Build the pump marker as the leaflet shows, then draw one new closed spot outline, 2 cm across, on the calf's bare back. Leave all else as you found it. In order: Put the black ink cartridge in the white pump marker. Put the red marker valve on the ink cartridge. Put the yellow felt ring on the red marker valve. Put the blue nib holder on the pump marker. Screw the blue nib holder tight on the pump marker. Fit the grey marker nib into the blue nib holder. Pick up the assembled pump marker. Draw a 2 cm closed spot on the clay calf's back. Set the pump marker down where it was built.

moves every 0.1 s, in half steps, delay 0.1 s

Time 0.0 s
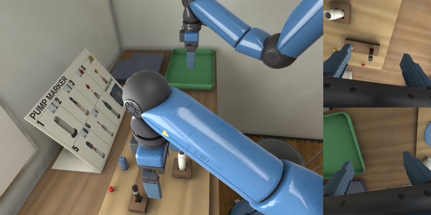C542 R523608438500600500483500402094e578574386 L491608314500600500483500402094e555574274

hold
B501499495
B502495483
B504491468
B506487454
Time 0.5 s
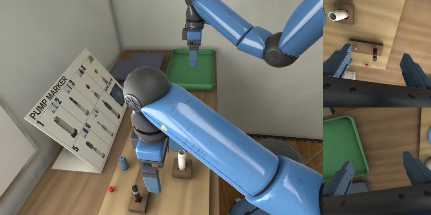C542 R530607444500600501477501403094e582574390 L491608322500600501477501403094e553574279

B508484443
B509481435
B509481432
B508482434
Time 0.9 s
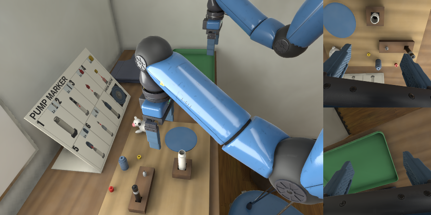C542 R556608467500600500459500409094e597574403 L495608355501600500459500409094e547574300

B507483439
B506485448
B505490461
R499498497 B503494476
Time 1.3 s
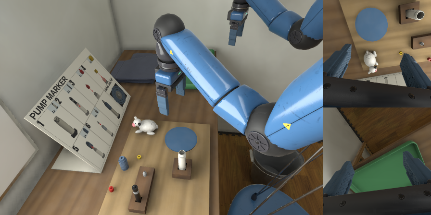C542 R582608481500600500445500416094e611574411 L503608380500600500445500416094e546574317

hold
hold
hold
hold
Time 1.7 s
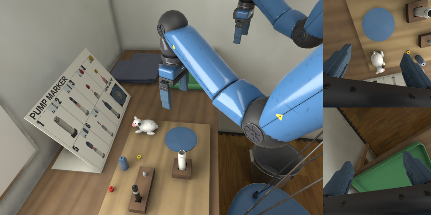C542 R584608482500600500444500417094e613574412 L504608382501600500444500417094e546574319

hold
hold
R494504484502494505500 L492504483501500503460
R483506460507486510500 L481510459503500503460
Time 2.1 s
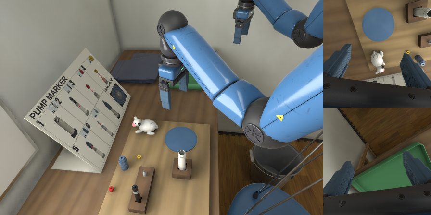C542 R583608481498600501445500416094e613574410 L503608381500600500444500417094e546574317

R472508435509476515500 L469514432504500506460
R462508418511468520500 L459514414507500510460
R458508405509466524500 L452514405507500510464
R459508404508464526500 L451516402507500510500
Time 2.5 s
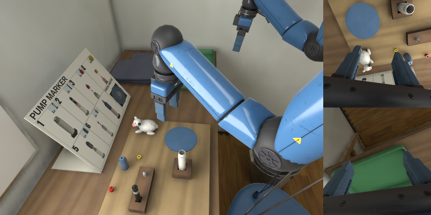C542 R575610464484598506465500406094e619579393 L494611363494600505444501417046e550578305

R459510404506464527500 L450516404506500511500
R457512403503464528500 L450516404504500511500
R456510400503464528500 L448518403504500511500
R455510397501462529500 L448520403506500511500
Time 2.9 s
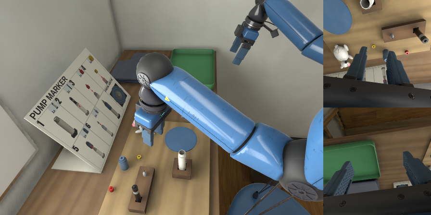C542 R566612442463593503492500400094e628581375 L483615342487599510444501417039e556580295

R458508396499462528500 L454518406506500511500
R458506396496464529500 L460518413505500509500
R458508396494464528500 L467514435503500508500
R461510395492464527500 L477512457502500505500
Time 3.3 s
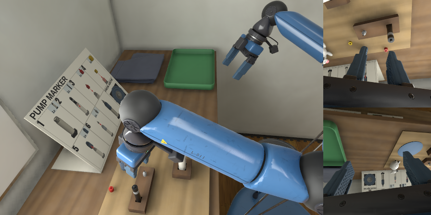C542 R556614419445583489521500402094e637579364 L474619323480597514443501418039e560580291

R461514394491464526500 L487508479
R459516395489464526500 L496502494499498502500
R463514399487464525500
R468510408488466523500
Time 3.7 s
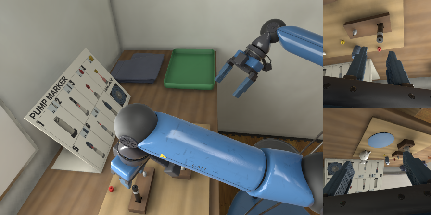C542 R548617396437570467547500412094e644577362 L473620321479597515444500417039e560581291

R476506430490474518500
R485506454491484511500
R493504477495492507500
hold
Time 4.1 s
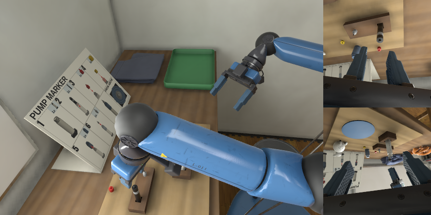C542 R544618384436562454558500419094e646577364 L473620321479597514444500417039e560581291

hold
R500500500
L500500500
R500510500e499510502 L498510499e498510499
R500526500e499526502 L498526499e498526499
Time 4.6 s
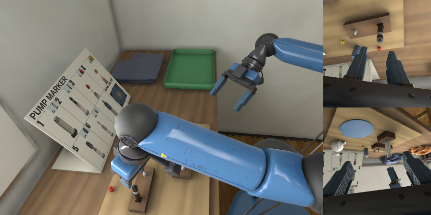C542 R544619384436561454558500419094e645578364 L472621321479597514444500417039e560581291

R500534500e499538502 L500534500e500536500
R500530500e499534502 L500530500e500534500
R500520500e499522502 L500520500e500522500
hold
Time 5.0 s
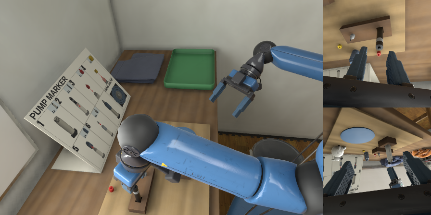C542 R544625384436561454558500419094e645585364 L472628321479597514444500417039e560588291

hold
hold
R500500500 L502500501
hold
L501508498
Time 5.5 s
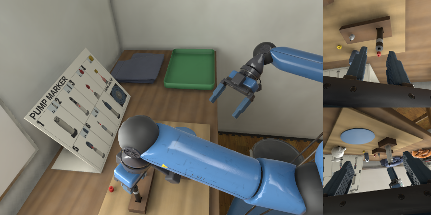C542 R544625384436561454558500419094e645585364 L473628321479597514444500417039e560588291

L500520496
L501528494
L500526496
L501520498
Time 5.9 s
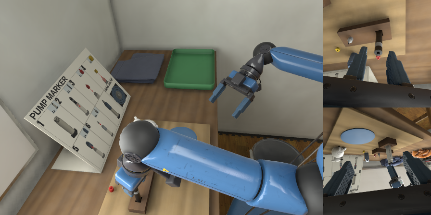C542 R544625384436561454558500419094e645585364 L473632320479597514444500417039e561588291

hold
hold
L500498500500500500471
hold
hold
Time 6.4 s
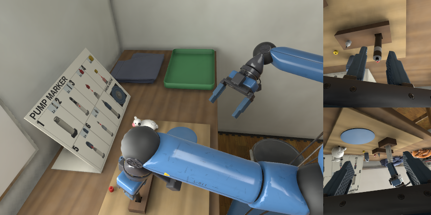C542 R544625384436561454558500419094e645585364 L473634320479597514444500417039e561588291

L500500500
hold
hold
hold
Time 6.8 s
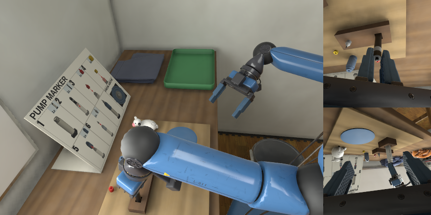C542 R544625384436561454558500419094e645585364 L472634320479597514444500417015e561588291

hold
L500498500500500500494
L500484500500500500504
L500466500
L503452503500502500500
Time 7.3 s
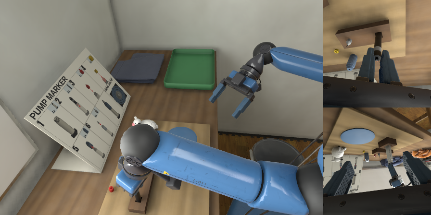C542 R544625384436561454558500419094e645585364 L472630320479597515444500417015e561588291

L510444511
L530440526500504500500
L549442539500508500500
L562450547500510500500
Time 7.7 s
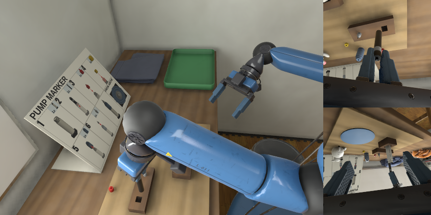C542 R544625384436561454558500419094e645585364 L479617325479597515441500419015e562588291

L572458551501510498500
L576464555501512498500
L576470555501512498500
L571474553501510498500
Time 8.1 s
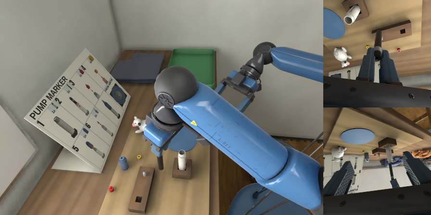C542 R544625384436561454558500419094e645585364 L495609336480597516435499424015e567588289

L563478550501510498500
L549486539501508498500
L532494527501506498500
L516498514
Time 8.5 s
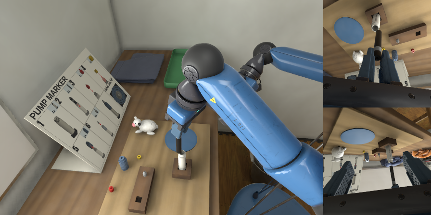C542 R544625384436561454558500419094e645585364 L506606345482597517430500428015e568588287

hold
hold
L500500500
L500502500
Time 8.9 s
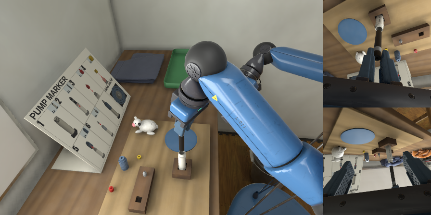C542 R544625384436561454558500419094e645585364 L506606345482597518430500428015e568588287

L503506499
L503508499
L503506499
L501506498
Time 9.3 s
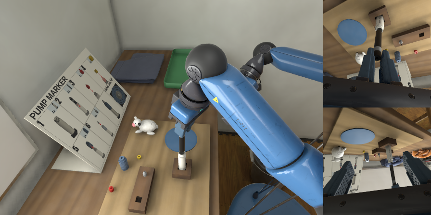C542 R544625384436561454558500419094e645585364 L507607345482597518430500428015e568588287

L501506498
L501508498
L501508498
L500508500
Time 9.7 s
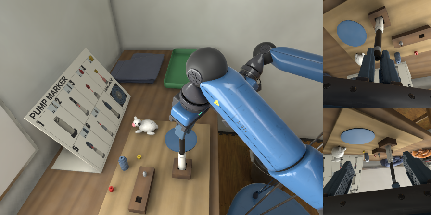C542 R544625384436561454558500419094e645585364 L507609345482597518430500428015e569588286

L499508502
L499506502
L500506500
hold
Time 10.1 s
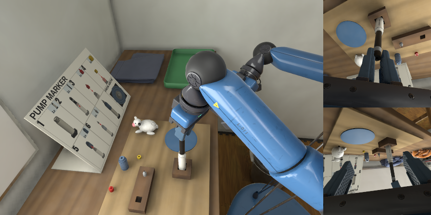C542 R544625384436561454558500419094e645585364 L507611345482597518430500428015e570588285

hold
hold
L499514502
L499532502
L498548499
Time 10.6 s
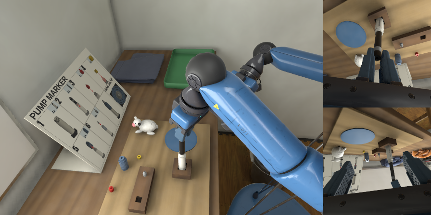C542 R544625384436561454558500419094e645585364 L507613345482597518430500428015e571588284

L498556499
L498554499
L499548497
L498536499
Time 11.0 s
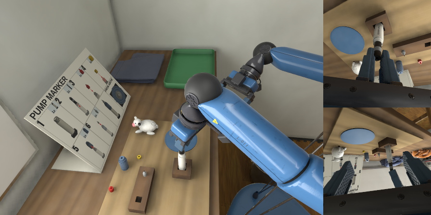C542 R544625384436561454558500419094e645585364 L506625345482597518430500428015e574588282

L499524502500500500522
L500512500
hold
hold
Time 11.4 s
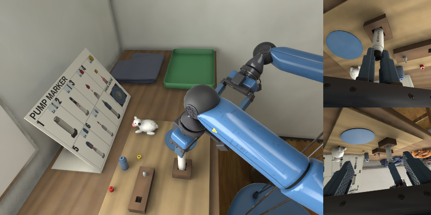C542 R544625384436561454558500419094e645585364 L506630345482597518430500428019e574587281

hold
hold
L500496500
L500480500
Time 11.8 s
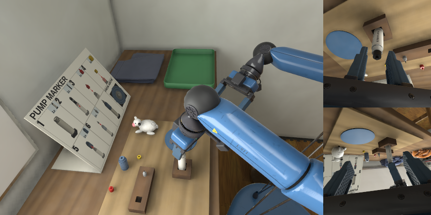C542 R544625384436561454558500419094e645585364 L506629345482597518430500428037e574587281

L492466499
L462468492500496500500
L433480484498494499500
L415498480497492497500
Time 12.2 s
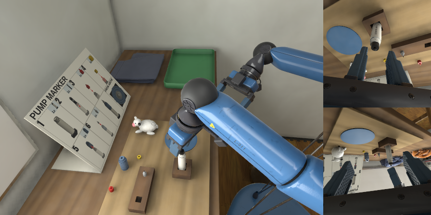C542 R544625384436561454558500419094e646585364 L500623344482597517431500427037e569588286

L409516480497492497500
L407526479496492498500
L407532477496492498500
L407534477496492498500
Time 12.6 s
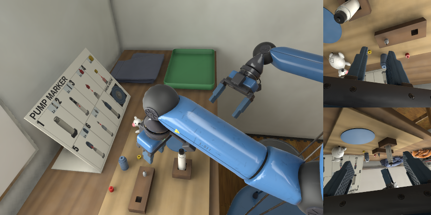C542 R544625384436561454558500419094e645585364 L480627339484598514436501423037e556588294

L409536480496492498500
L409538480498492499500
L412540477498492499500
L422548479498492499500
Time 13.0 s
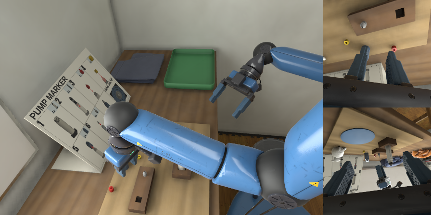C542 R544625384436561454558500419094e646585364 L460636335485598512440501420037e541584299

L437552485498494499500
L460546491498496499500
L484534497
L496520498
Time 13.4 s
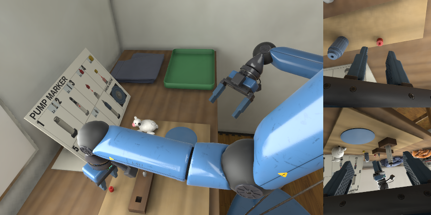C542 R544625384436562454558500419094e646585364 L448646332486599510444501417037e531581301

hold
hold
hold
L503518499
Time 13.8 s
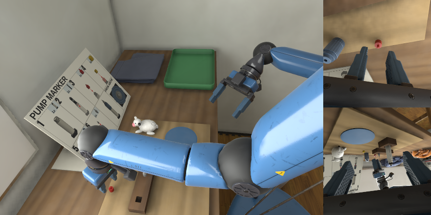C542 R544625384436561454558500419094e646585364 L448648332486598510444500417037e531581301

L503536499
L503536499
L503528499
L503516499
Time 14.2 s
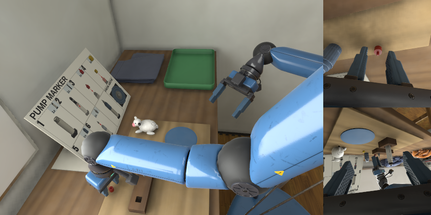C542 R544625384436561454558500419094e645585364 L448654331486598510444500417037e531581301

hold
hold
L500500500500500500473
hold
hold
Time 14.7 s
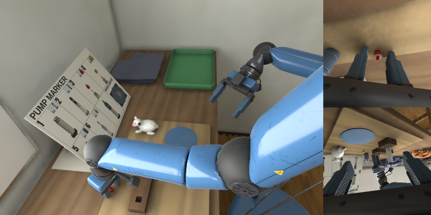C542 R544625384436561454558500419094e645585364 L448656331486598510444500417037e531581301

hold
hold
hold
L503496499
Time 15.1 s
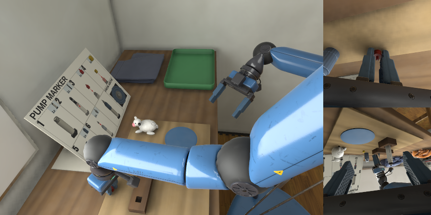C542 R544625384436561454558500419094e645585364 L448656331486598510444500417015e531581301

L503482499500500500495
L506464501
L520444504500502500500
L538432508500504500500
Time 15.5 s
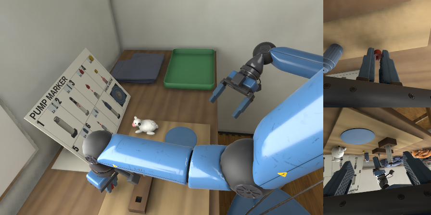C542 R544625384436561454558500419094e645585364 L450648332485598510443500418014e534582300

L558434517500506500500
L575440524499506497500
L583448525499506497500
L585456524501508498500
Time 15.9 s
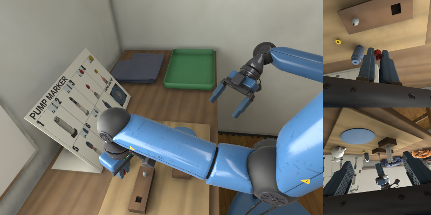C542 R544625384436561454558500419094e645585364 L465634336486598510440500420014e546586298

L590464524501510498500
L594468524501510498500
L596470525501508498500
L594472524500508500500
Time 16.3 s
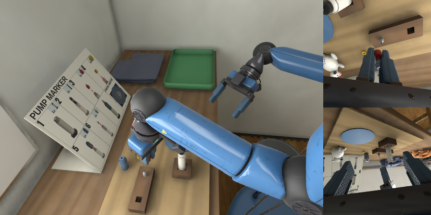C542 R544625384436561454558500419094e645585364 L486627341487598511435500424014e559588293

L591478522500508500500
L583482519501508498500
L563486515
L543492512501504498500
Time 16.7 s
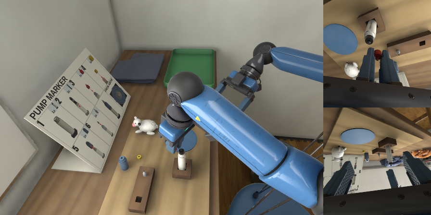C542 R544625384436561454558500419094e645585364 L503622345487598512431500427014e568588287

L521498507
hold
hold
hold
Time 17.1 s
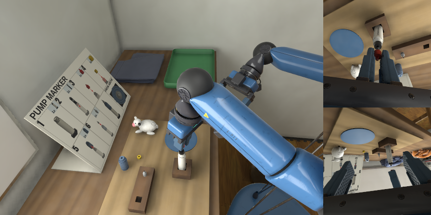C542 R544625384436561454558500419094e645585364 L506622345488598512430500428014e569588286

L500502500
L500506500
L500508500
L499508502
L499508502
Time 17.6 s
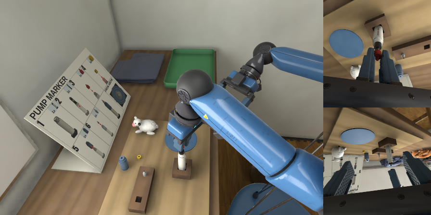C542 R544625384436561454558500419094e645585364 L506623346488598512430500428014e569588286

L500508500
L500508500
L500508500
L500508500
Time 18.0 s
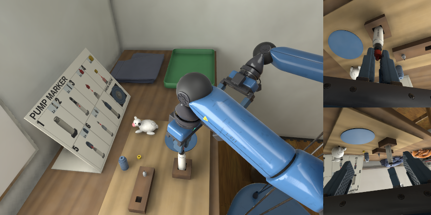C542 R544625384436561454558500419094e645585364 L505625346488598512430500428014e569588286

L500508500
L500506500
L500506500
L502506501
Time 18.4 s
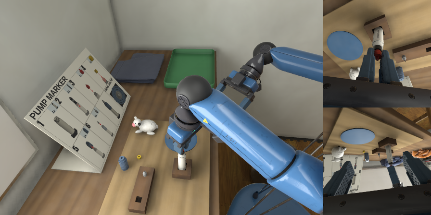C542 R544625384436561454558500419094e645585364 L505627346488598512430500428014e569588286

L502506501
hold
L500500500
hold
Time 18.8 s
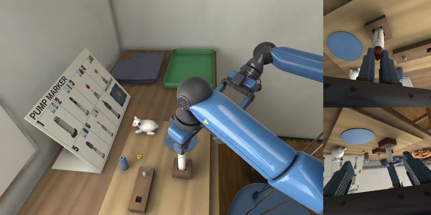C542 R544625384436561454558500419094e645585364 L506627346488598512430500428014e570588285

hold
hold
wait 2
L500500500500500500522
hold
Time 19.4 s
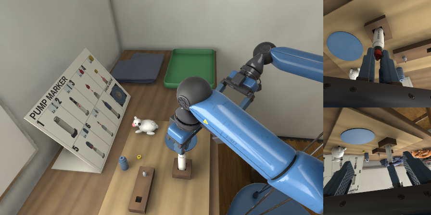C542 R544625384436561454558500419094e645585364 L506627346488598512430500428014e569588286

hold
hold
hold
hold
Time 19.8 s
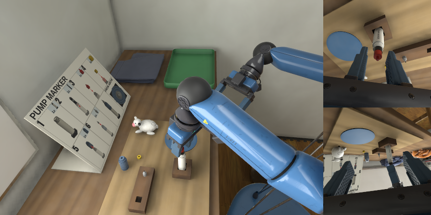C542 R544625384436561454558500419094e645585364 L505628346488598512430500428036e569588286

L500498500
L500484500
L500468500
L484466506
L460472515
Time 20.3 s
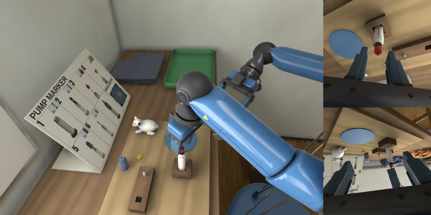C542 R544625384436561454558500419094e645585364 L504622346488598513430500428036e568588287

L438498523
L422528529
L419548530
L423556525
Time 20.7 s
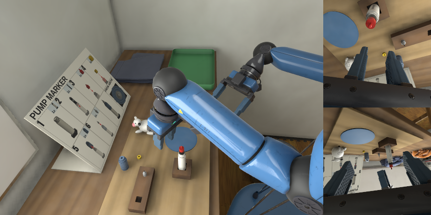C542 R544625384436561454558500419094e646585364 L488627352488599512430501428036e556587297

L428560525
L430562526
L437564525
L447566521
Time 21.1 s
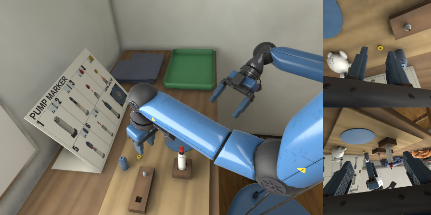C542 R544625384436561454558500419094e646585364 L473641358488599512430501428036e545585304

L466558513
L484544506
L497524503
hold
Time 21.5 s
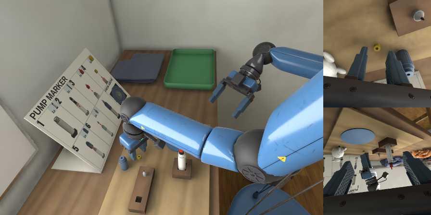C542 R544625384436561454558500419094e645585364 L468651360488599512430500428036e540583307

L502500501
hold
L500502500
L500508500
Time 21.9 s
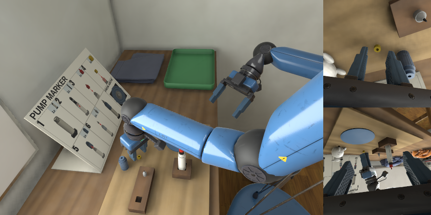C542 R544625384436561454558500419094e646585364 L468651360488598512430500428036e540583307

L502518501
L501522503
L501520503
L500512500
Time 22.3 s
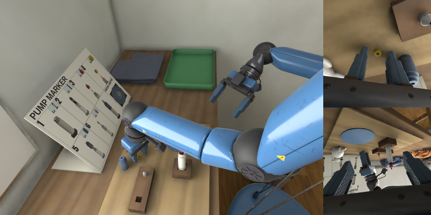C542 R544625384436561454558500419094e645585364 L468655361488598512430500428036e540583308

hold
hold
L502500501500500500473
hold
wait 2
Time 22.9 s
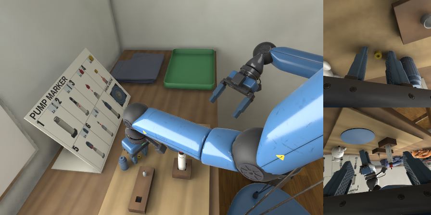C542 R544625384436561454558500419094e645585364 L469656361488598512430500428035e540583308

hold
hold
L501498498
L501486498500500500495
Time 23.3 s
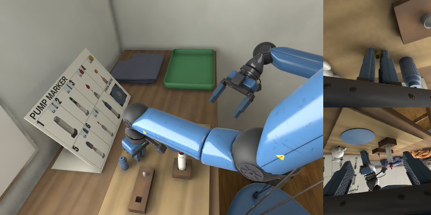C542 R544625384436561454558500419094e645585364 L469656361488598512430500428013e540583308

L501468498500500500504
L511446496
L525428493
L541424487
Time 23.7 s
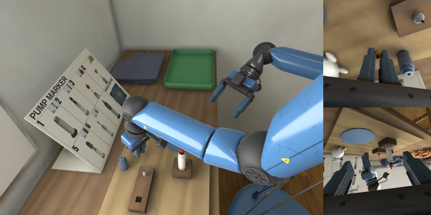C542 R544625384436561454558500419094e645585364 L471645360488598513430500428013e543584305

L555426480
L564430473
L572436470
L575444467
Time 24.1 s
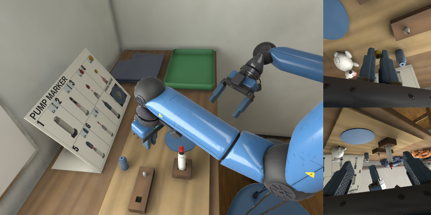C542 R544625384436561454558500419094e645585364 L485629354487598513430500428013e554587299

L575450467
L574456471
L570462474
L555478478
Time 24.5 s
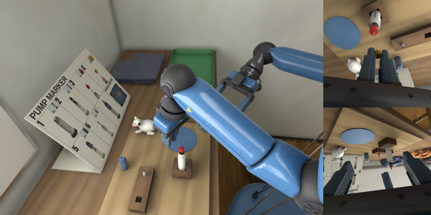C542 R544625384436561454558500419094e645585364 L501619348487598512430500428013e564588290

L537494486
L520502494
hold
hold
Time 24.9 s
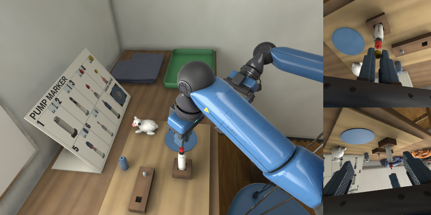C542 R544625384436561454558500419094e645585364 L506618346488598512430500428013e568588287

hold
L500504500
L500508500
L498510499
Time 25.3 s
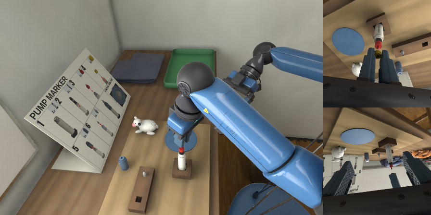C542 R544625384436561454558500419094e645585364 L506619346488599512430500428013e568588287

L497510501
L499510502
L499510502
L500510500
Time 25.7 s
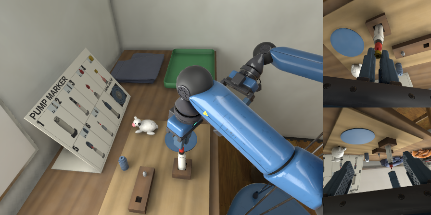C542 R544625384436561454558500419094e645585364 L505622346488599512430500428013e568588287

L500508500
L500506500
L500504500
L500504500
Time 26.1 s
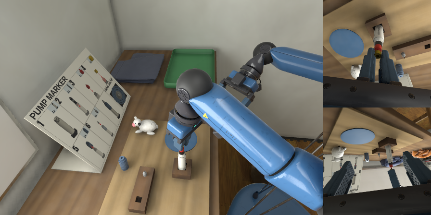C542 R544625384436561454558500419094e645585364 L505623346488598512430500428013e568588286

L501506498
L501506498
L500506500
L500504500
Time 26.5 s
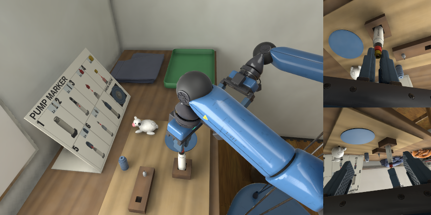C542 R544625384436561454558500419094e645585364 L505624346488599512430500428013e569588286

hold
hold
L500500500500500500536
hold
hold
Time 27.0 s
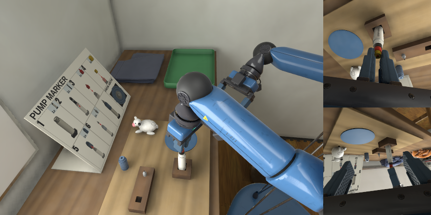C542 R544625384436561454558500419094e645585364 L505625346488598512430500428013e569588286

hold
hold
hold
hold
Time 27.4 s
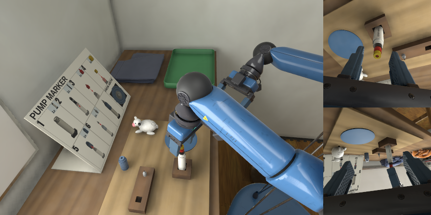C542 R544625384436561454558500419094e645585364 L505625346488598512430500428049e569588286

hold
L500494500
L498478499
L482470501
L450482504499500497500
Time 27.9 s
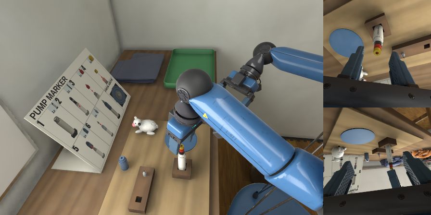C542 R544625384436561454558500419094e645585364 L504621346488598512430500428049e567588288

L424498508
L415516511498500499500
L414530512498500499500
L415538511498500499500
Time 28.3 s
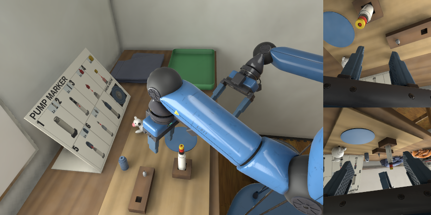C542 R544625384436561454558500419094e646585364 L486624348490599511430501428049e555587297

L415538511
L416538511
L418538512498500499500
L421538511
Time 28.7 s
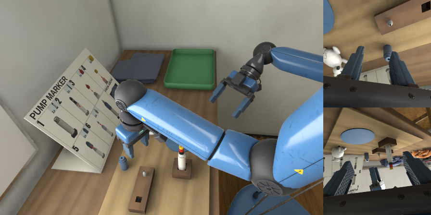C542 R544625384436561454558500419094e646585364 L467633351491599510430501428049e541584304

L431534509
L452526505
L473518501
L491508500
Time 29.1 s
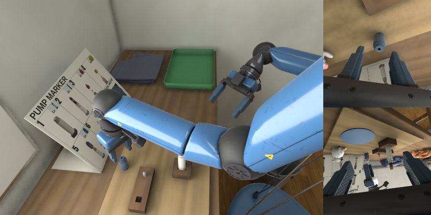C542 R544625384436562454558500419094e645585364 L456639352491599510430501428049e532580308

hold
hold
hold
L500520500
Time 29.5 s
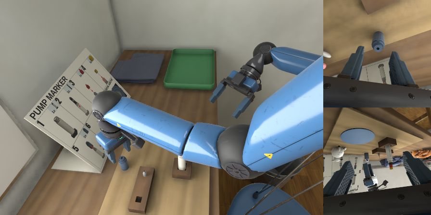C542 R544625384436561454558500419094e646585364 L456639352491599510430501428049e532580308

L500540500
L501552498
L502556496
L502548496
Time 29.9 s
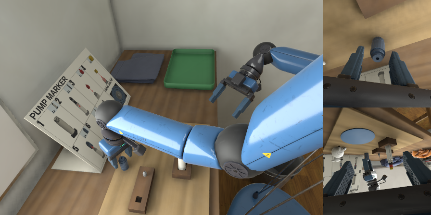C542 R544625384436561454558500419094e645585364 L456650352491599510430501428049e531579308

L501532498
L500516500
hold
hold
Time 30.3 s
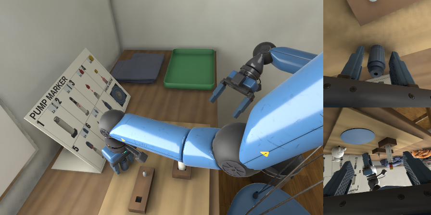C542 R544625384436561454558500419094e645585364 L456654352491599510430501428049e530579308

L503500499500500500460
L503500499498500499460
L500500500500500500460
L500498500500500500500
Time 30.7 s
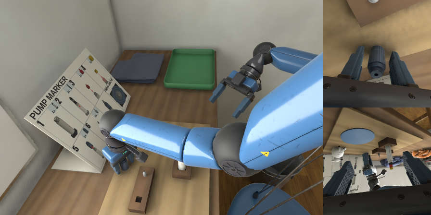C542 R544625384436561454558500419094e645585364 L456655352491599510430500428040e530579309

L500500500500500500461
L500500500
L500496500
L503480499
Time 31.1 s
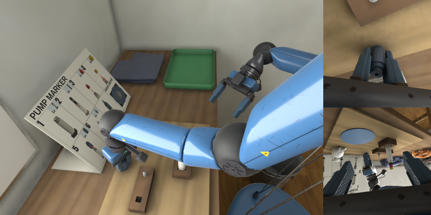C542 R544625384436561454558500419094e645585364 L456654352491599510430500428026e530579308

L510460498
L532442497
L553432495
L569432491
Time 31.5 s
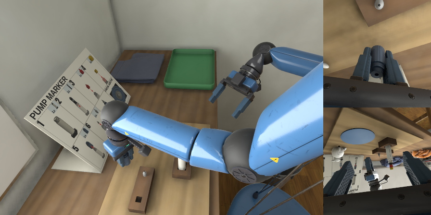C542 R544625384436561454558500419094e645585364 L463642351490599510430500428026e538583305

L578434491
L585440491
L587444490
L587446490
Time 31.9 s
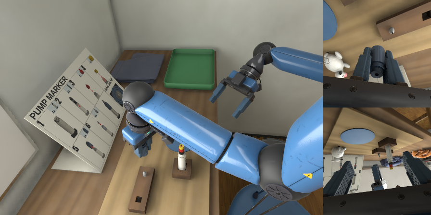C542 R544625384436561454558500419094e645585364 L481629348490599510430500428026e552587299

L586446492
L586450492
L580458491
L562476492
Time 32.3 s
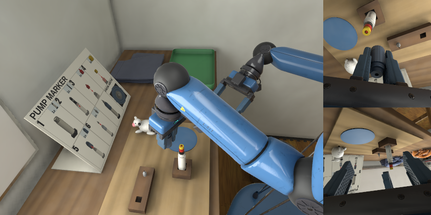C542 R544625384436561454558500419094e645585364 L499618346490599510430500428026e562588292

L541492496
L520500498
hold
L502500501
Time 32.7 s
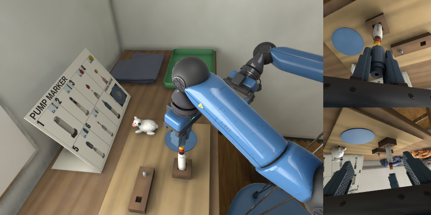C542 R544625384436561454558500419094e645585364 L505617346491599510430500428026e565588290

hold
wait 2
L500502500
L500506500
L500510500
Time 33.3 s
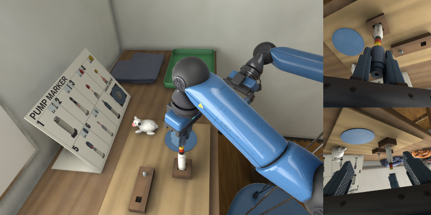C542 R544625384436561454558500419094e645585364 L505617346491599510430500428026e565588289

L502512501
L502512501
L500510500
L500508500
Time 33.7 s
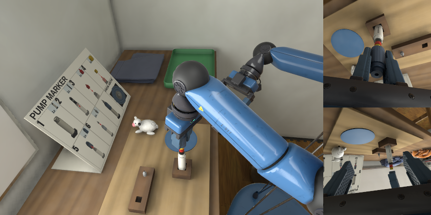C542 R544625384436561454558500419094e645585364 L505620346491599510430500428026e566588289

L500508500
L500510500
L500510500
L500510500
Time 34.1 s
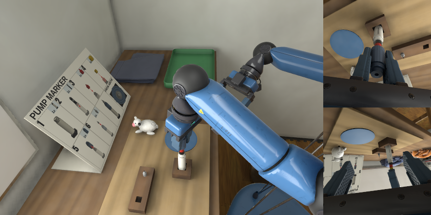C542 R544625384436561454558500419094e645585364 L505622346491599510430500428026e567588288

L502510501
L502508501
L500508500
L498508499
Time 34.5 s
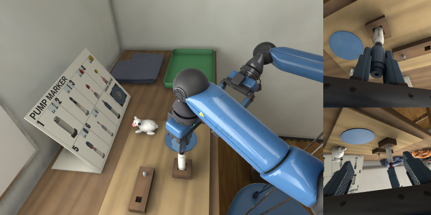C542 R544625384436561454558500419094e645585364 L505624346491599510430500428026e567588288

L501508498
L501508498
L500508500
L500506500
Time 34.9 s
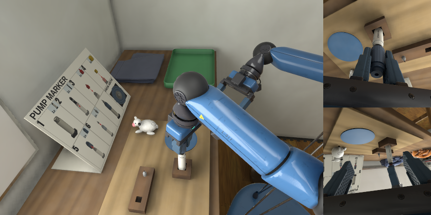C542 R544625384436561454558500419094e645585364 L505626346491599510430500428026e568588287

L502506501
L502508501
L500508500
L500508500
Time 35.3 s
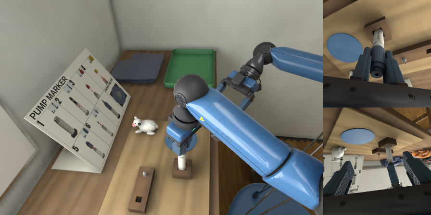C542 R544625384436561454558500419094e645585364 L506628346491599510430500428026e568588287

L500508500
L500506500
L500500500
hold
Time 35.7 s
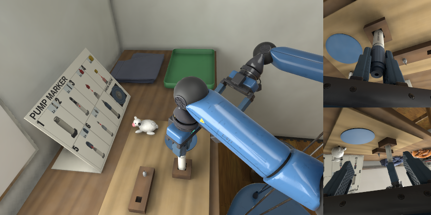C542 R544625384436561454558500419094e645585364 L506629346490599510430500428026e568588287

hold
hold
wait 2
L500500500500500500515
L500500500500500500514
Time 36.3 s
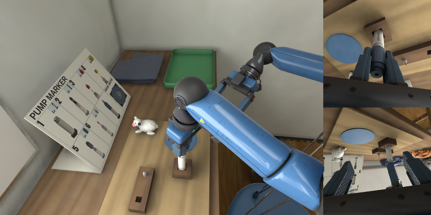C542 R544625384436561454558500419094e645585364 L506629346491599510430500428026e568588287

hold
hold
L500500500500492500500
L498502499499456497500
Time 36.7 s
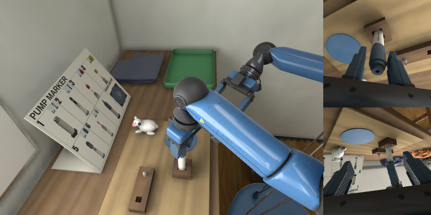C542 R544625384436561454558500419094e645585364 L506629346491599510431500428040e568588287

L499502497497418497500
L499502497498400495500
L499504497500398496500
L499504497500398496500
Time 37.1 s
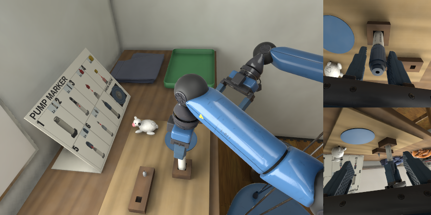C542 R544625384436561454558500419094e645585364 L505629346490599502486501401040e566588289

L501502498501396494500
L503502499502396495500
L503502499503398497500
L503500499503396497500
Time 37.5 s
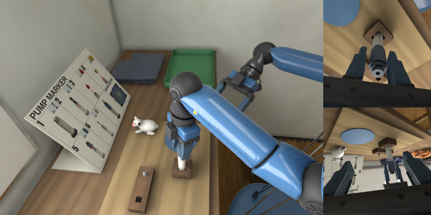C542 R544625384436561454558500419094e645585364 L505630345495600497560501420040e563588292

L502500501504396495500
L502500501505398498500
L502500501504398500500
L502500501506398501500
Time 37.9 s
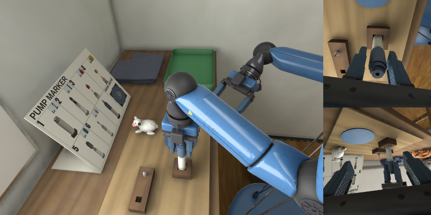C542 R544625384436561454558500419094e645585364 L506630345499600497599501487040e562588292

L500500500506404501480
L500498500502440501500
L500498500500480500500
hold
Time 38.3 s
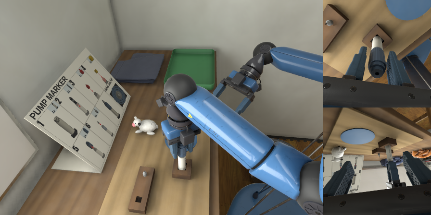C542 R544625384436561454558500419094e645585364 L506630346499600500591501542040e563588292

hold
hold
hold
hold
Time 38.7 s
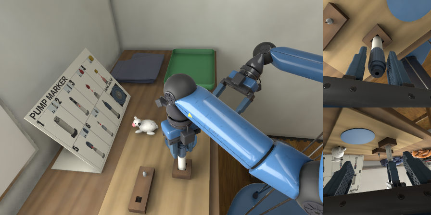C542 R544625384436561454558500419094e645585364 L506630346500600500591500542029e563588292

hold
hold
L500500500500508500500
L500500500500548500491
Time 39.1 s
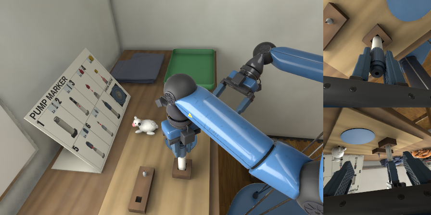C542 R544625384436561454558500419094e645585364 L506630346500600500592500539027e563588292

L500500500500590500500
L500500500500610500500
L500500500500614500500
L500500500500614500500
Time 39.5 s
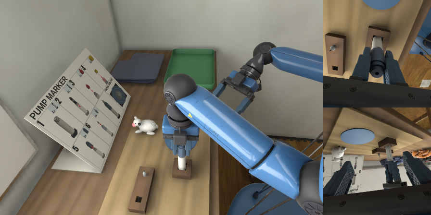C542 R544625384436561454558500419094e645585364 L506630346500600500593500464027e563588292

L498500499500614500500
L498500499500614500500
L498500499502612501500
L500500500502614501500
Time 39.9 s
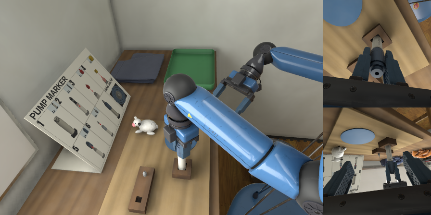C542 R544625384436561454558500419094e645585364 L506630345501600501533500405027e563588292

L499500502499614502500
L499500502499614502500
L497500501502614501500
L497500501502614501500
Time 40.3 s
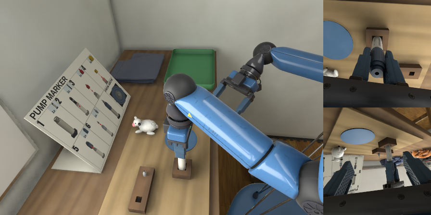C542 R544625384436561454558500419094e645585364 L506630345501600500448501414027e562588292

L499500502502614501500
L499500502502612501500
L499500502501614503500
L500500500502614501500
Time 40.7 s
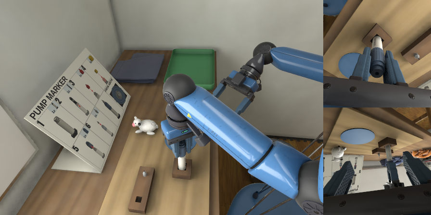C542 R544625384436561454558500419094e645585364 L506630345501600499401501485027e562588292

L500500500502614501500
L500500500502614501500
L499500502500614500500
L501500503500614500500
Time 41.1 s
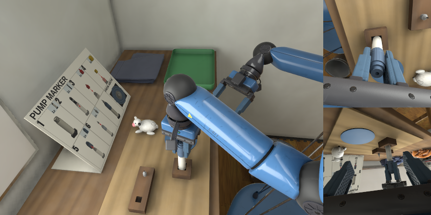C542 R544625384436561454558500419094e645585364 L506631345500600499425501566027e562588292

L502500501500614500500
L500500500502612501500
L500500500503604499500
L500500500500566500500
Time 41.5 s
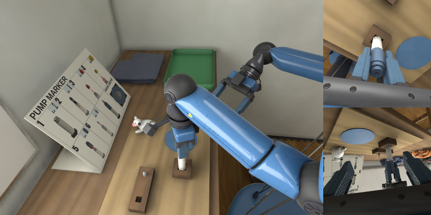C542 R544625384436561454558500419094e645585364 L506631345500600500499500600027e563588292

L500500500500524500500
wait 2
L500500500500498500515
L500500500500500500510
L500500500500500500500
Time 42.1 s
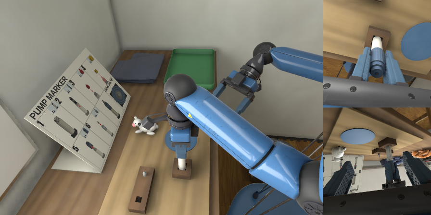C542 R544625384436561454558500419094e645585364 L506631345500600499509501600027e563588292

hold
hold
hold
L502500501500492500500
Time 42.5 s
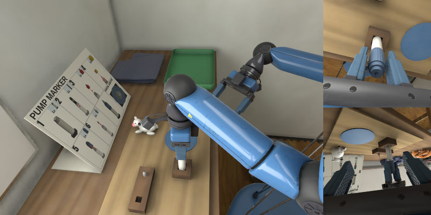C542 R544625384436561454558500419094e645585364 L506631345500600499509501600037e563588292

L500498500500450500500
L500498500500406500500
L500500500500388500500
L500500500500384500500
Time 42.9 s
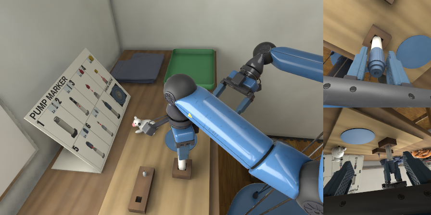C542 R544625384436561454558500419094e645585364 L506631345500600499462501592037e563588292

L501500498500384500500
L501498498500384500500
L500500500500384500500
L500500500500384500500
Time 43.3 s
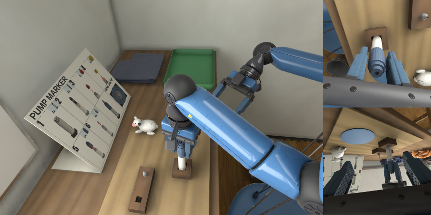C542 R544625384436561454558500419094e645585364 L506630345500600499404500528037e563588292

L500500500500382500500
L500500500500382500500
L500498500500384500500
L502498501500384500500
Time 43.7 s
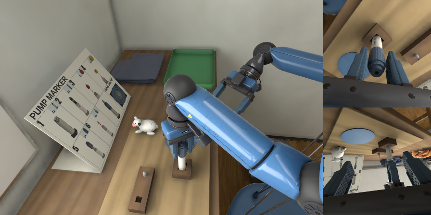C542 R544625384436561454558500419094e645585364 L506631345500600500418500442037e563588292

L502498501500384500500
L500500500500384500500
L500500500500384500500
L500500500500384500500
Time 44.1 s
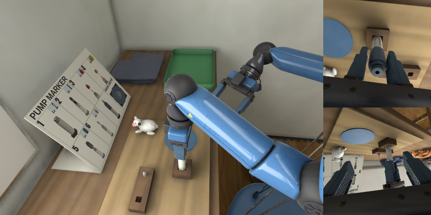C542 R544625384436561454558500419094e645585364 L506630345500600500494500400037e563588292

L500500500500384500500
L500500500500384500500
L500500500502384501500
L500500500502382501500
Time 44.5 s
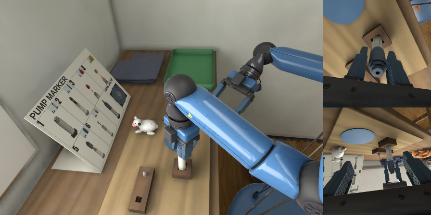C542 R544625384436561454558500419094e645585364 L506631346500600500574500432037e563588292

L500500500500384500500
L500498500500392500483
L500498500500432500500
L500500500
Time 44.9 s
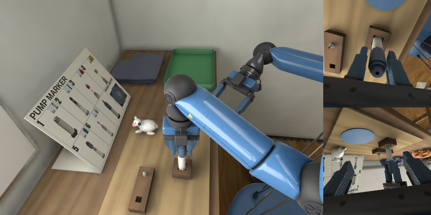C542 R544625384436561454558500419094e645585364 L506630346499600501600500508037e563588292

hold
L500500500500500500500
hold
L500500500500508500500
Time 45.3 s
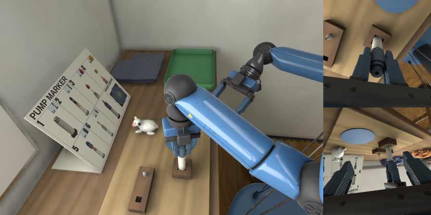C542 R544625384436561454558500419094e645585364 L506631346500600500599500512027e563588292

L500500500500550500492
L500500500500594500500
L500500500500612500500
L500500500500616500500
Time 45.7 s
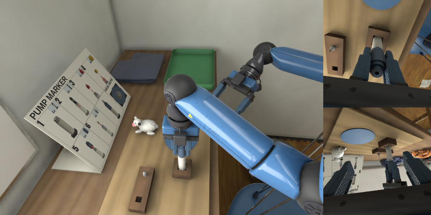C542 R544625384436561454558500419094e645585364 L506631346500600500593500464027e563588292

L500500500500618500500
L498500499500616500500
L497500501500616500500
L497500501502616501500
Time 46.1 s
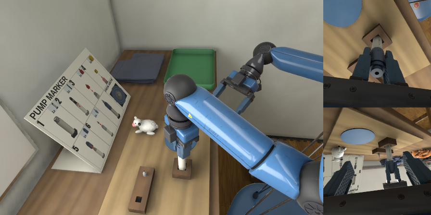C542 R544625384436561454558500419094e645585364 L506631346501600500531500405027e562588292

L497500501501618503500
L497500501501618503500
L497500501501616503500
L499500502501616503500
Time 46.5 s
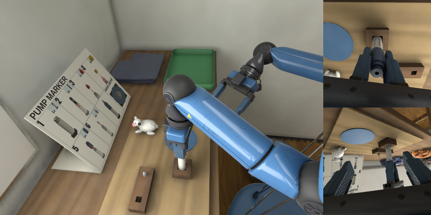C542 R544625384436561454558500419094e645585364 L506631345501600500445501417027e562588292

L500500500501616503500
L498500499500616500500
L498500499500618500500
L500500500499618502500
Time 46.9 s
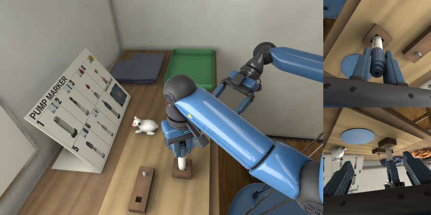C542 R544625384436561454558500419094e645585364 L506631345501600499400501491027e562588292

L500500500501616503500
L500500500502616501500
L499500502500616500500
L499500502500616500500
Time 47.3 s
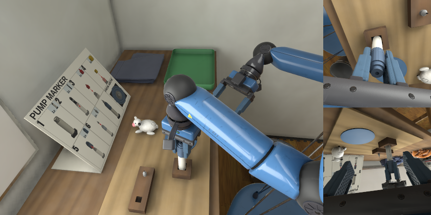C542 R544625384436561454558500419094e645585364 L506631345500600499430501572027e563588292

L499500502502618501500
L499500502502610501500
L499500502502566501500
L499500502502522501500
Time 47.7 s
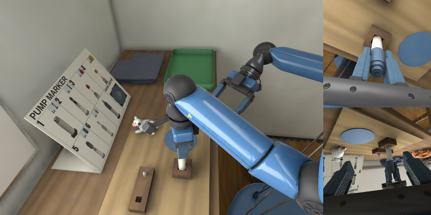C542 R544625384436561454558500419094e645585364 L506631345500600499505501600027e562588292

hold
hold
L499500502502500501515
L500500500502500501510
hold
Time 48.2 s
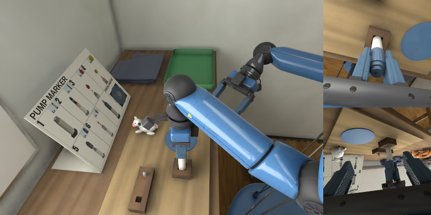C542 R544625384436561454558500419094e645585364 L506631345500600499510501600027e563588292

hold
L500500500500492500500
L500498500500450500500
L500498500500406500500
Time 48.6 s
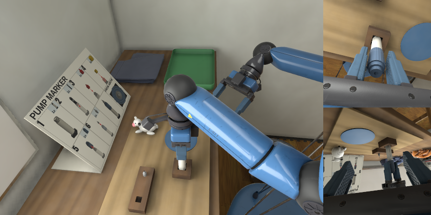C542 R544625384436561454558500419094e645585364 L506631346500600499502501600037e563588292

L500500500500386500500
L500500500500384500500
L500500500500384500500
L500500500500384500500
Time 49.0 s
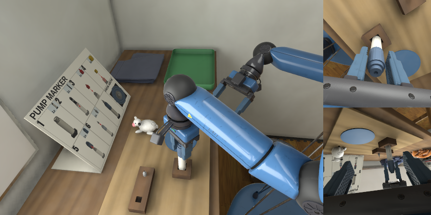C542 R544625384436561454558500419094e645585364 L506631345500600499426501567037e563588292

L501500498500384500500
L501498498500382500500
L500498500500382500500
L500500500500384500500
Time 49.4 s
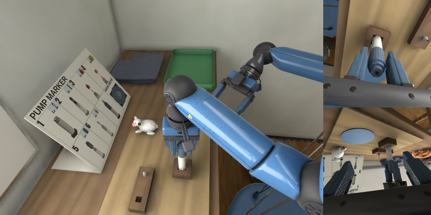C542 R544625384436561454558500419094e645585364 L506631345500600500401500483037e563588292

L500500500500384500500
L500500500500384500500
L500500500500384500500
L500500500500384500500
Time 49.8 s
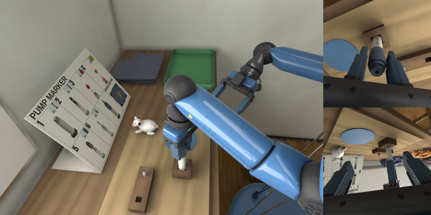C542 R544625384436561454558500419094e645585364 L506631345500600500451500413037e563588292

L500498500500384500500
L500498500500384500500
L502500501500384500500
L502500501500384500500
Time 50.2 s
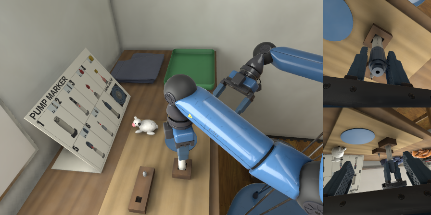C542 R544625384436561454558500419094e645585364 L506631346500600500537500407037e563588292

L500500500502384501500
L498500499502382501500
L500500500500382500500
L500498500500392500484
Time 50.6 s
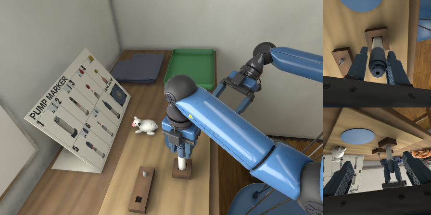C542 R544625384436561454558500419094e645585364 L506631346500600501596501471037e563588292

L500498500500434500500
L500500500500478500500
L500500500
L500500500500508500500
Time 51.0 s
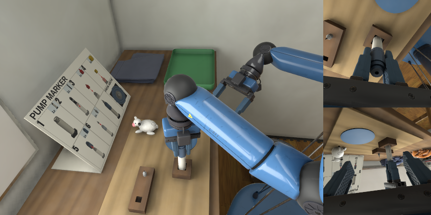C542 R544625384436561454558500419094e645585364 L506631346499600500599500512026e563588292

L500500500500550500500
L500500500500594500493
L500500500500614500500
L500500500500616500500
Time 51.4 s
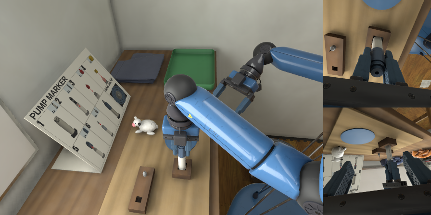C542 R544625384436561454558500419094e645585364 L506631346500600500593500464026e563588292

L498500499500616500500
L498500499500616500500
L498500499500616500500
L498500499501616503500
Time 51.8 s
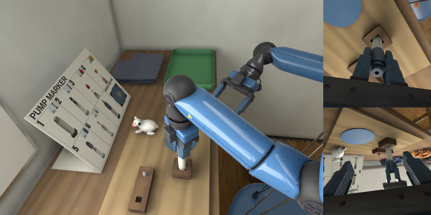C542 R544625384436561454558500419094e646585364 L506631346501600501531500405026e563588292

L500500500501618503500
L499500502499618502500
L497500501499616502500
L497500501500616500500
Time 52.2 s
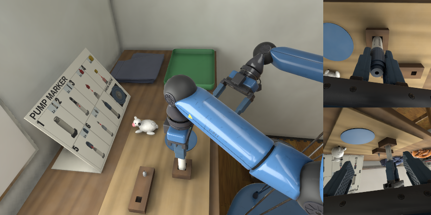C542 R544625384436561454558500419094e645585364 L506631345501600500445500417026e563588292

L498500499502616501500
L500502500502616501500
L500502500501618503500
L500500500501618503500
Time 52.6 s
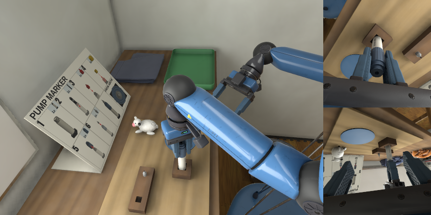C542 R544625384436561454558500419094e645585364 L506631345501600499400501491026e563588292

L499500502500616500500
L499500502500616500500
L499502502500616500500
L500502500502616501500
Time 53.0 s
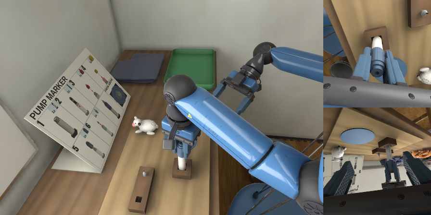C542 R544625384436561454558500419094e645585364 L506631345500600499431501572026e563588292

L500500500502616501500
L500500500502610501500
L499500502500568500500
L499500502500522500500
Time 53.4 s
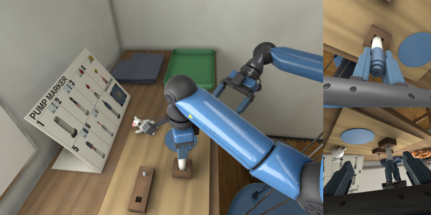C542 R544625384436561454558500419094e645585364 L506631345499600499505501600026e563588292

hold
L500500500
L500500500502500501514
L500500500502500501511
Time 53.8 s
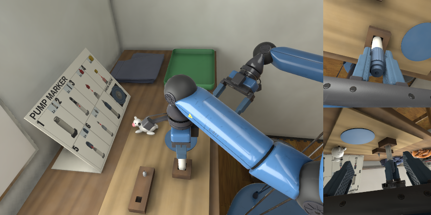C542 R544625384436561454558500419094e645585364 L506631345499600499509501600026e563588292

hold
L500500500500500500500
hold
hold
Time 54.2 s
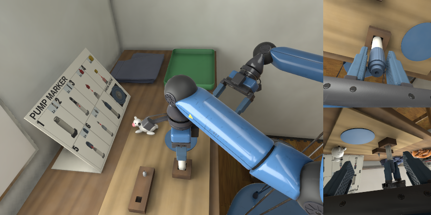C542 R544625384436561454558500419094e645585364 L506631345499600499509501600037e563588292

L500500500500492500500
L500500500500452500500
L500498500500408500500
L500498500500390500500
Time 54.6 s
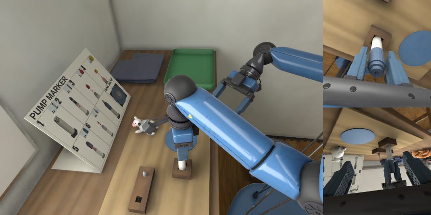C542 R544625384436561454558500419094e645585364 L506631345500600499473501596037e563588292

L500500500500386500500
L500500500500384500500
L500500500500384500500
L500500500500386500500
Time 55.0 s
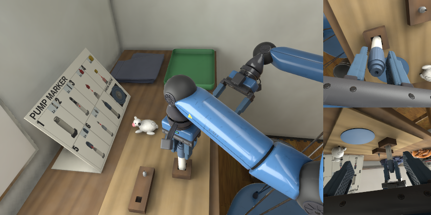C542 R544625384436561454558500419094e645585364 L506631345500600499408501540037e563588292

L500500500500386500500
L500498500500386500500
L500498500500386500500
L500500500500386500500
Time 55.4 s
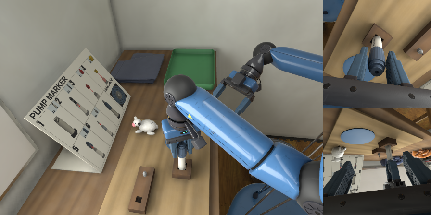C542 R544625384436561454558500419094e645585364 L506631345501600500410500455037e563588292

L500500500500386500500
L500498500500386500500
L500498500500386500500
L500500500500384500500
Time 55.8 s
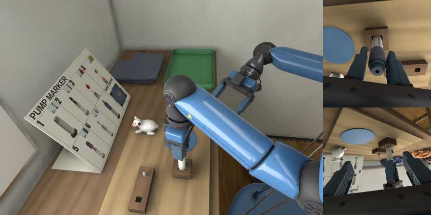C542 R544625384436561454558500419094e645585364 L506631345501600500477500403037e563588292

L502500501500384500500
L500500500500386500500
L500500500500386500500
L500500500500386500500
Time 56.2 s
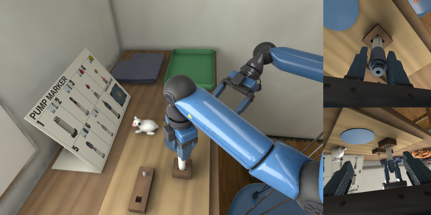C542 R544625384436561454558500419094e645585364 L506631346500600500561500421037e563588292

L500500500500394500484
L500500500502434501500
L500500500502478501500
hold
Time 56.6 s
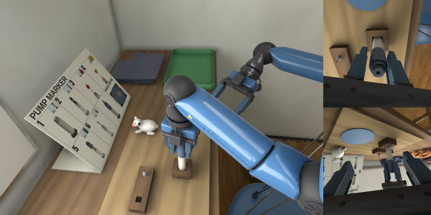C542 R544625384436561454558500419094e645585364 L506631346500600501592501461027e563588292

hold
L500498500
L500498500500508500494
L500500500499544502500
L500500500499584502500
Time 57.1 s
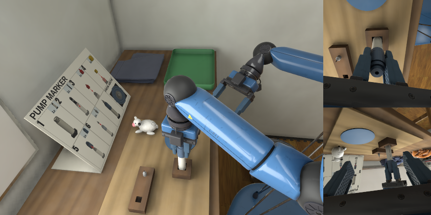C542 R544625384436561454558500419094e645585364 L506631346500600501589500454026e563588292

L498500499500600500500
L498500499500602500500
L498500499500604500500
L500500500499604502500
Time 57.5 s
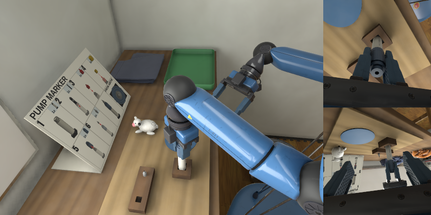C542 R544625384436561454558500419094e646585364 L506631345501600501533500406026e563588292

L500500500501604503500
L500500500502604501500
L500500500500604500500
L500500500499604502500
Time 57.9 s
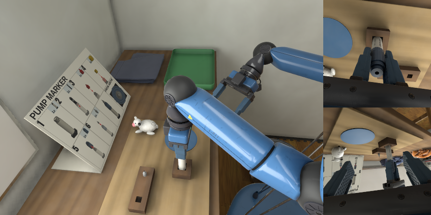C542 R544625384436561454558500419094e645585364 L506631345501600500455501411026e563588292

L500500500500604500500
L498498499500604500500
L497498501500604500500
L497498501502604501500
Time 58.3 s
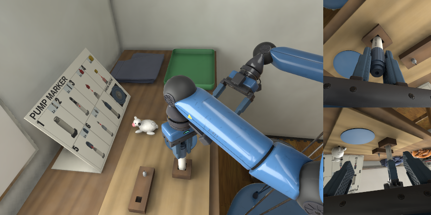C542 R544625384436561454558500419094e645585364 L506631345501600499405501470026e563588292

L500498500502604501500
L500498500501604503500
L499498502501604503500
L499500502500600500500
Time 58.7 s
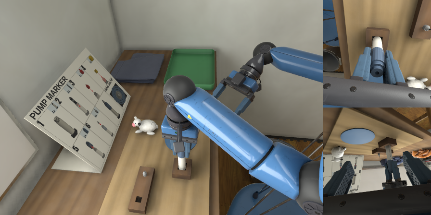C542 R544625384436561454558500419094e645585364 L506631345501600499412501547026e563588292

L500500500500584500500
L500500500502564501500
L500500500502556501500
L500500500502556501500
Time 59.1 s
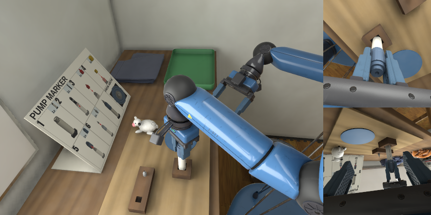C542 R544625384436561454558500419094e645585364 L506631345500600499453501588026e563588292

L500500500500556500500
L500500500500552500500
L502500501500534500500
hold
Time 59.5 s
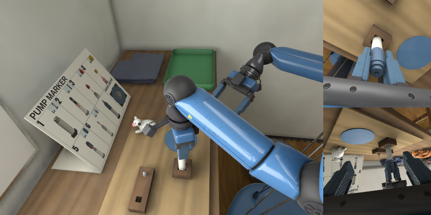C542 R544625384436561454558500419094e645585364 L506631345500600499489501599028e563588292

hold
L500500500500502500515
L500500500500502500514
hold
hold
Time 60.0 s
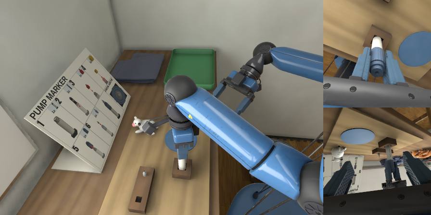C542 R544625384436561454558500419094e645585364 L506631345500600499491501600027e563588292

hold
hold
L500498500500498500500
L500494500502486496500
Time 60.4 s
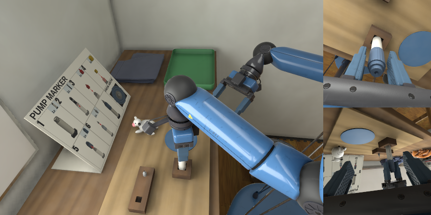C542 R544625384436561454558500419094e645585364 L506631345500600499492501600041e563588292

L500488500501470492500
L501482503503450488500
L505478504506436485500
L504474506510428482500
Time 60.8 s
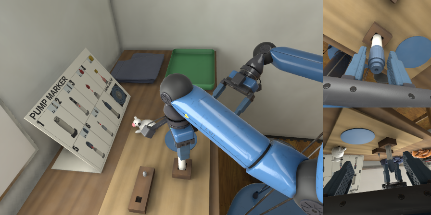C542 R544625384436561454558500419094e645585364 L506628346506600502463500593041e561588293

L502472505512424483500
L500472504513424486500
L500474504515426487500
L499472506517426490500
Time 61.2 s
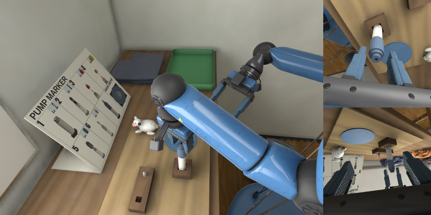C542 R544625384436561454558500419094e645585364 L506622347512598518418500558041e562588292

L498468505517430492500
L498452504513450495500
L495442502507476499500
L474468495503500499500
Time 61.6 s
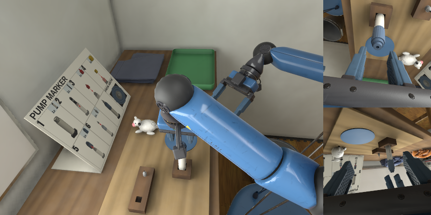C542 R544625384436561454558500419094e645585364 L506613348506594533402500517041e565588290

L452506490500518500493
L428532484500530500500
L414542478500538500500
L414554478500538500500
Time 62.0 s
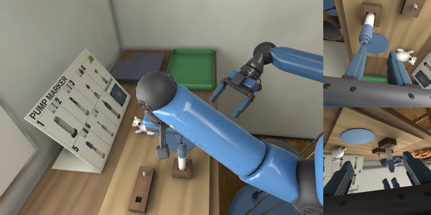C542 R544625384436561454558500419094e646585364 L494615345511594532405500532041e553587295

L423566482499534502500
L443576486499526502500
L461582489499518502500
L479568493498510504500
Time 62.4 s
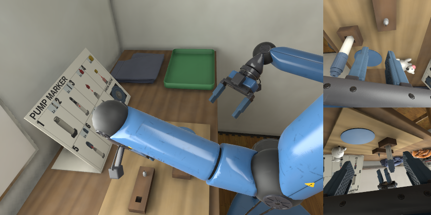C542 R544625384436562454558500419094e645585364 L479631342519594529415501553034e541585298

L491546496498504504500
L499524497499502502500
hold
hold
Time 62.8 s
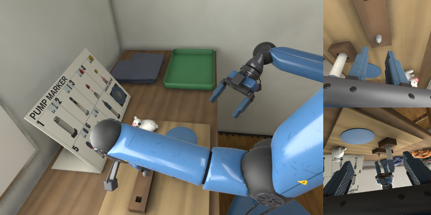C542 R544625384436561454558500419094e646585364 L477639341519594528417500556034e541584298

hold
L500512500
L500524500
L500532500
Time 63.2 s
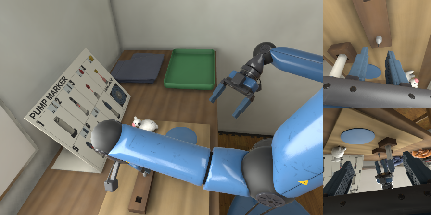C542 R544625384436561454558500419094e645585364 L477641341519594528417500556034e541584298

L500534500
L498530499
L498522499500500500473
L501512498
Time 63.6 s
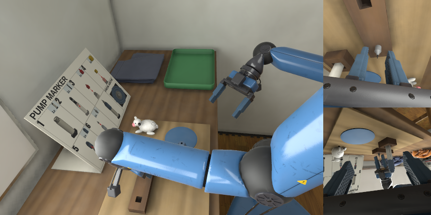C542 R544625384436561454558500419094e645585364 L476648341520594528418501557034e540584298

hold
hold
hold
hold
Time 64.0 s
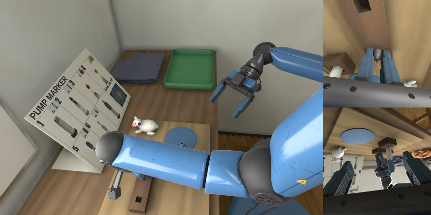C542 R544625384436561454558500419094e645585364 L476649340519594528418500557012e540584298

L500496500
L500480500
L502460501500498500500
L510436502500492500500
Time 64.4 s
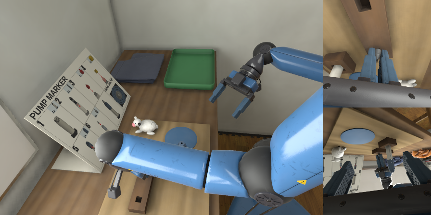C542 R544625384436561454558500419094e645585364 L476646340519594528417500556011e541584298

L519418506500482500500
L536412512500468500500
L555414515501456498500
L567422516501446498500
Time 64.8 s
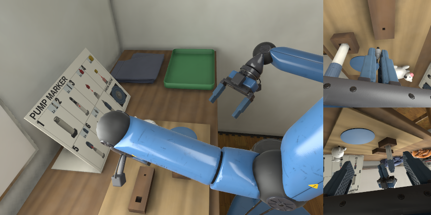C542 R544625384436561454558500419094e645585364 L482629342513594531408500540011e550587295

L573430517501438498500
L577438514501434498500
L573448512501436498500
L556470511501452498500
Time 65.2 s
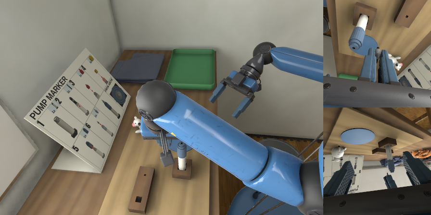C542 R544625384436561454558500419094e645585364 L499614345498594533400500494011e566588289

L537492510501468498500
L517500505503484499500
hold
L498500499500500500500
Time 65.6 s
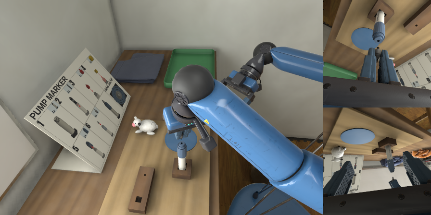C542 R544625384436561454558500419094e645585364 L506611347491594533404501473011e571588286

L500500500
hold
hold
hold
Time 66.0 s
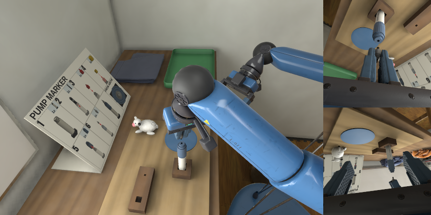C542 R544625384436561454558500419094e645585364 L506611347491594533404500473011e571588286

L500502500
L500506500
L500508500
L503510499
L503510499
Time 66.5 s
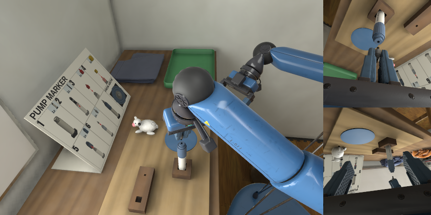C542 R544625384436561454558500419094e645585364 L505613347491594533404500473011e571588285

L500510500
L500510500
L502510501
L502508501
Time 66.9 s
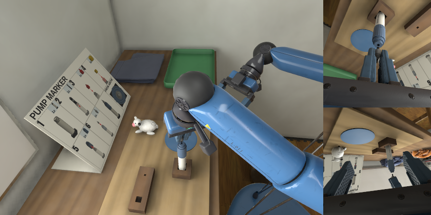C542 R544625384436561454558500419094e645585364 L506615347491594533404500473011e572588285

L500506500
L498504499
L500504500
L502506501
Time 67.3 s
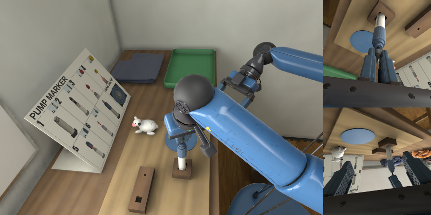C542 R544625384436561454558500419094e645585364 L506616347491594533404500473011e573588284

L500506500
L500506500
L500506500
L500506500
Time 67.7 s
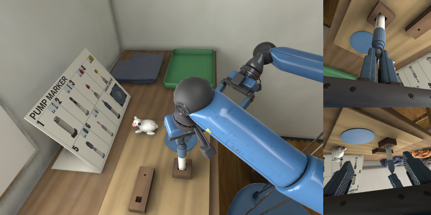C542 R544625384436561454558500419094e645585364 L506618347491594533404500473011e573588284

L500506500
L500506500
hold
L500506500
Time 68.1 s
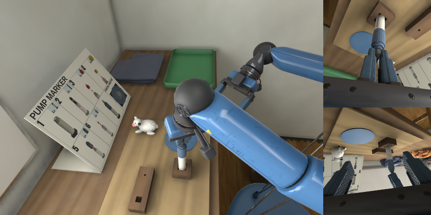C542 R544625384436561454558500419094e645585364 L506618347491594533404500473011e573588284

hold
hold
L500500500
hold
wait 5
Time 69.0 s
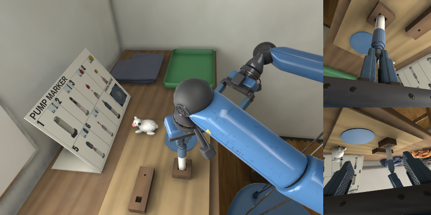C542 R544625384436561454558500419094e645585364 L506618347491594533404500473011e573588284

hold
hold
L500500500500500500539
hold
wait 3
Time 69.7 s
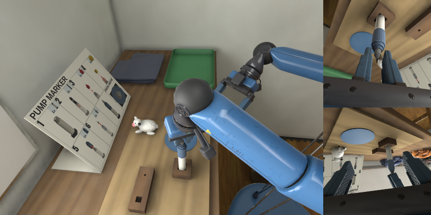C542 R544625384436561454558500419094e645585364 L506618347491594533404500473037e573588284

hold
hold
hold
L500504500504504502500
L500514500510514502500
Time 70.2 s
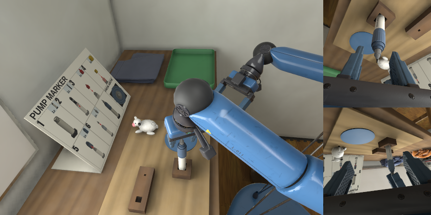C542 R544625384436561454558500419094e645585364 L506618347491594533403500474050e574588284

L502522501518526504500
L502526501531536505500
L502528501544538504500
L504526502552534501500
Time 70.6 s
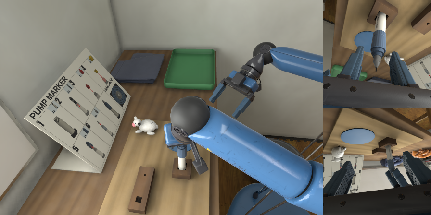C542 R544625384436561454558500419094e645585364 L506624347498586551400501496050e579587284

L503522503558528497500
L501518503563520495500
L499514502563512495500
L499510502560506493500
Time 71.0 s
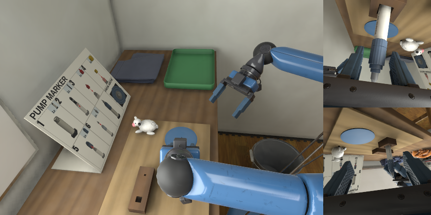C542 R544625384436561454558500419094e645585364 L506629348513554583401501515050e577587288

L499506502549502493500
L500502500535500496500
L500500500521500496500
hold
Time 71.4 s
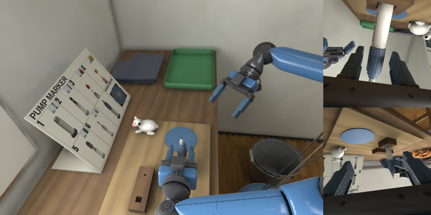C542 R544625384436561454558500419094e645585364 L506630348516523596401500516050e571588289

L500500500502500501500
hold
hold
R500498500
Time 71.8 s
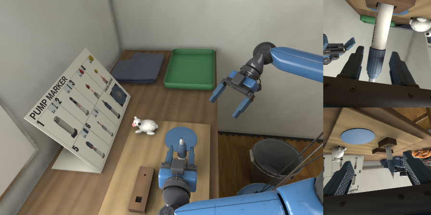C542 R544625384436561454558500419094e645585364 L506630348516521596401500516050e571588289

Re500508500 L502498501e504508500
Re500516500 Le509516500
Re500524500 Le509524500
R500498500e500530500 Le509528500
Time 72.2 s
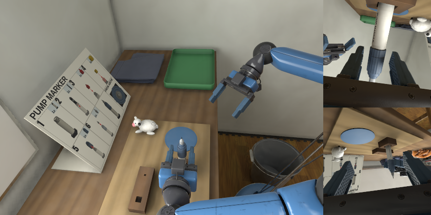C542 R544625384436561454558500419094e646588364 L506630348516521596401500516050e573591289

Re500534500 Le511534500
Re499538502 Le511536500
Re497540501 Le509538500
Re497540503 Le507538499
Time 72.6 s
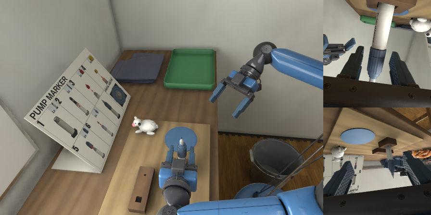C542 R544625384436562454558500419094e645596364 L506630348516522596401500516050e575599289

Re497538503 Le506536501
R500500500e497534503 L500500500e504532500
Re497528503 Le503526499
Re497520503 Le502518501
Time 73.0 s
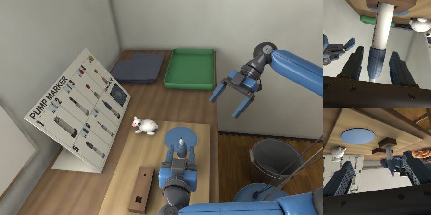C542 R544625384436562454558500419094e645604365 L506630348516522596401500516050e576606289

L500500500
hold
hold
hold
L500500500500500500460
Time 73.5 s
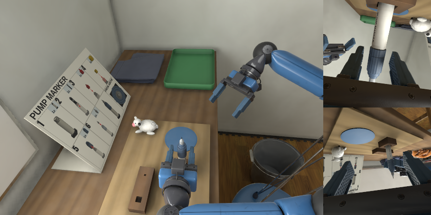C542 R544625384436561454558500419094e644605365 L506630348516521596401500516050e576607289

L500500500500500500460
L500500500500500500460
hold
L500500500500500500465
hold
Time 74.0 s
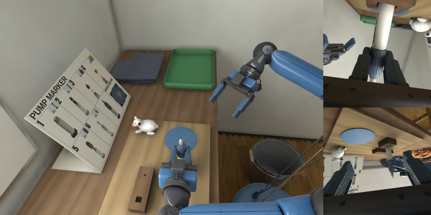C542 R544625384436561454558500419094e644605365 L506630348516521596401500516027e576607289

hold
L500494500
L500486500
L500474500
L500462500
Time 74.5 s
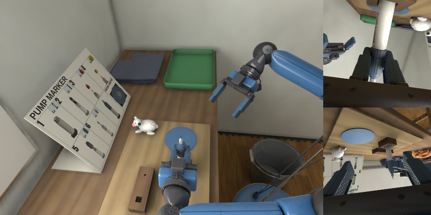C542 R544625384436561454558500419094e644605365 L506628348516521596401500516027e577607289

L499462502500498491500
L498472504499496478500
L494480508499492458500
L490484513499486436500
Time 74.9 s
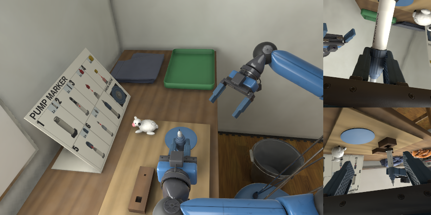C542 R544625384436561454558500419094e644605365 L506621348516520597402512514027e576607289

L486486518497484422500
R500500500 L482488521497486416500
R488502501501502498500 L481490524498488414500
R468504503504504495500 L477492527496488415500
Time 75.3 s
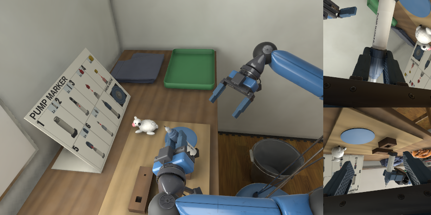C542 R544625384436562454558500419094e644605366 L503618353516513598425566503027e572607289

R443508510506508492500 L475492528496490413500
R421514516507512490500 L472494529496492413500
R408516516508514486500 L473496532496494413500
R401516518509514484500 L472496534496494413500
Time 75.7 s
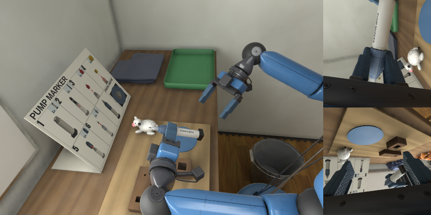C542 R529628387438568462552500415094e633607375 L497616359515506599482598497027e566608289

R401516518509514484500 L470498533496496413500
R401516518509516484500 L470500533496498413500
R401516518509516484500 L469498537497498411500
R401514516507516484500 L466500538496500413500
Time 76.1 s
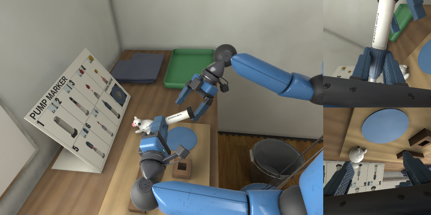C542 R507632391443578473542500409094e611606383 L490616367515499599547588494027e558607291

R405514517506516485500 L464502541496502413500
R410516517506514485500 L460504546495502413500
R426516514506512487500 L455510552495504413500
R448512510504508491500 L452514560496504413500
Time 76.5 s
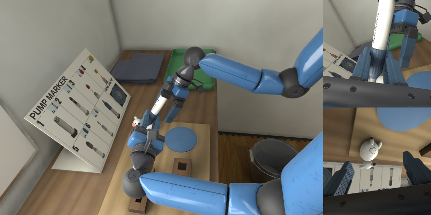C542 R486635394450585483532500405094e590600387 L482617377514493599592539490027e547605296

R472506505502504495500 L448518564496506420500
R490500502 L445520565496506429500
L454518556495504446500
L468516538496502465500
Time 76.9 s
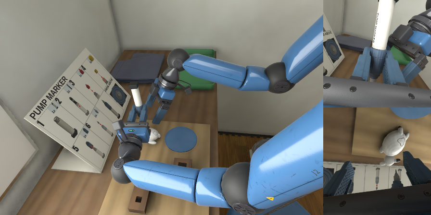C542 R481637395453587485530500404094e586598387 L470621392513487598597481485027e530599305

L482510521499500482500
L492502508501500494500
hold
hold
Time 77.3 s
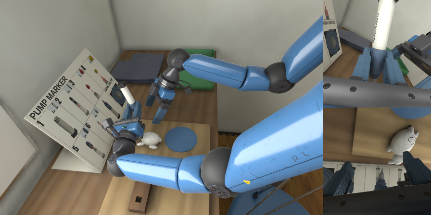C542 R481637395453587485530500404094e586598387 L466623396512487598594469485027e525596308

hold
R501500498 L501500498
R501500487500506500500 L505498489498504504500
R505498474500510500500 L510494478499508506500
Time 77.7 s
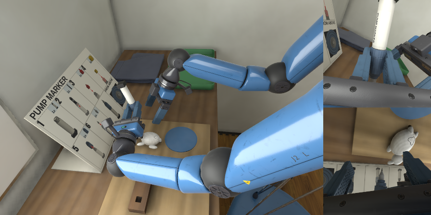C542 R481637394452587486528500404094e586598387 L467623395513488598594470484027e526597307

R510496456500516500500 L514492463502514510500
R516496444500522500500 L518492449503518512500
R517496442500522500500 L519494447503520514500
R515498445499520502500 L520496454503518514500
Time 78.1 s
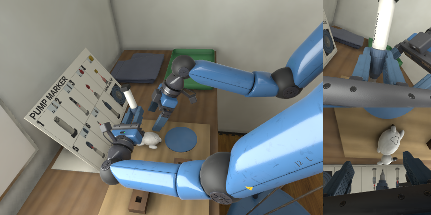C542 R483636383451587493514500401094e591601381 L470621385526488596594479472027e524597304

R511500459499516502500 L516498468504514511500
R508504473500512500500 L511500479502510505500
L505500489501506503500
R502500496
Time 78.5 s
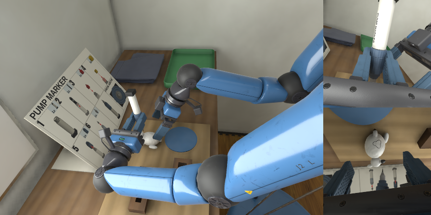C542 R485636377450586498504500400094e593602379 L473621379534488593592484465027e522596303

hold
hold
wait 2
R496502498500508511478 L503500503
R492506499500520526500 L505504509
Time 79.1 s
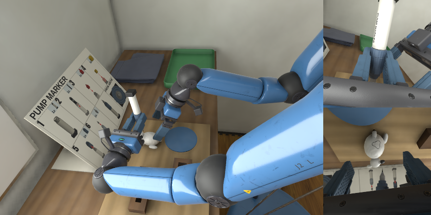C542 R485636377449586498504500400094e594602378 L473621380534488593592484464027e522596303

R488514501504530541500 L509508510
R485522504506534551500 L509508510
R480536502504526541500 L507510510
R472548503503514523500 L505512509
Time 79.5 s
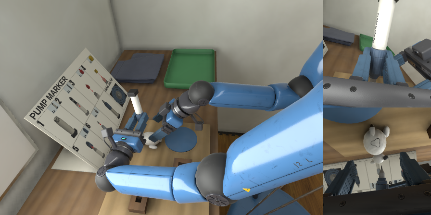C542 R482641377427567514482500402072e605605377 L474623382534487593592484464027e522595304

R472546505 L503514508
R478534506501500503474 L500512504
R489518504 L501510503499500502500
L502508501
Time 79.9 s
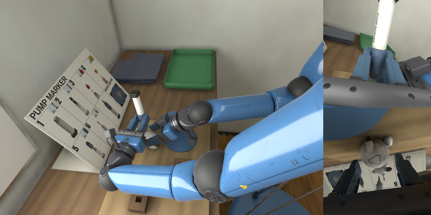C542 R476650378423562517478500402051e601604376 L475626383534487593592485464027e521595305

L503508499
L502506501
R500500500500500500494 L500504500
hold
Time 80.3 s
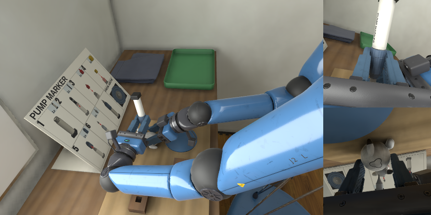C542 R476650378423561517478500402050e601604376 L475628383534488593592485465027e520594306

hold
hold
L500500500
L499504502e500504500
L499504502e497502501
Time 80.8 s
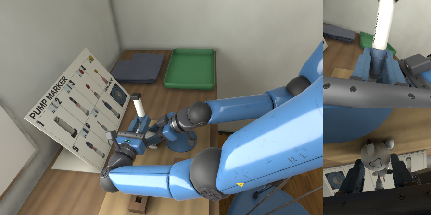C542 R476650378423561517478500402050e601605376 L475628383534488593592485465027e519594306

L499504502
L500502500
L500502500
L501502498
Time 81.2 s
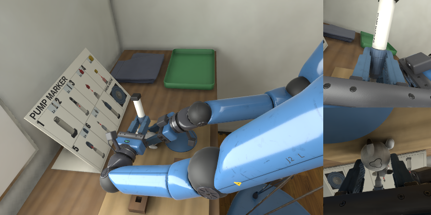C542 R476650378423561517478500402050e601605376 L475629384534488593592485465027e518593306

L501502498
L502502501
L502502501
L500500500
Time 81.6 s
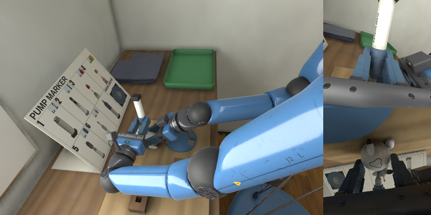C542 R476650378423561517478500402050e601605376 L475629383534488593592485465027e518593306

hold
hold
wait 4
L501500498
L500500496
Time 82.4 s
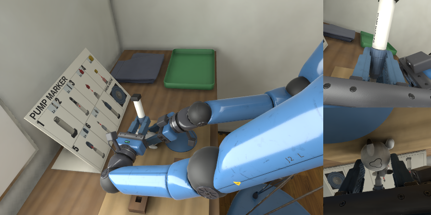C542 R476650378423561517478500402050e601605376 L475629383534488593592485465027e518593306

L501502494
L501502492
L503502493
L505504493
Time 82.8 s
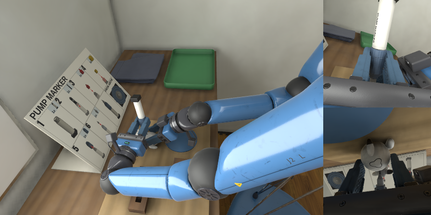C542 R476650378423561517478500402050e601605376 L475629382534488593592485465027e519594305

L504502495
L506502496
L506502496
L506502496
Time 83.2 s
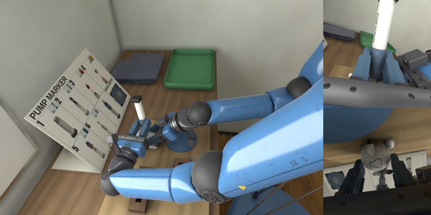C542 R476650378423561517478500402050e601605376 L476630381534488593592485465027e521595304

L508502497
L510502498
L509502500
L508500501
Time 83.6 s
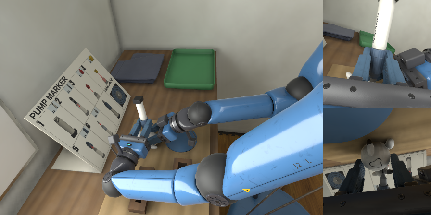C542 R476650378423561517478500402050e601605376 L477630380534488593592485465027e523596304

L507500503
L507500503
L505500504
L505500504
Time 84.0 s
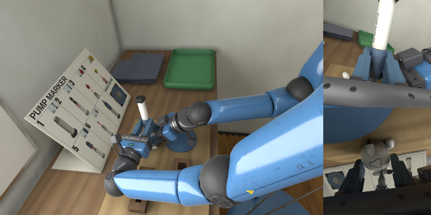C542 R476650378423561517478500402050e601605376 L479630381534488593592485465027e524597303

L506500507
L505502509
L503502508
L503500508
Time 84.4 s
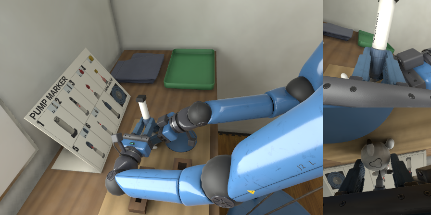C542 R476650378423561517478500402050e601605376 L479630382534488593592485465027e525598304

L502500510
L502502510
L499502508
L498500505500498500500
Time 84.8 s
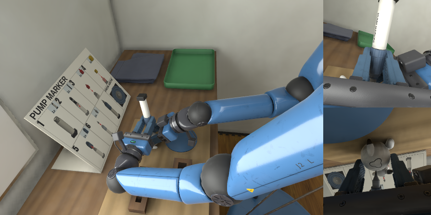C542 R476650378423561517478500402050e601605376 L480629383534488593592485464027e525597304

L498500505
L497502507
L495500507
L494500504
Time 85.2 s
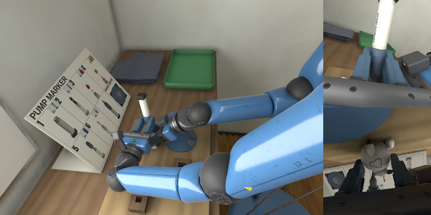C542 R476650378423561517478500402050e601605376 L479630385533488594592484465027e524597305

L495500502
L495502502
L495502502
L494502499
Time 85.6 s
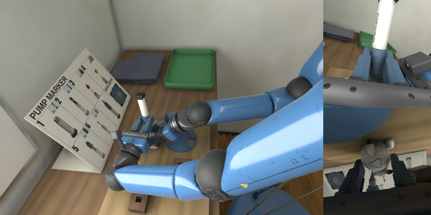C542 R476650378423561517478500402050e601605376 L478630385533487594592484465027e522595306

L492500499
L493502497
L493502495
L493502495
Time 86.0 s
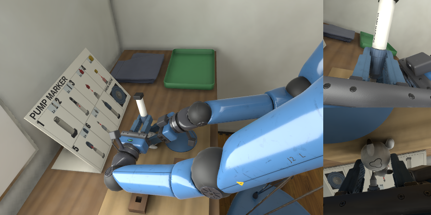C542 R476650378423561517478500402050e601605376 L477630385533487593592484465027e520594307

L493502495
L494502493
L495502491
L497504492
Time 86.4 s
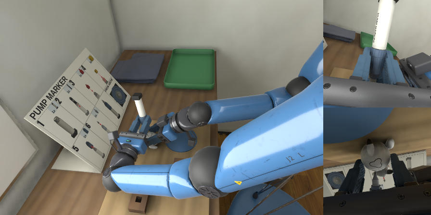C542 R476650378423561517478500402050e601605376 L475630384533487594593485465027e519594306

L499502493
L500502491
L500504491
L501504492
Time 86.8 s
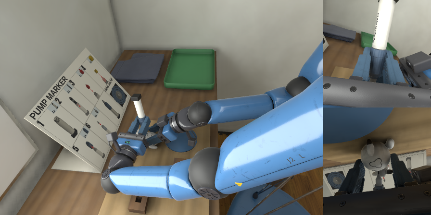C542 R476650378423561517478500402050e601605376 L475629383533487594593485465027e519594306

L503504493
L504504491
hold
hold
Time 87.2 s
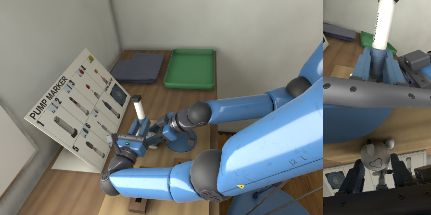C542 R476650378423561517478500402050e601605376 L475630382533488594593485465027e520594305

hold
L503486499
R500500500500500500521 L499472497
L485462489
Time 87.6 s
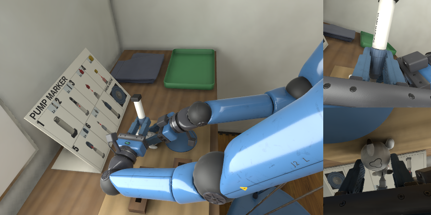C542 R476650378423561517478500402050e601605376 L475627381533488594593485465027e523596304

L471460481
L469472480
R501496498 L476482485
R510482498 L488492493501500498500
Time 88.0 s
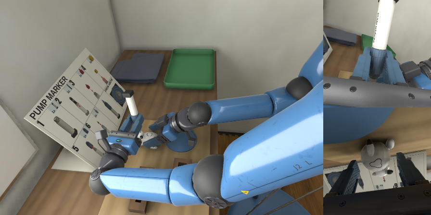C542 R476649378423561517478500402071e601605376 L469621378533488594592485465027e520595303

R519462497
R522440494499500493500 L502498501
R523428493496500483522
R517440492494500473500
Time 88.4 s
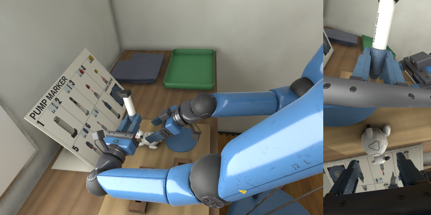C542 R481637377427566516478500402071e603605376 L469620378533488594592484465027e519595303

R510462493494500469500
R505480493493500466500
R504488495492500464500
R504492495492500464500
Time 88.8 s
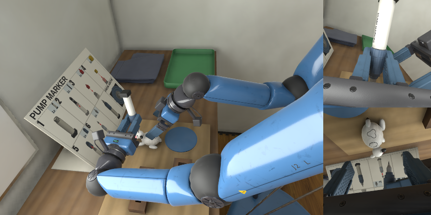C542 R483632375445583512478500402093e593602376 L469620378533488594592484465027e519595303

R504494495493500466500
R502498496495500476500
R501502498496500485500
R503502499498500490500
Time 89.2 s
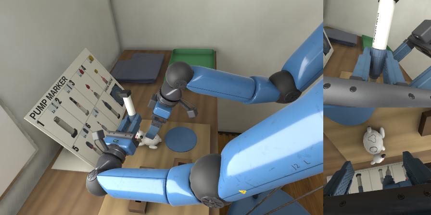C542 R483632375462592508478500402093e583597376 L469620378533488594592484465027e519595303

hold
hold
hold
R505498504500490504500
R513498510501478507500 L502498496501500503500
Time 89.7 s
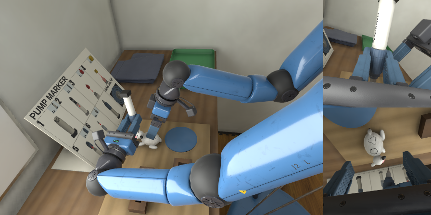C542 R484632375463593507479500402093e583598376 L469620378533488594592484465027e519595303

R526498520501464512500 L514492489504498515500
R535498529501450513500 L531488479507494529500
R543500532497442516500 L547482468511492551500
R544500530496440518500 L556480461515490570500
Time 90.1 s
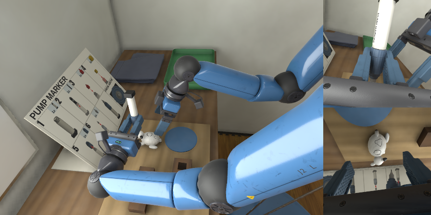C542 R490631380455589495511500401093e595603381 L473619374532490594595501468027e530601298

R541500527497444516500 L554482460516490579500
R538502523496450514500 L548486464517492582500
R530504517496462509500 L541490470515494585500
R519504512496474505500 L538496473513496584500
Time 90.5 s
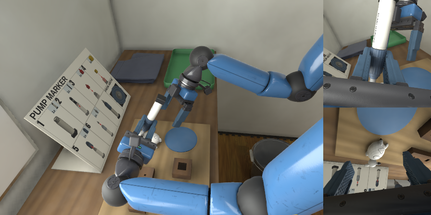C542 R499632385451583473549500413093e603605384 L485615366529498596577559478027e547606293

R508504506497486501500 L535498476511498585500
R502502501500496500500 L532500477511500585500
L529502478509504585500
L529502480508506586500
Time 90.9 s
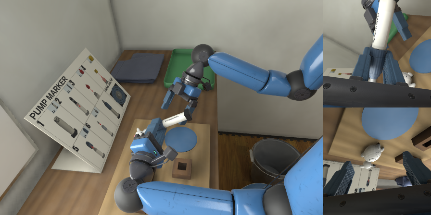C542 R500632386453582467557500418093e603605385 L492615360526508596524596486027e557608291

L526502481508508586500
L525502483506508586500
R502498501 L522504484506510586500
L522504484504514585500
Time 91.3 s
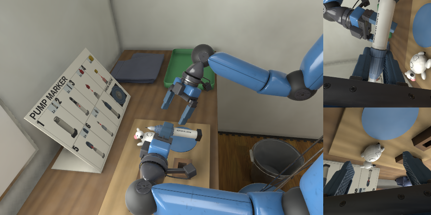C542 R500632386453582467557500418093e603605385 L498616356522519596459591492027e565608289

L522504484503516584500
L520506485503518584500
L516510489501520581500
L512514492499518572500
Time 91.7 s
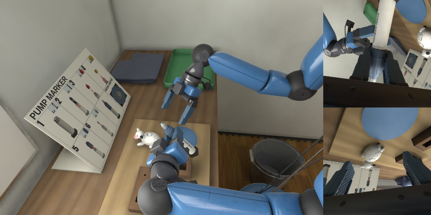C542 R501632386453582467557500418093e603605385 L502618352518530594412547502027e571608289

L507520494499514552500
L504524495500508530500
L503516499499504513500
L500506500
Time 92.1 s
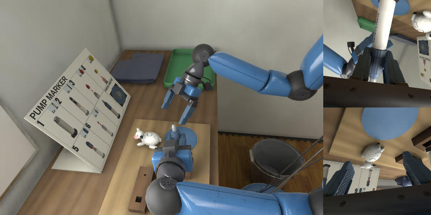C542 R501632386453582467557500418093e603605385 L504622351515536592402515511027e574608288

hold
R500500500
L500500500502500501500
L501502498
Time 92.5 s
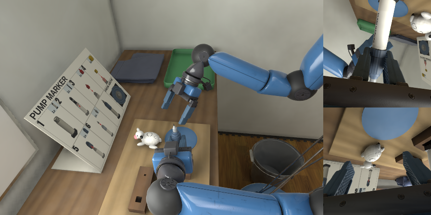C542 R501632386453582467557500418093e603605385 L504623351516536592402514511027e574608288

L503508499500502500500
L503510499
L503510499
L500508500
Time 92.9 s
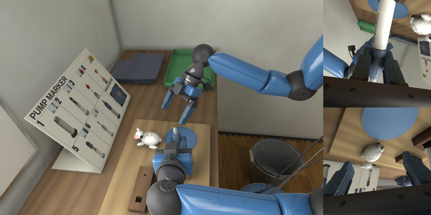C542 R501632386453582467557500418093e603605385 L504624351516536592402514512027e574608289

L496504505
L495500507
hold
L502498501504500502500
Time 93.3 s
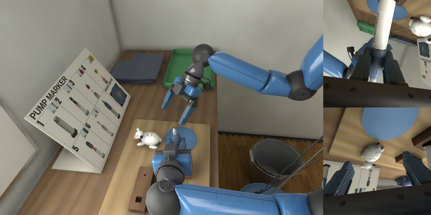C542 R501632386453582467557500418093e603605385 L503625352516537592402514512027e573608289

L506498496507500505500
L507498494510500507500
L506498492512500507500
L506498492512500507500
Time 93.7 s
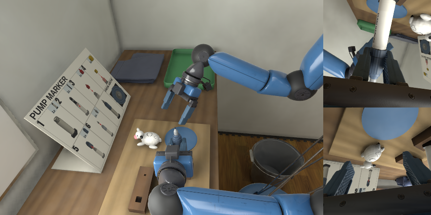C542 R501632386453582467557500418093e603605385 L504625351515533593401509513027e575608289

L506500492510500507500
L506500492511500505500
L505500493511500505500
L505502493508500506500
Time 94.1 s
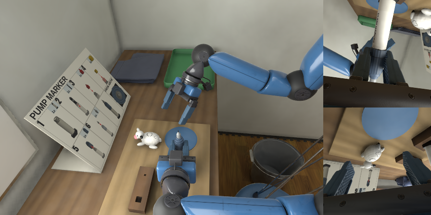C542 R501632386453582467557500418093e603605385 L505625349514526596401504513027e577607289

L505504493508500506500
L504506495
L503508499
L503512499
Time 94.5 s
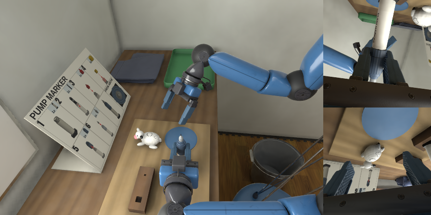C542 R501632386453582467557500418093e603605385 L506626347513522597401500513027e578607289

L503512499
L501510498
L500508500
L500506500
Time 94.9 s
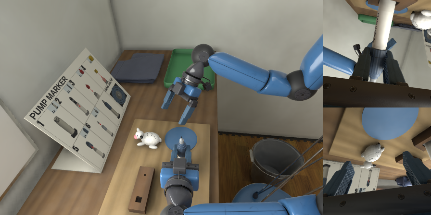C542 R501632386453582467557500418093e603605385 L506629347513522597401500513027e578607289

hold
hold
hold
L502500501500500500526
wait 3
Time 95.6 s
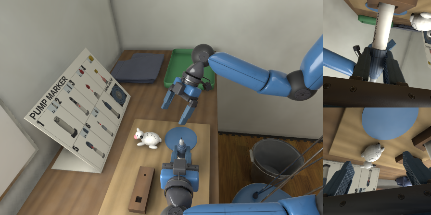C542 R501632386453582467557500418093e603605385 L506630347513522597401500513027e578607289

hold
hold
hold
hold
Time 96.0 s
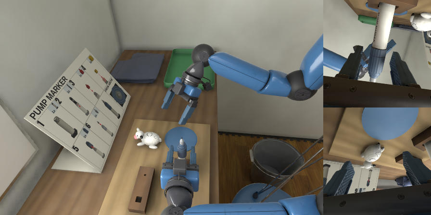C542 R501632386453582467557500418093e603605385 L507630347513522597401500513053e578607289

L499498488
L497496468
L493482447502500501514
L492462433
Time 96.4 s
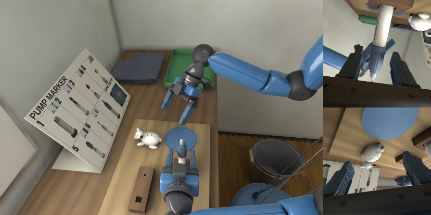C542 R501632386453582467557500418093e603605385 L506628341513521597401500513053e578607291

L493454436500500500522
L494460454
L496474474500500500500
L498488490
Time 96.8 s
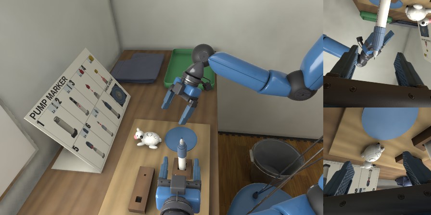C542 R501632386453582467557500418093e603605385 L504620330512521597401500513075e575608292

hold
hold
hold
hold
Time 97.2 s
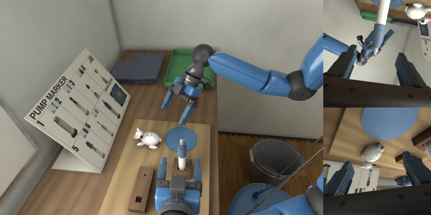C542 R501632386453582467557500418093e603605385 L504620330512521597401500513075e575608292

hold
hold
hold
hold
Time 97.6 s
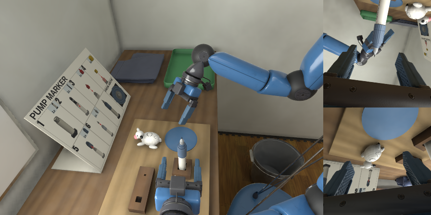C542 R501632386453582467557500418093e603605385 L504620330512521597401500513075e575608292

done
